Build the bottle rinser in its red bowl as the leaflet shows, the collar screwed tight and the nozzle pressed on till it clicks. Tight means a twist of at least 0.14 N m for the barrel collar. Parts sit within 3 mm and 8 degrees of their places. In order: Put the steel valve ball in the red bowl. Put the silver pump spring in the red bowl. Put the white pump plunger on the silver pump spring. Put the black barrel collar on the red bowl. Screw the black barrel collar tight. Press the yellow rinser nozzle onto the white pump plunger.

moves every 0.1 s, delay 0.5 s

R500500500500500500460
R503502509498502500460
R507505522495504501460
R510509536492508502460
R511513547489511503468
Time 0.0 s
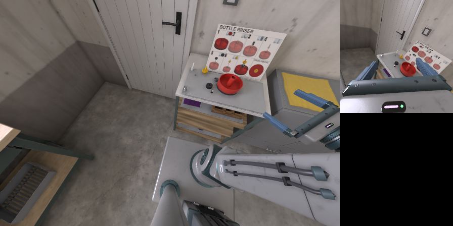C561 R591580306456522587578460549110e546516247

R508515552486513503500
R504517554485514503500
R499518553485515503500
R494521551485515503500
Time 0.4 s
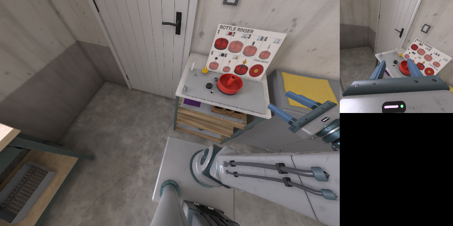C561 R593582312459526588580464548046e546516247

R488525548485515503500
R483528544485515503500
R480532539485515503500
R478536536484515503500
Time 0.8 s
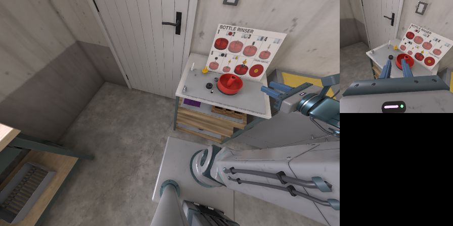C561 R595589334474543586589477539028e546515249

R478538533484515504500
R479538530484515504500
R480538528485514503500
R482538528485514503500
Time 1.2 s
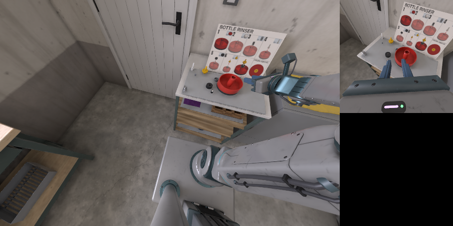C562 R591598352487559580596487526028e547515253

R483539528485514503500e489511556
R485541528486514503500e480517561
R486540525488512503500e477520557
R492535516491509502500
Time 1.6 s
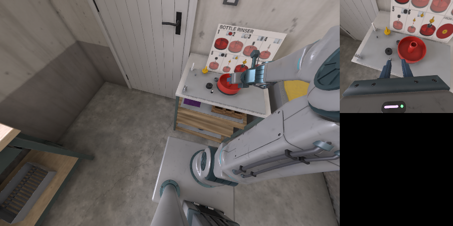C561 R581616367500578562600497504028e548515267

R496527509494506502500
R498518503
R499512501
R500506500
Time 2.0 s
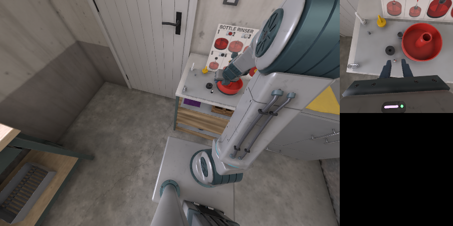C562 R574634379507590543599500485028e545520291

R500503500
hold
hold
hold
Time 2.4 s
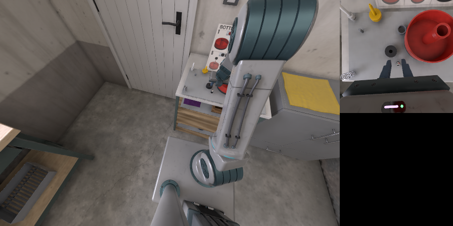C562 R572644382508593536597500477028e540527305

R501507495
R502514492
R502519494
R501519498
R500516500
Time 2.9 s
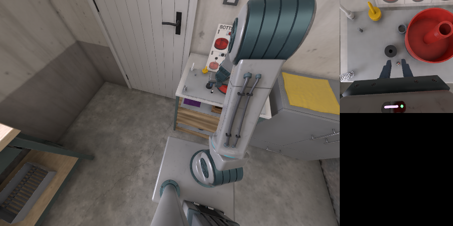C562 R572645382508593536597500477028e540527307

R500512500
R500507500
hold
hold
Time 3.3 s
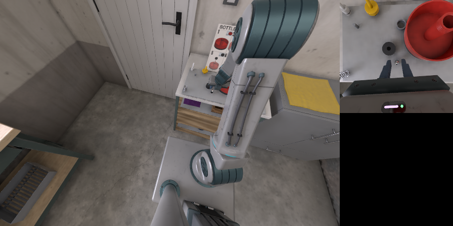C561 R572649380508593536597500478028e543528308

R500500500500500500481
hold
hold
hold
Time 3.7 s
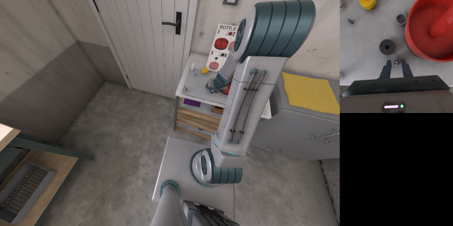C562 R572656380508593536597500478028e546530311

R500500500500500500496
hold
hold
R502487501
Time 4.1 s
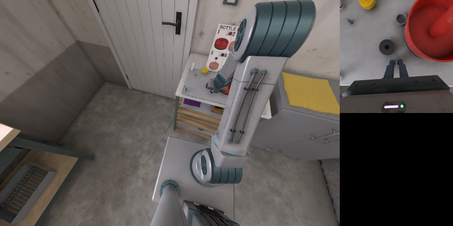C561 R572656380508593536597500478013e546530312

R506474502500501500500
R517465506501503499500
R529465511501504499500
R537467515501505500500
R540470516502505500500
R541474517502505499500
R540478516501504499500
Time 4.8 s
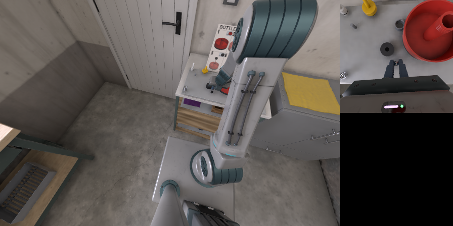C561 R574649381508593536597500477013e544529309

R533486513501503499500
R525493510
R515500506501501500500
R506505503
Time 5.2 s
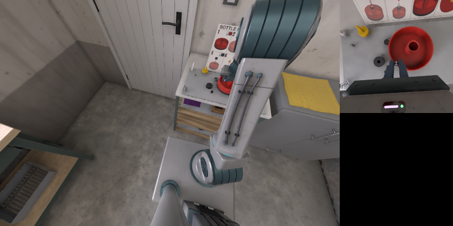C561 R590635387511592537595500470013e543528307

R502505501
R500503500
hold
hold
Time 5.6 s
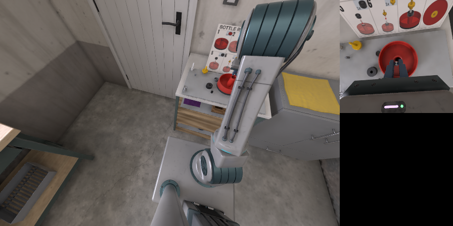C561 R603630393514591538594500466013e547530311

hold
R500504500
R500507501
R500508501
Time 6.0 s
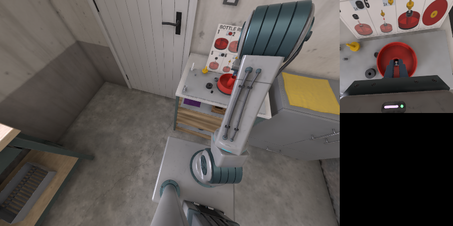C562 R604632393514591538594500466013e549531313

R500507501
R500504500
hold
hold
R500500500500500500515
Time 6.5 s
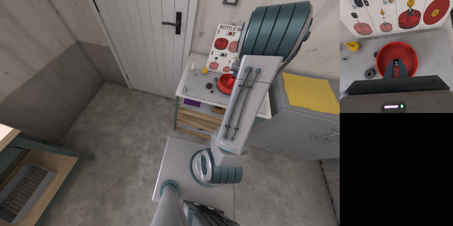C562 R604634393514591538594500466013e549532314

R501500500500500500511
hold
R500500500
hold
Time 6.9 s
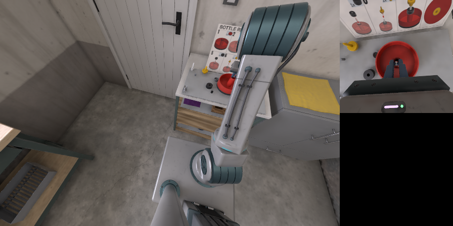C561 R604635393514591538594500466013e549532314

hold
hold
hold
hold
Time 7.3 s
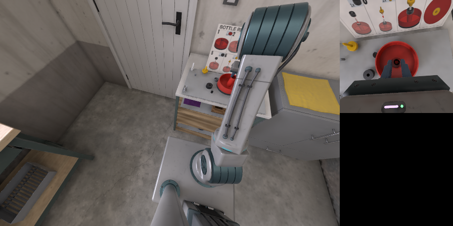C562 R604635393514591538594500466024e549532314

R492491499500499500516
R482484498500498500500
R466484495500495500500
R454491494499493500500
R446496494499491500500
R444500494500490500500
R444502493500489500500
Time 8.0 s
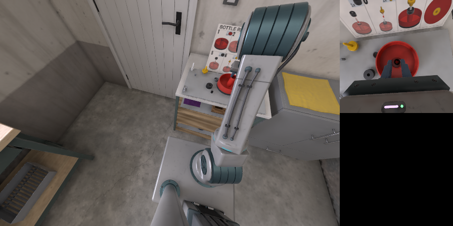C562 R602634393513591538594500466028e548532313

R444504493499489500500
R444506494499488500500
R444508494499488501500
R445510493499489501500
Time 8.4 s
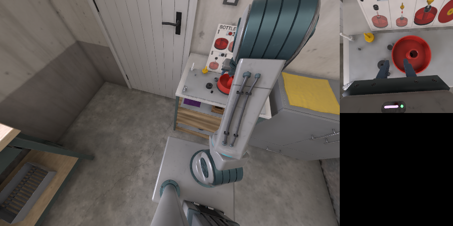C561 R588630391511592539596500474040e541527306

R445511493500490500500
R446513494500490500500
R450516494499491500500e490503503
R462518495499494501500e493504506
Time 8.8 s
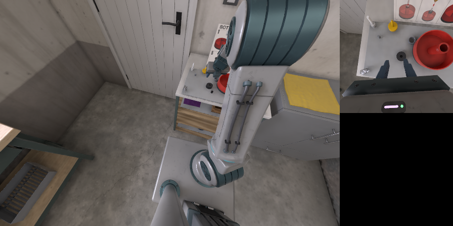C561 R564631388505592540599499490040e535524299

R474517497500496501500
R486514498
R494510499500499500500
R499506500
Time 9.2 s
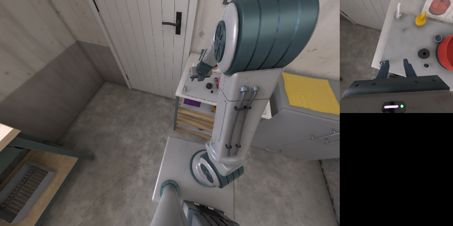C562 R540635385498592539600499506040e529524297

R501504500
hold
R500500500
hold
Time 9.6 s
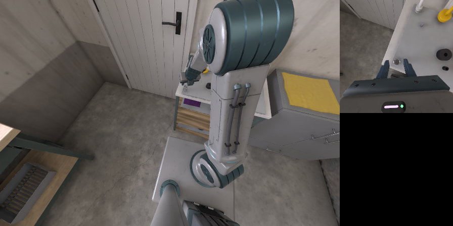C562 R525643383494592538599500514040e526525300

hold
hold
R502507500
R502514499
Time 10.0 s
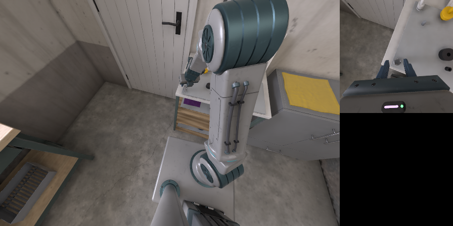C562 R525645383494592538599500515040e526526301

R502518500
R501516500
R500513499
R500509500
R500505500
R500503500
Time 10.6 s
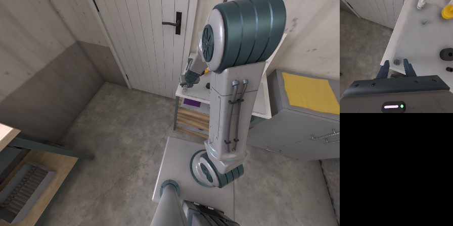C562 R525648383494592538599500515040e527527303

hold
hold
hold
R500499500500500500474
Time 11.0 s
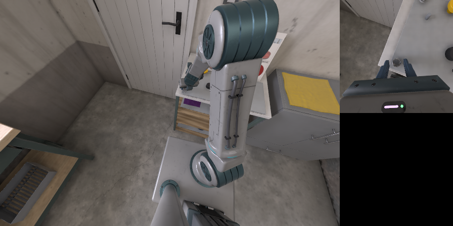C561 R525653383494592538599500515040e529529307

hold
hold
hold
hold
R500500500500500500491
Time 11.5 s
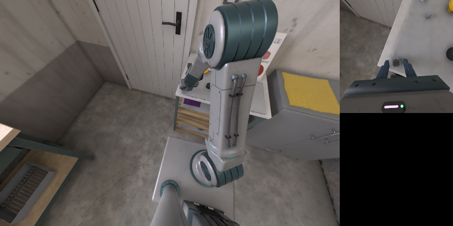C562 R525654383494592538599500515040e529529308

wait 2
R506488501
R514475501500502500500
R528469502500504500500
R542471505500505500500
R551473506500507500500
R553475506500508500500
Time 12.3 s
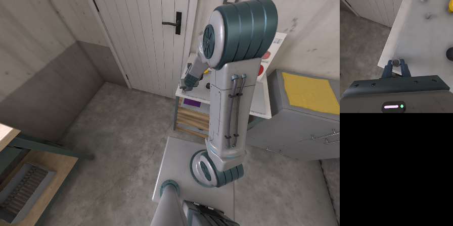C562 R525654383494592538599500515021e529529308

R553478506500508500500
R554480506500508500500
R555481506500508499500
R555482506500508499500
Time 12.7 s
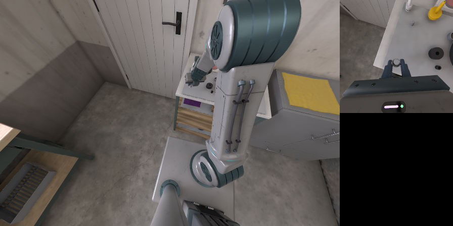C561 R534644384496592539599500511021e531525301

R555484507500509500500
R556486507500508500500
R556489506500507500500
R553492505500506499500
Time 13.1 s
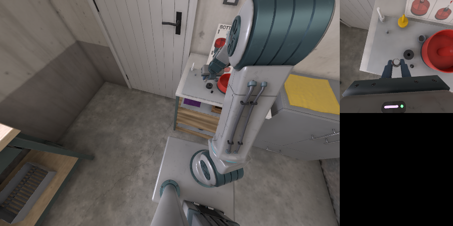C562 R559633387500592539600501498021e537524299

R544498504500505499500
R532504504500504500500
R518508503
R508509501
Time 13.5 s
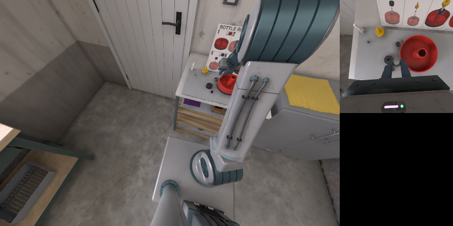C562 R580627390505592538599500487021e543525303

R501506500
R500504500
hold
hold
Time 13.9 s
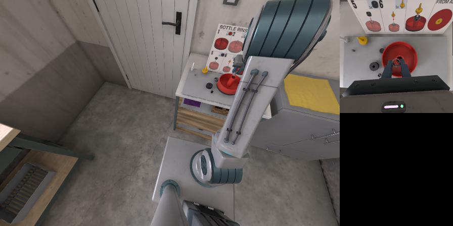C561 R602625392508592537598500479021e549529309

hold
R499505500
R499510500
R500513500
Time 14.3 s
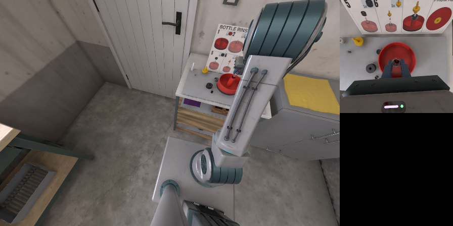C562 R604628393508592538598500478021e551530311

R501514500
R500512500
R499510500
hold
hold
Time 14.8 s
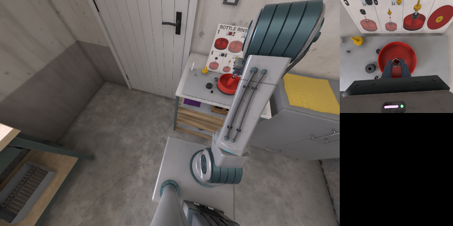C562 R603630393508592537598500478021e551531312

hold
R501500500500500500514
R501500500500500500510
R500500500
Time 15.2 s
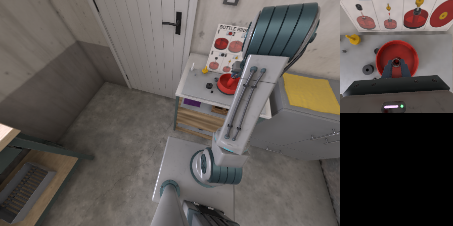C562 R603635393508592538598500478021e552532314

hold
hold
hold
R494492504e499497496
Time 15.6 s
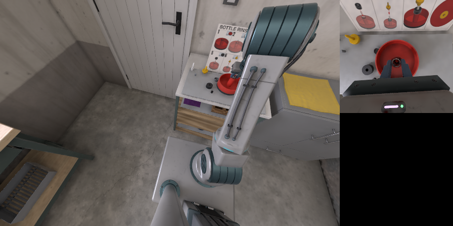C562 R603635393508592538598500478036e552532314

R487484509501499500500e494495494
R475483518501497500500
R464488526501496500500
R458492532501496499500
R457495532501496499500
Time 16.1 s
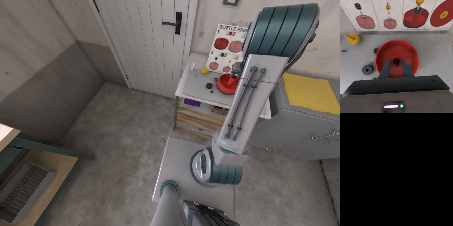C562 R603635393508592538598500478031e552532314

R457499531501495500500
R457501531501495500500
R457502532501495500500
R456503532502495500500
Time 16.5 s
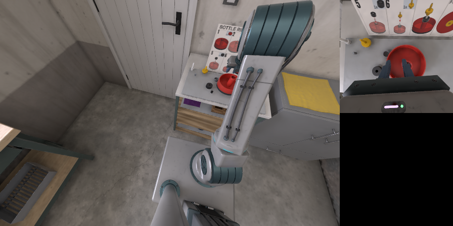C562 R593629400507592539598500482031e547531313

R457505531502495500500
R458507531501495500500
R459510530501495500500
R463512527501496500500
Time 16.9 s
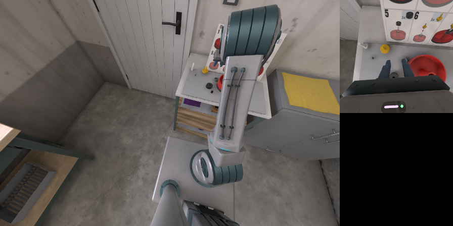C562 R578628412505591540599500487031e539535318

R471513520501497501500
R480514514
R490512508501499500500
R496510503
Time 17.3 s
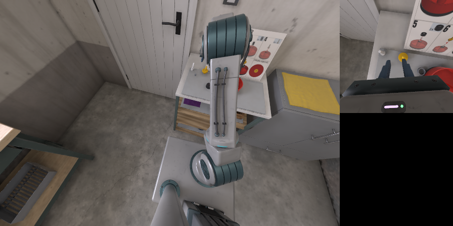C561 R557630427502591542600500495031e532542325

R500506500
R501503500
R500501500
hold
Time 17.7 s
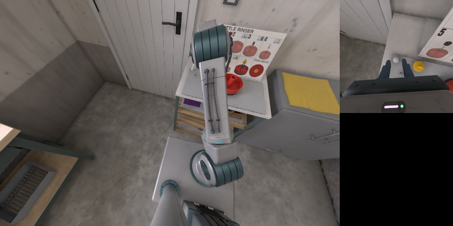C562 R544636436500590543600500500031e527550331

hold
hold
R501508500
R502517500
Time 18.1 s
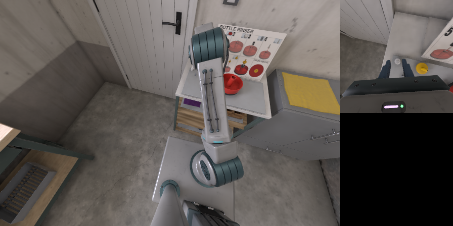C562 R543639437500590543600500500031e526551332

R502522500
R501520500
R500516499
R501512500
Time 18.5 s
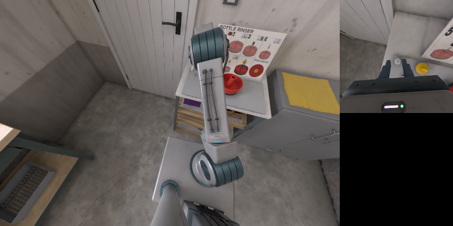C561 R543639437500590543600500500031e526551332

R501507500
hold
hold
R500500500500500500475
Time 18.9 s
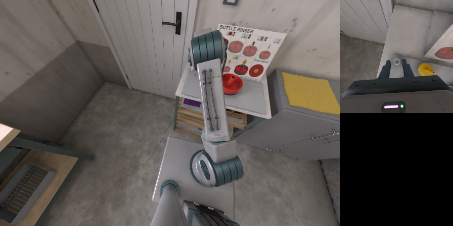C562 R543648437500590543600500500031e527554335

R500500500
hold
hold
hold
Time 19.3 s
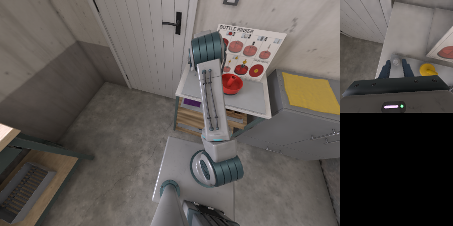C562 R544651437500590543600500500031e527555336

hold
R503487497
R509473493500502500500
R520466485500503500500
R531467477500504500500
R538471472500505500500
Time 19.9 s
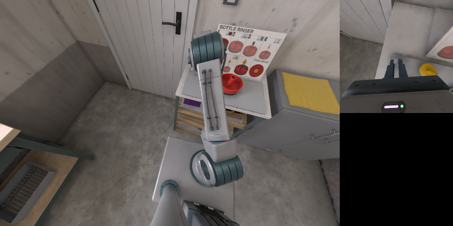C562 R544651437500590543600500500011e527555336

R540474470500506500500
R541478470499506500500
R543480469499506500500
R543482468500506500500
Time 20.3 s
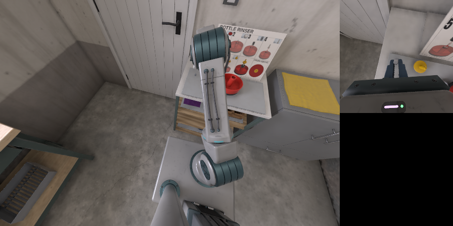C562 R548642434501590544600500498011e528550332

R543484468500507500500
R543486468499506500500
R544488468499506500500
R544491468500505500500
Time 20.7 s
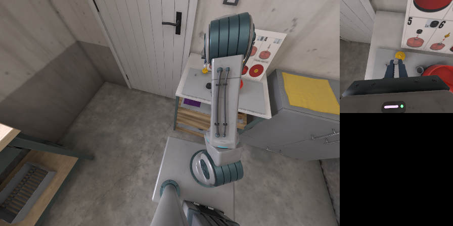C562 R564630421504590544599500490011e534539322

R541494469500505500500
R533500475
R524506482499502500500
R514509490500502500500e510500499
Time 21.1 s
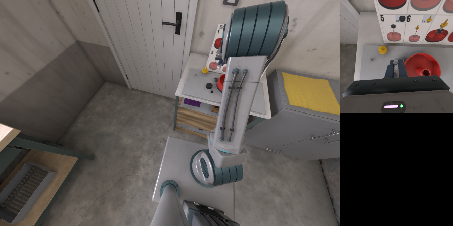C562 R583623408508590543598500481011e540531313

R506509496e507500500
R501506499
hold
R500501500
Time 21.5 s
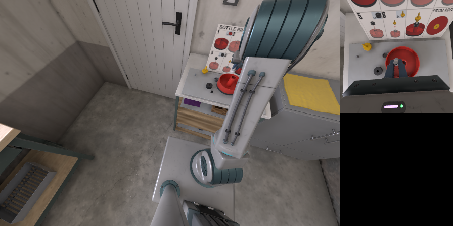C561 R600621395511590542597500475011e547528307

R500501500
hold
hold
hold
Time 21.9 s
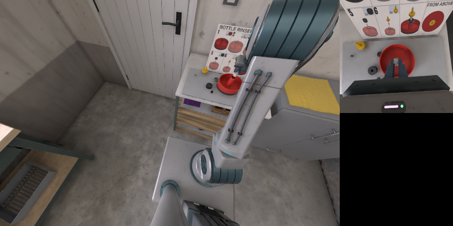C561 R603624393511590542596500473011e550528307

R501505500
R501510500
R501514500
R500516499
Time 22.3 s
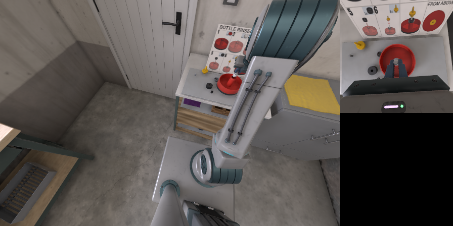C562 R603625393511590542596500473011e550528308

R500515499
R501512501
R500505500
hold
hold
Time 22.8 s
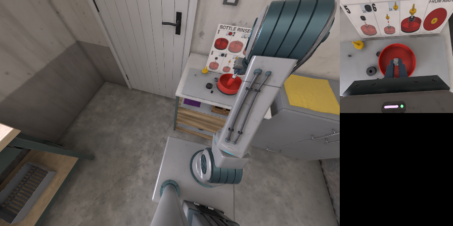C561 R604628393512590542596500473011e551529309

hold
R500500500500500500519
R500500500
hold
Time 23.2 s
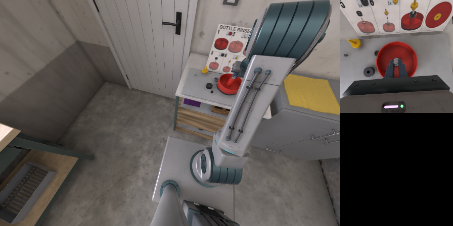C561 R604633392512590542596500473011e552530311

hold
hold
hold
R498488500498490500532
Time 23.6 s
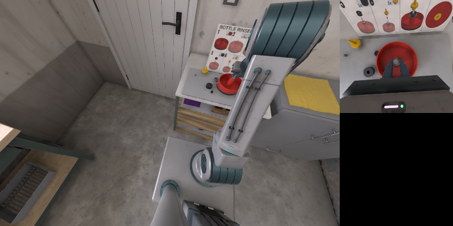C562 R603633393511590542596500473030e552530311

R495477499496479500500
R491473499495471500500
R486477500494467500500
R482484500494467500500
R480492499494468499500
R477499499494466498500
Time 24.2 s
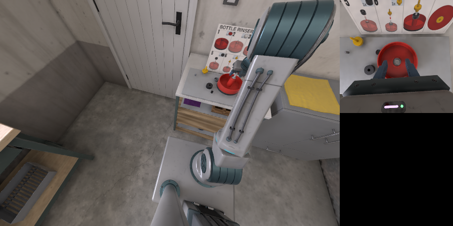C562 R603630392507591541598500483061e553530310

R475504500494462497500
R475508500494459495500
R477512499495458494500
R478515499496457494500
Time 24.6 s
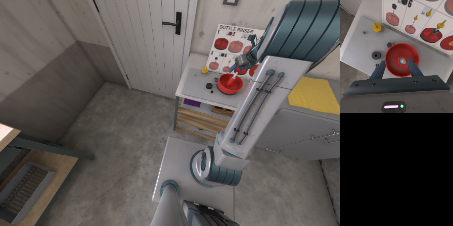C561 R596621392490594533596500530062e557529307

R481516499496457494500
R482517499497457493500
R483518500499458493500
R483520501500458493500
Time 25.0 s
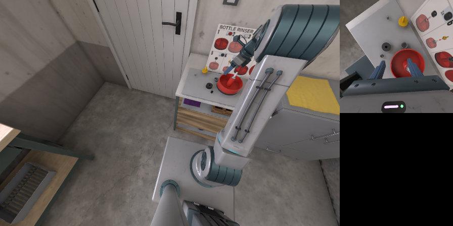C561 R586623392481597516564500577062e558531311

R485522501501457492500
R486526501503458493500
R487527502503461494500
R490526502503471496500
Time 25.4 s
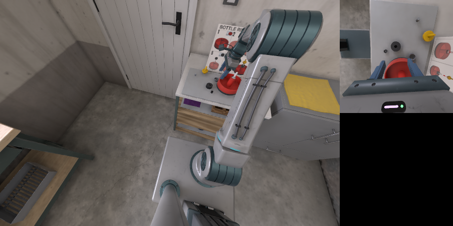C562 R578630391485599501505500600062e557535316

R493523501502481497500
R497518500501491499500
R499512500
R500507500500500500500
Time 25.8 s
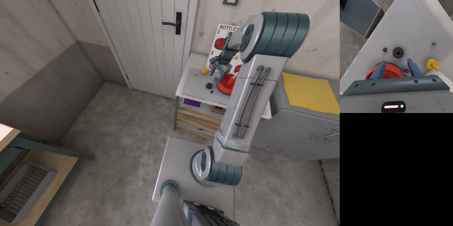C561 R572641392496600498445500584062e555537319

R500503500
hold
hold
hold
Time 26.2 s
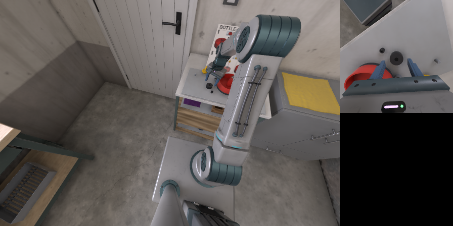C562 R569650392500600500426500568062e555539322

R501510501
R502519501
R502520501
R501514500
R500508499
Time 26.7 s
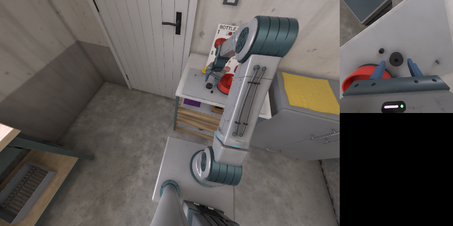C562 R569651392500600500426500568062e555540323

hold
R500501500
R500500500500500500473
hold
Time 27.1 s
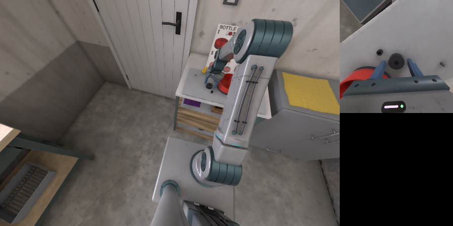C562 R570657393500600500426500568062e556543326

hold
R500500500
hold
hold
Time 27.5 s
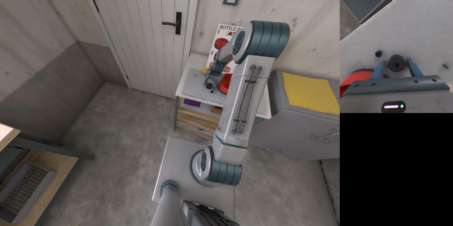C561 R570659392500600500426500568062e556544327

R500489500500491500500
R501478500500481500500
R503471499500470500500
R504472500500460500500
R505473500500456500500
R507475500500455499500
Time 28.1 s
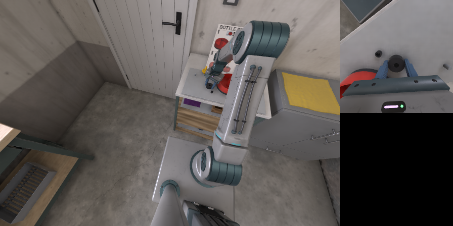C562 R570659392500600500427500568044e556544327

R508478500500455499500
R509480500499455499500
R510481500499455500500
R511481499499454500500
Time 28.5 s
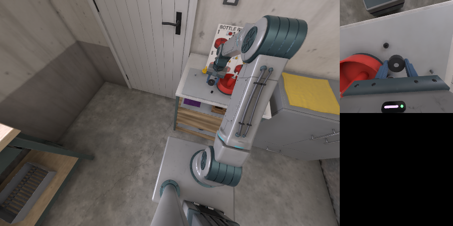C562 R571649393500600500405500531044e560539321

R513483499500454500500
R513484500500455500500
R515485500500455499500
R516486500500455499500
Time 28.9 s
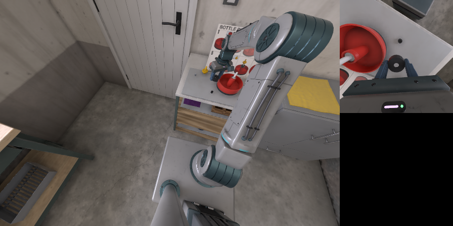C562 R573640393500600500404500473044e565537316

R517487499500455500500
R519487499500454500500
R521488499500454499500
R522490500500455499500e521508495
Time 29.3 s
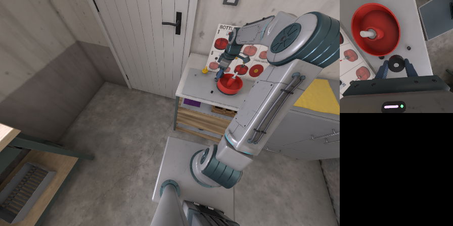C561 R579631393500600500449500414044e572536313

R524492500499456500500
R527493499499458500500
R526497499500467500500
R522501499500478500500
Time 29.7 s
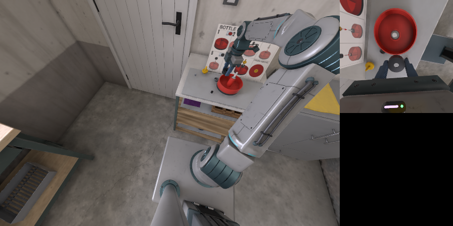C562 R585626392500600500505500400044e579537310

R514505500500489500500
R507508500
R502506500
R500503500
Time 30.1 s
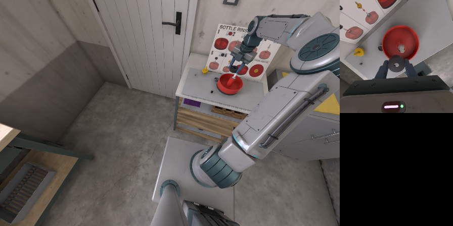C562 R596621392500600500571500430044e588541308

R500501500
hold
hold
hold
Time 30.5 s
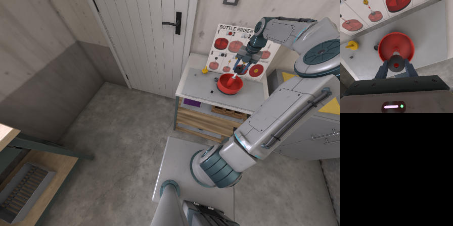C562 R603623392500600500584500446044e592544308

hold
R500505501500499500500
R500511502
R500514502
R500515500
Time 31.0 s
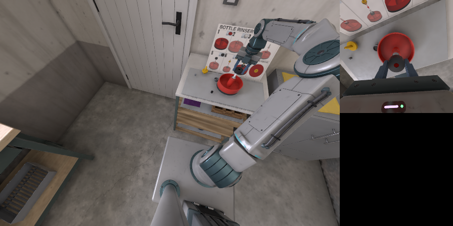C562 R603624392500600500584500446044e592544308

R500515500
R500515500
R500514500
R499513500
R499510500
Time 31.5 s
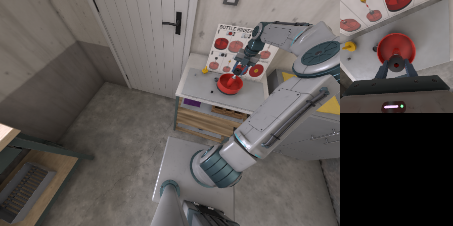C562 R603628393499600500585500447044e593545309

R500507500
R501504500
hold
hold
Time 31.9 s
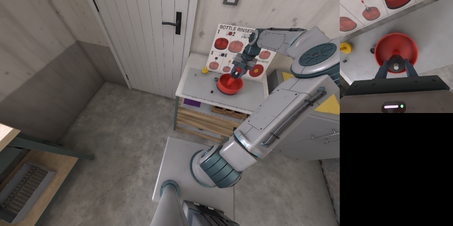C562 R603634393500600500585500447044e594547310

R500502500501509499500
R500502500501519500500
R500502500500534500500
R500502500500547500500
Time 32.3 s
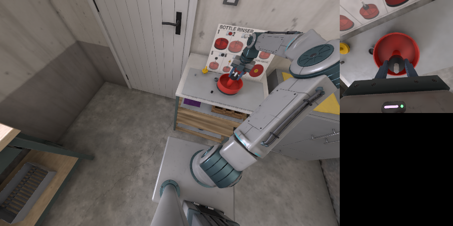C561 R603637393499600500585500447044e595548311

R500502500500553501500
R500502500500554501500
R500502500501554501500
R500501500501555501500
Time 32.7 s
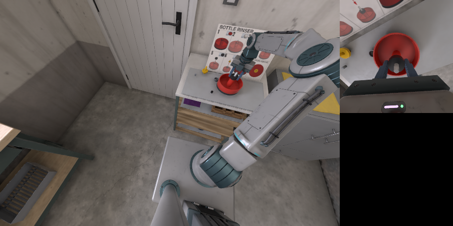C561 R603637393500600500580500439044e593547311

R500501500501555500500
R500501500501555500500
R500501500501554500500
R500501500501554500500
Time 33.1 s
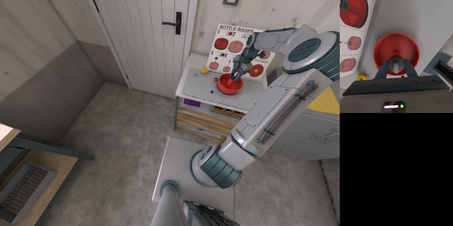C561 R603637393500600500515500401044e588545314

R500501500501554500500
R500501500501554500500
R500501500501554500500
R500501500501554500500
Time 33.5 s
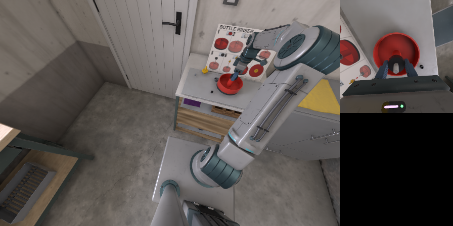C562 R603637393500600500447500415044e581543316

R499501500501554500500
R499501500501554500500
R499501500501554501500
R499501500501554501500
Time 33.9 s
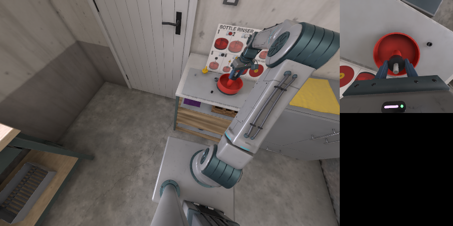C561 R603637393500600500402500479044e576542318

R499501500501554501500
R499501500501554501500
R499501500501553501500
R498501500501553501500
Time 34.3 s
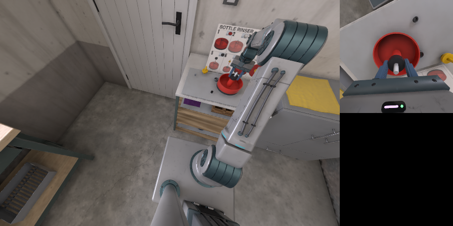C562 R603638393500600500423500564044e569542321

R498501500502554500500
R498501501502554500500
R499501501502554500500e490502504
R499501501502554500500
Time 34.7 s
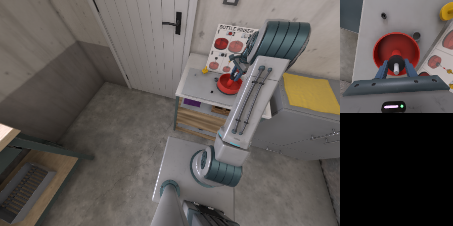C562 R604638393500600499492501600044e564542324

R499501501502554500500
R499501501501553500500
R499501501501553500500
R499500501501551500500
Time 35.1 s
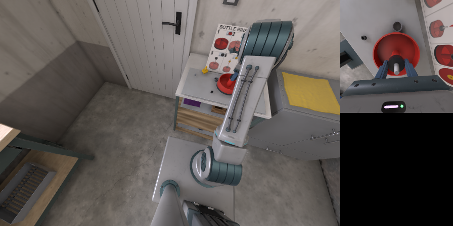C561 R603638393500600499566501575044e558544326

R498500501501540500500
R499500501501526500500
R499500501500513500500
R499500501500504500500
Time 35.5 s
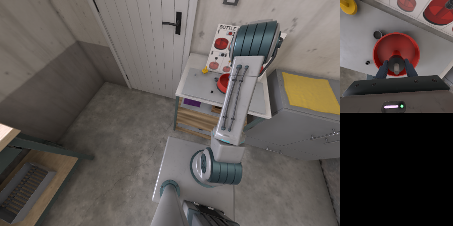C561 R603638393500600500599500515044e554545329

hold
hold
R499500501500500500514
R499500501500500500513
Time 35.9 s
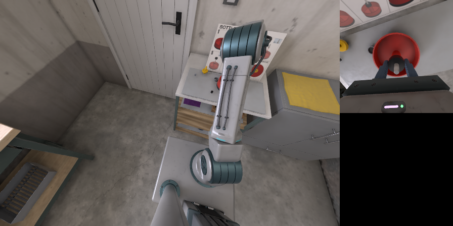C561 R603638393500600500586500448044e549547331

hold
hold
R501500499500495500500
R501500499500487500500
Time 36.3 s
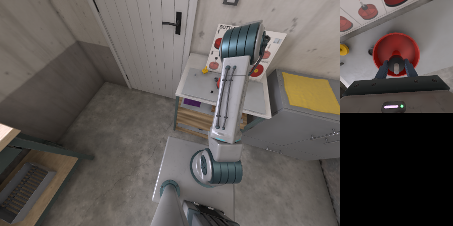C561 R603638393500600500583500445044e549548331

R501500499500474500500
R500500500500459500500
R501500500500450500500
R501500500500447500500
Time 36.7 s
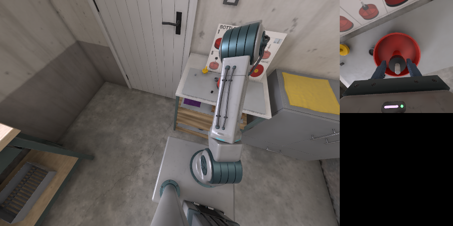C562 R603638393500600500584500445057e549548331

R500500500499447499500
R500500499499447499500
R500499500500446500500
R500499500500446500500
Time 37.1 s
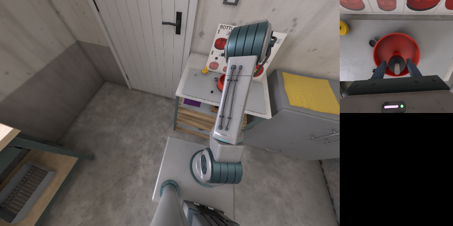C562 R603638393500600500599500489057e552546330

R500500500499447500500
R500500500499447500500
R501500500500447500500
R500500500500446500500
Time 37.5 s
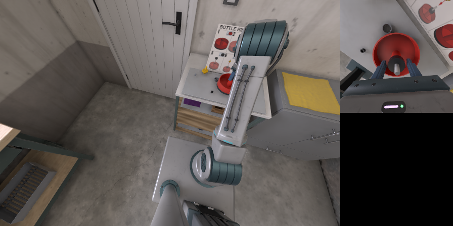C562 R604638393500600500578500563057e557544327

R499500500499446500500
R500500500499447499500
R500500500500447499500
R500500500500447500500
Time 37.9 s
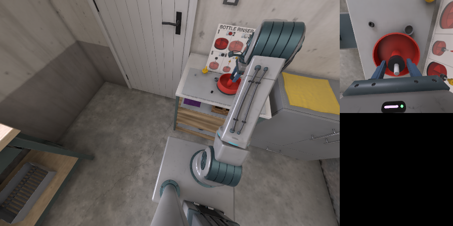C562 R603638393500600500509500600057e563543324

R500500500499446500500
R501500500499446500500
R500500500500447500500
R500500499500447500500
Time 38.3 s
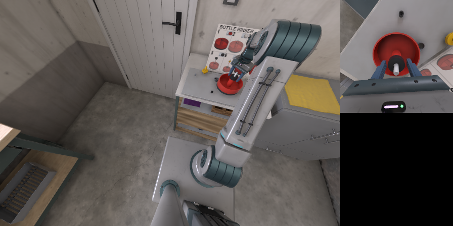C562 R603638393500600500435500576057e568542321

R500501499500446499500
R500501500500446499500
R500500500499447500500
R500499500499447500500
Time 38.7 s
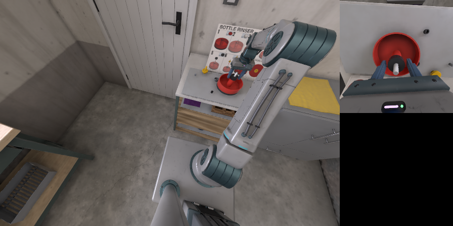C562 R603638393500600500400500507057e574542319

R500500500500447499500
R500500500500446499500
R500500500500446500500
R500500500500447500500
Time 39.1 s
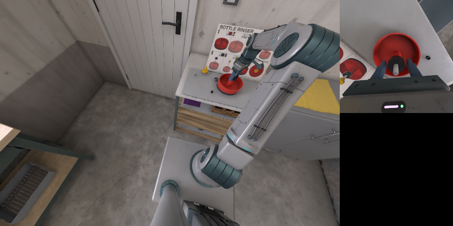C562 R603638393500600500419500441057e580543316

R500500500500447500500e517507494
R500501500499447499500
R501501500500454499500
R500500500500467500500
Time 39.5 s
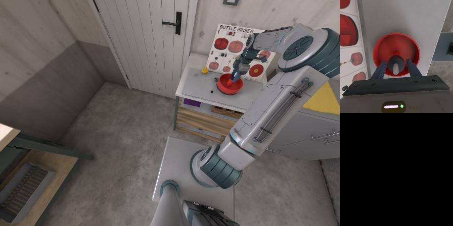C562 R603638393500600500496500400057e585544314

R499500500500481500500
R500500500500492500500
hold
hold
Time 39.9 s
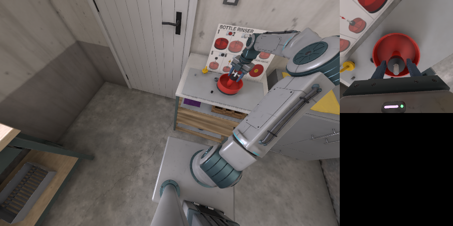C562 R603638393500600500561500420057e592547312

hold
R500500500500501500478
hold
R500500500500500500500
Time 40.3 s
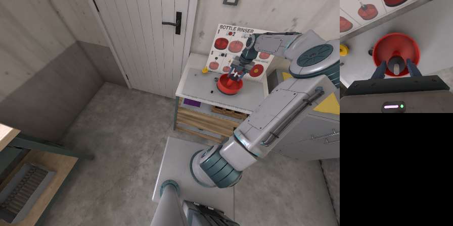C562 R603638393500600500584500445057e595548311

R500500500
R500500500500504500500
R500500500500512500500
R500500500500526500500
R500500500500541501500
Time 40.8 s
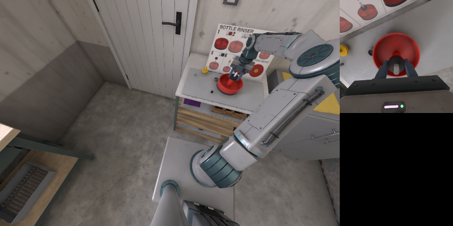C562 R603638393500600500583500445044e594548311

R500500500500550501500
R500500500501553500500
R500500500501553500500
R500500500501553501500
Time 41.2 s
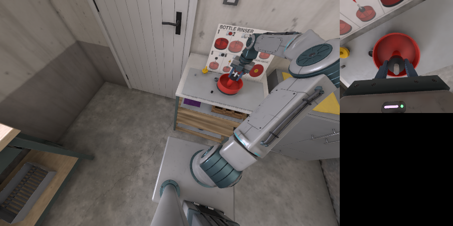C562 R603638393500600500579500438044e594548311

R500499500501554501500
R500499500501554500500
R500499500501553500500
R500499500501553500500
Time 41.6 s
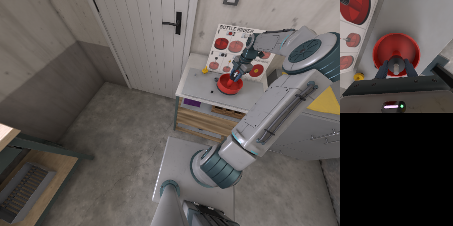C562 R603638393500600500531500405044e588545313

R500499500501554500500
R500499500501554500500
R500499499501553500500
R500499499501553500500
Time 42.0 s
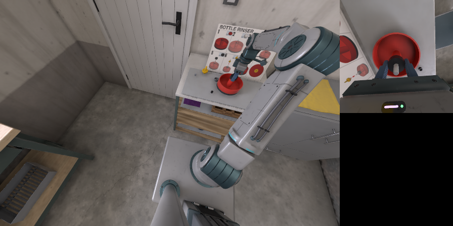C562 R603638393500600499445499416044e582544316

R500499499500554500500
R500499499500554500500
R500499499500554500500
R500499499501553500500
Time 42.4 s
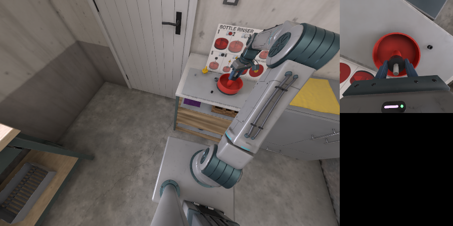C562 R603639393499600500402499481044e576543318

R500499499501553500500
R500499500501554500500
R499499500501554501500
R499499500501553501500
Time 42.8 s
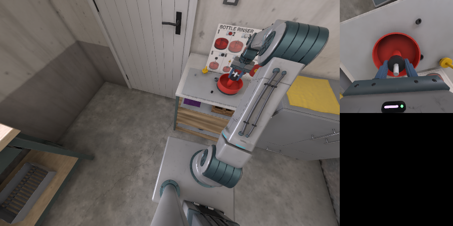C562 R603639393500600500418500557044e570542320

R499499500501553500500e490501504
R499499500501554500500
R500499500502554500500
R500499500502553500500
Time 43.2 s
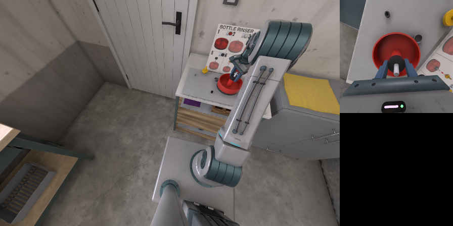C562 R604639393500600500483500599044e565543323

R500499500501553500500
R500499500501554500500
R500499500501554499500
R500499500501553499500
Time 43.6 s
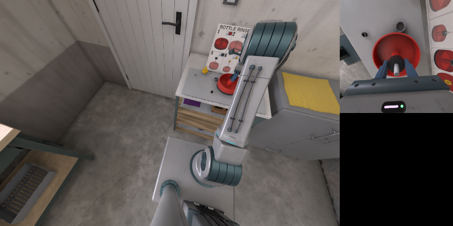C562 R603639393500600499550501587044e560544326

R500499500501546500500
R500499500501533500500
R500499500500519499500
R500499500500508499500
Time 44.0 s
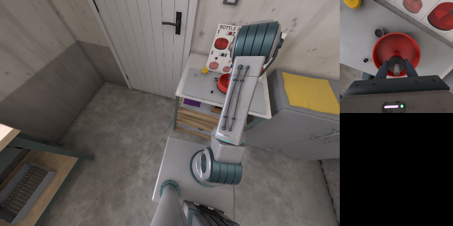C562 R603639393499600499599501515044e554546329

hold
hold
hold
hold
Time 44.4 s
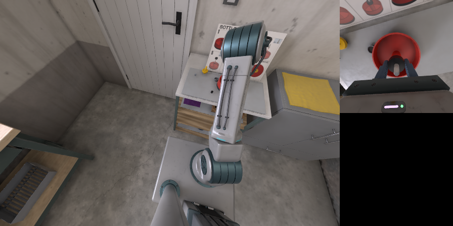C562 R604639393499600500587500451044e550548331

R500498500
hold
hold
R500498500500500500514
R500498500500500500513
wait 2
R500500500500495499500
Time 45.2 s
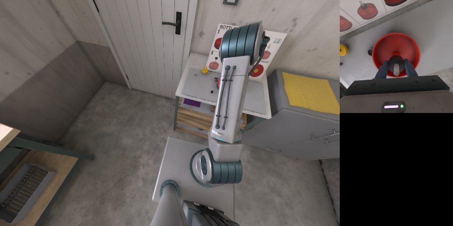C562 R603639393500600500583500445044e549548332

R500500499500488500500
R500500499500475500500
R500500500499460500500
R500500500499450500500
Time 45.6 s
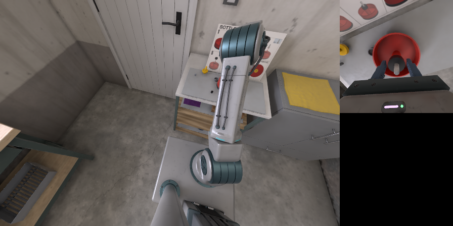C562 R604639393500600500583500445057e549548332

R500500500500448500500
R501500500500448500500
R500500500500447499500
R500500500500447499500
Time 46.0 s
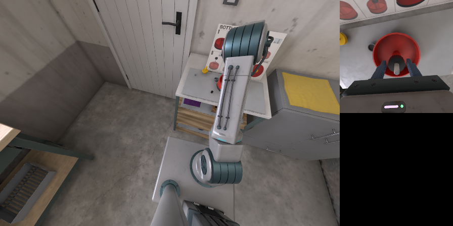C562 R603639393500600500595500470057e550547331

R500499500500447500500
R500500500499447500500
R500500500499447500500
R500500500499447500500
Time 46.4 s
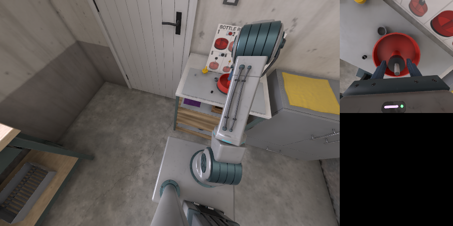C561 R604639393500600500589500545057e556545328

R501500500500448500500
R500500500500448499500
R500499499500447499500
R500500500499447500500
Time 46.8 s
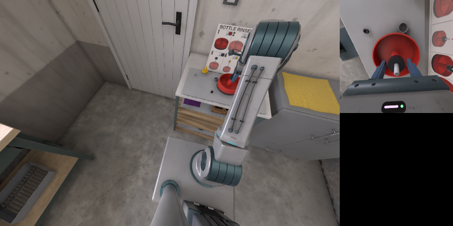C562 R603639393500600500540500592057e561543325

R501501500499447500500
R500501500500447500500
R499499500500448500500
R500499500499448499500
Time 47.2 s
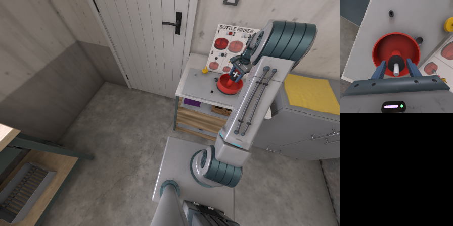C562 R603639393500600500464500593057e567542322

R500500500499447499500
R500501500500447500500
R500500499500447500500
R500500500500447500500
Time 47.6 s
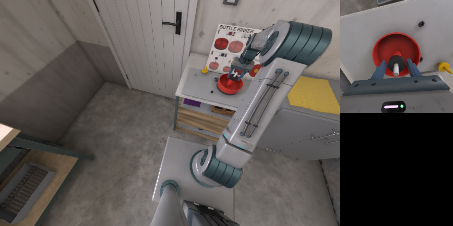C561 R603639393500600500405500530057e572542320

R500500500500448499500
R501500500499448499500
R500500500499447500500
R500500500500447500500
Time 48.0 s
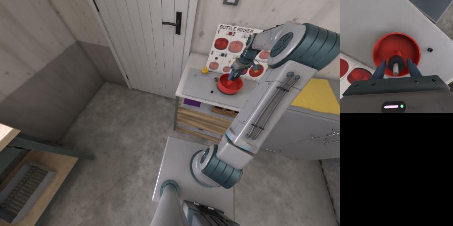C561 R603639393500600500411500454057e578543318

R500500500500447500500
R500500500500447499500e517506494
R500501500500448499500
R500500499500455500500
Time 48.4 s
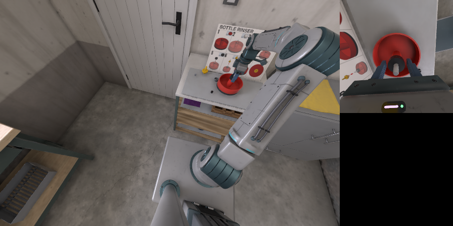C561 R603638393500600500470500405057e583544315

R499500500500467500500
R500500500500481500500
hold
R500500500500499500500
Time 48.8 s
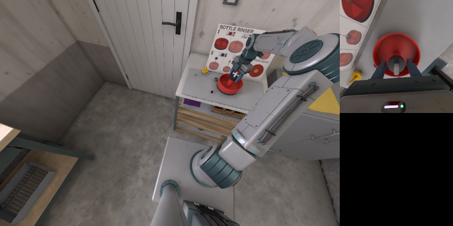C562 R603639393500600500546500411057e590546313

R500500500500500500500
R500500500
hold
R500500500500500500478
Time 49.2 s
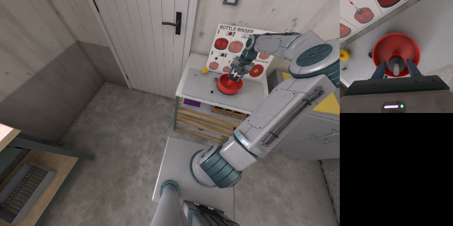C562 R603639393500600500579500438057e594548311

hold
hold
hold
R500500500500505500500
R500500500500512500500
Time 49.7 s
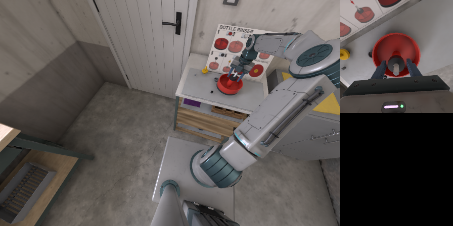C562 R603639393500600500579500438055e594548311

R500500500500525500500
R500500500500541501500
R500500500500550501500
R500500500501553500500
R500500500501553500500
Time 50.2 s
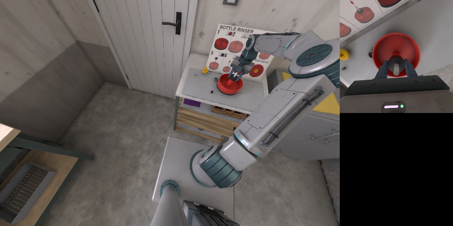C562 R603639393500600500577500436043e594548312

R500500500501553501500
R500500500501554501500
R500500500501554500500
R500499500501553500500
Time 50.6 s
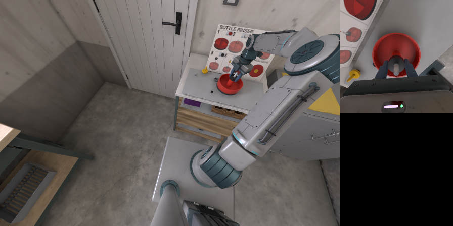C562 R603639393500600500534500406043e590546313

R500499500501553500500
R500499500501553500500
R500499500501554500500
R500499500501554500500
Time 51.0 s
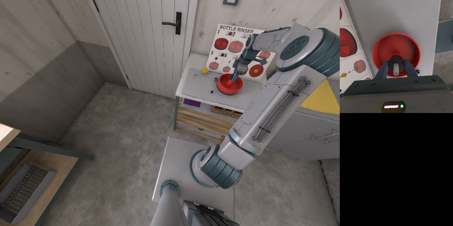C562 R603639393500600499456499410043e584544316

R500499500501553500500
R500499500501553500500
R500499500501554500500
R500499500500554500500
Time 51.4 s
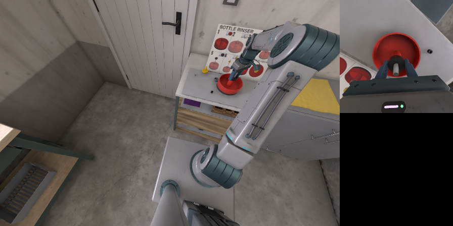C562 R603639393500600499405499468043e578543318

R500499499500553500500
R500499500501553500500
R500499500501553500500
R500499500501553500500
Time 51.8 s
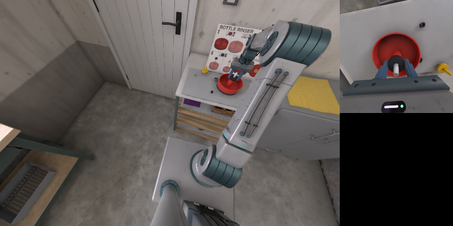C562 R603639393500600500411500546043e572542320

R500499500501554500500
R500499500502554500500
R500499500502553500500
R499499500502553500500
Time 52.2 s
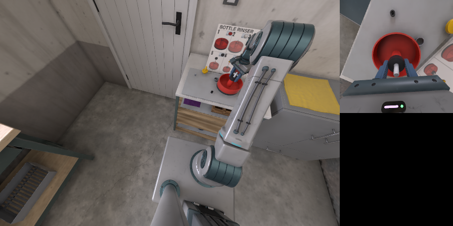C562 R603639393500600500470501596043e566543323

R499499500501554500500
R500499500501554500500
R500499500501553500500
R500499500501546500500
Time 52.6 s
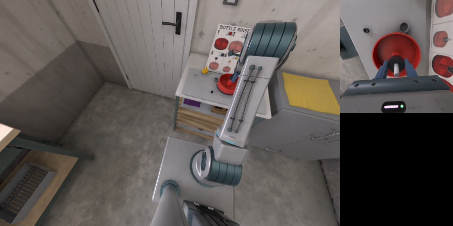C562 R603640393500600499548501588043e560544326

R500499500501533499500
R500499500501521499500
R500499500500514500500
R500499500500511500500
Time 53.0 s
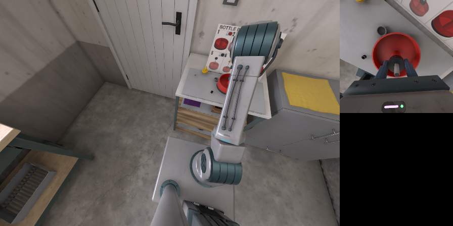C562 R603640393500600499593501537043e554546329

R500499500500511499500
R500499500500509500500
R500499500500506500500
R500499500500504499500
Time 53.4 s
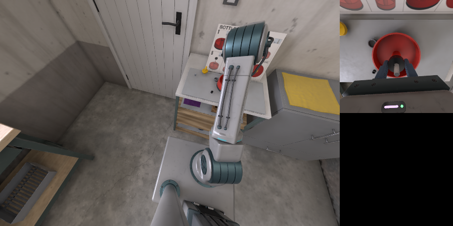C562 R603640393500600500597500475043e551547331

R500499500500504500500
R500499500500504500500
R500499500500504499500
R500499500500504500500
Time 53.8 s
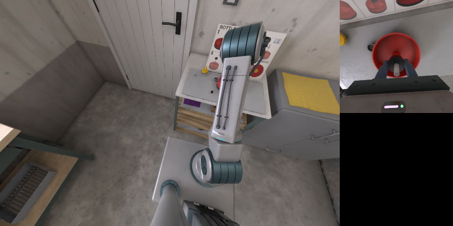C562 R604640393499600500592501461043e550548332

R500499500500504500500
R500499500500504499500
R500500500500499500500
hold
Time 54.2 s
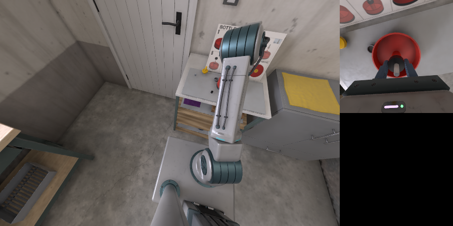C562 R604640393500600500590500456043e549548332

hold
hold
hold
R500500500500500500515
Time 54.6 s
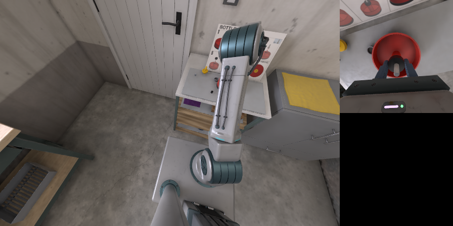C562 R604640393500600500587500451043e549549332

R500500500500500500513
hold
hold
hold
hold
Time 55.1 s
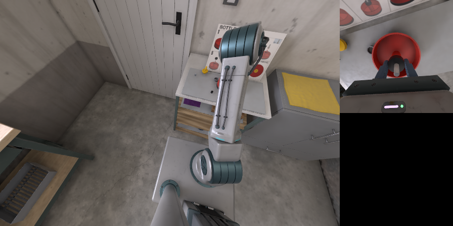C562 R604640393500600500588500453043e549548332

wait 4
R500487501501498499500
R498472503503497498500
R491461508506495497500
R484460516508493497500
R474469525509492496500
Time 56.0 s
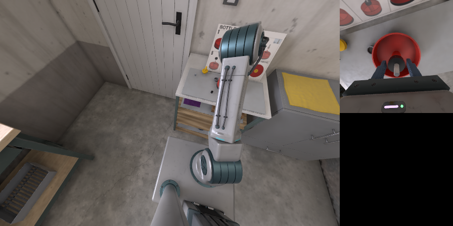C562 R604640393500600500588500453056e549549332

R467482532510492496500
R462497536510491496500
R462507537511490496476
R463514536511490497500
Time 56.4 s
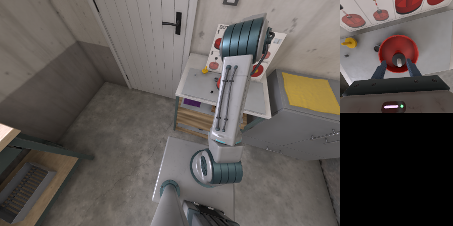C561 R602630394502600505590500457056e547544328

R464519534511491497500
R467523531510492498500
R469525528509493498500
R478523521507495499500
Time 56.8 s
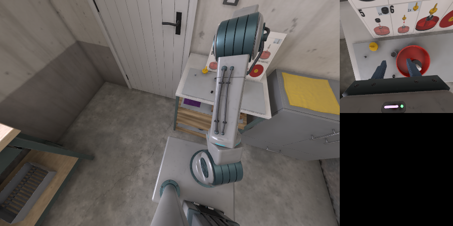C561 R587622409507598521595500470056e540540324

R485520514505497500500
R492515507503498500500
R497510503
R500506500
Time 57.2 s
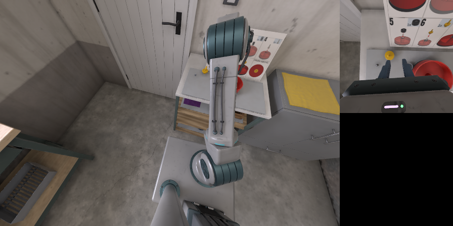C562 R572630423507593536598500483032e535543327

hold
R500501500
hold
hold
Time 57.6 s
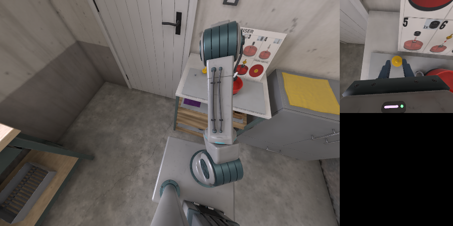C562 R566638428506591542599500487032e533547330

hold
R501510499
R501519499
R501524499
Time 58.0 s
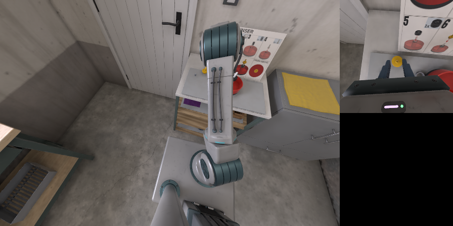C562 R566639428506590542599500487032e533547330

R500523500
R500518500
R500513500
R501506500
R500503500
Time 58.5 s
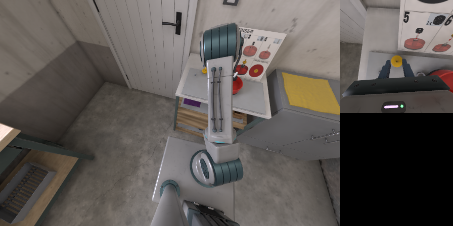C562 R566644428506591542599500487032e534549332

R500501500
hold
R500500500500500500468
hold
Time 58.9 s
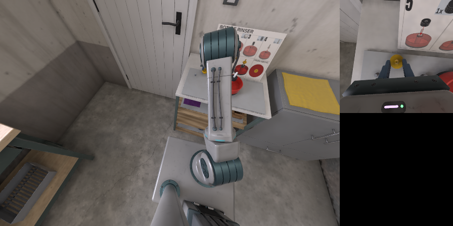C562 R566651428506590542599500487032e535552334

hold
hold
hold
hold
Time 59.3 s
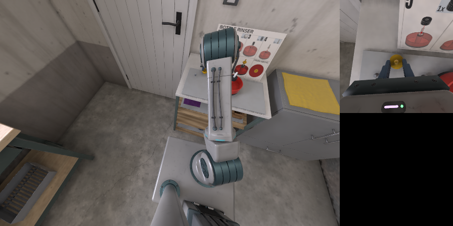C562 R567652428506590542599500487032e535552335

R503488496
R508476492500501500500
R516467484500503500500
R523466478500504500500
R528466473500504500500
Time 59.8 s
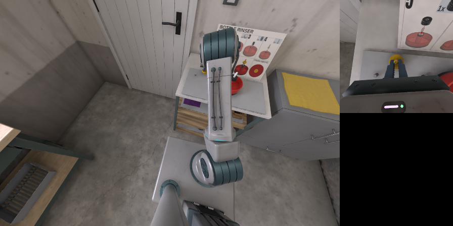C562 R566652428506590542599500487010e535552335

R530467472500505500500
R530469471500505500500
R529470471499505500500
R531471470499505500500
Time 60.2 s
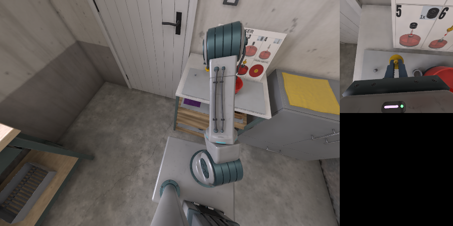C562 R570644425506590542599500485010e535547330

R531473470500505500500
R531475470500504500500
R529478471499504500500
R524485477
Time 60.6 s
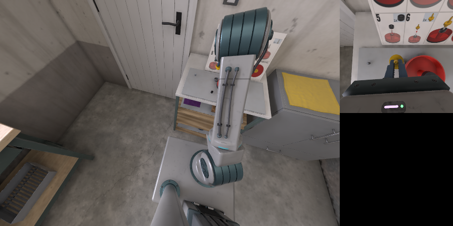C562 R584628411510590542598500478010e539536320

R517493483500502500500
R511500490
R505504496
R501506499
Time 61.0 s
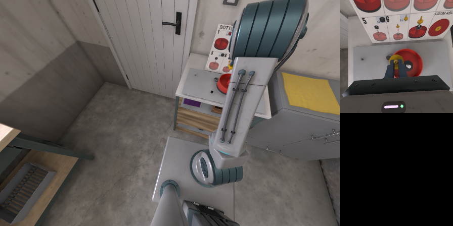C561 R597617399512590541596500471010e542529310

R500504500
hold
hold
hold
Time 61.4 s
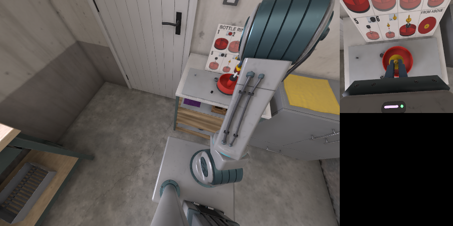C561 R603614393513590541595500469010e545526305

R500504500
R501507500499500501500
R501509500
R501508500500500500500
R500508499
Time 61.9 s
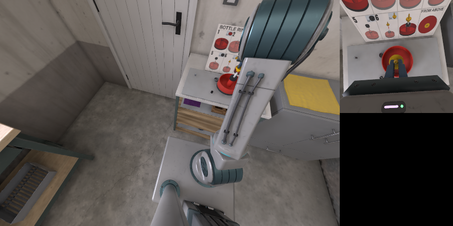C562 R603616392513590541595500469010e545527306

R500508500
R500509500
R500510500
R500511500
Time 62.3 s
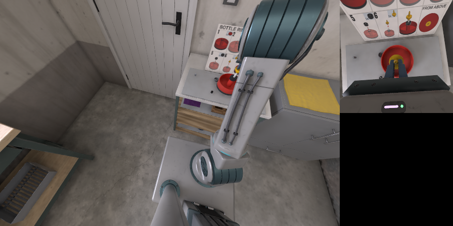C562 R604619392513591540595501469010e546528307

R500512500
hold
hold
hold
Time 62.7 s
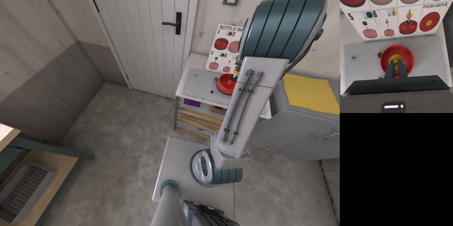C561 R604621393513590541595500469010e546528308

R500505500
R500501500
hold
R500501500499500500522
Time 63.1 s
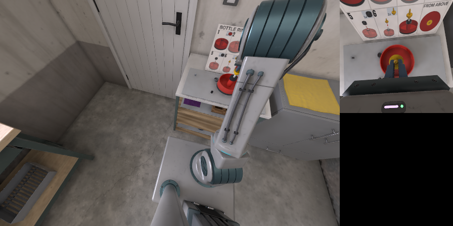C561 R604622393513590542595500469010e547528309

hold
hold
hold
hold
hold
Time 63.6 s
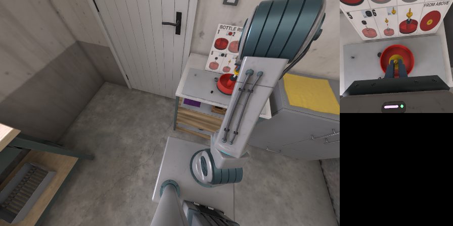C561 R604622392513591541595500469010e546528308

R498486496
R496471489
R493463478
R491465470
R490473469
R491483473
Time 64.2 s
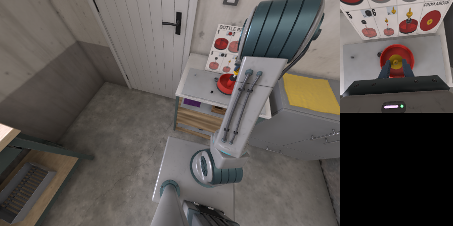C561 R604622392513591540595500469032e546528309

R494492481
R496496488
R498498494
R499499497
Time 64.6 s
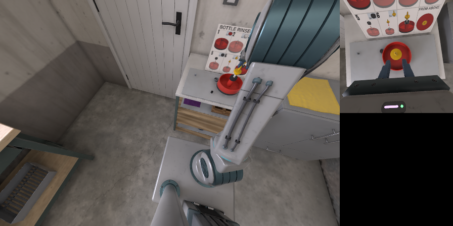C562 R601611386513591540595500469032e544522296

hold
hold
hold
hold
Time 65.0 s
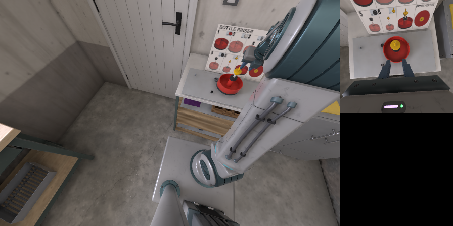C561 R598604375513591540595500469032e544518284

hold
hold
hold
hold
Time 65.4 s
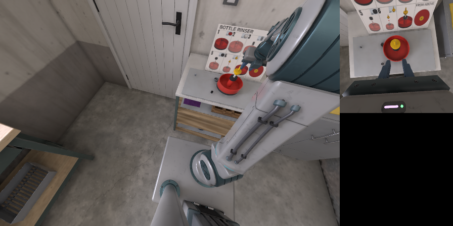C561 R598604375513591540595500469032e544518283

hold
hold
hold
hold
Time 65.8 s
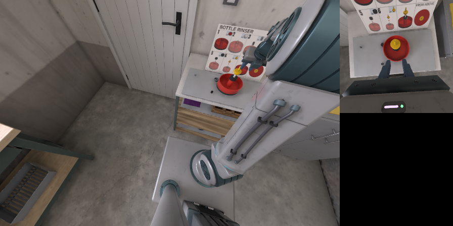C562 R598604375513591540595500469032e544518283

hold
hold
hold
hold
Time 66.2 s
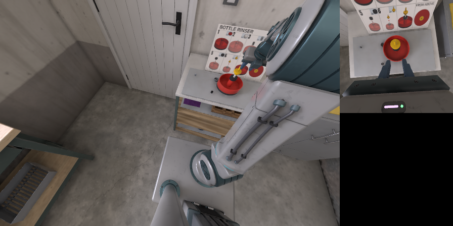C562 R598604375513591540595500469032e544518283

done
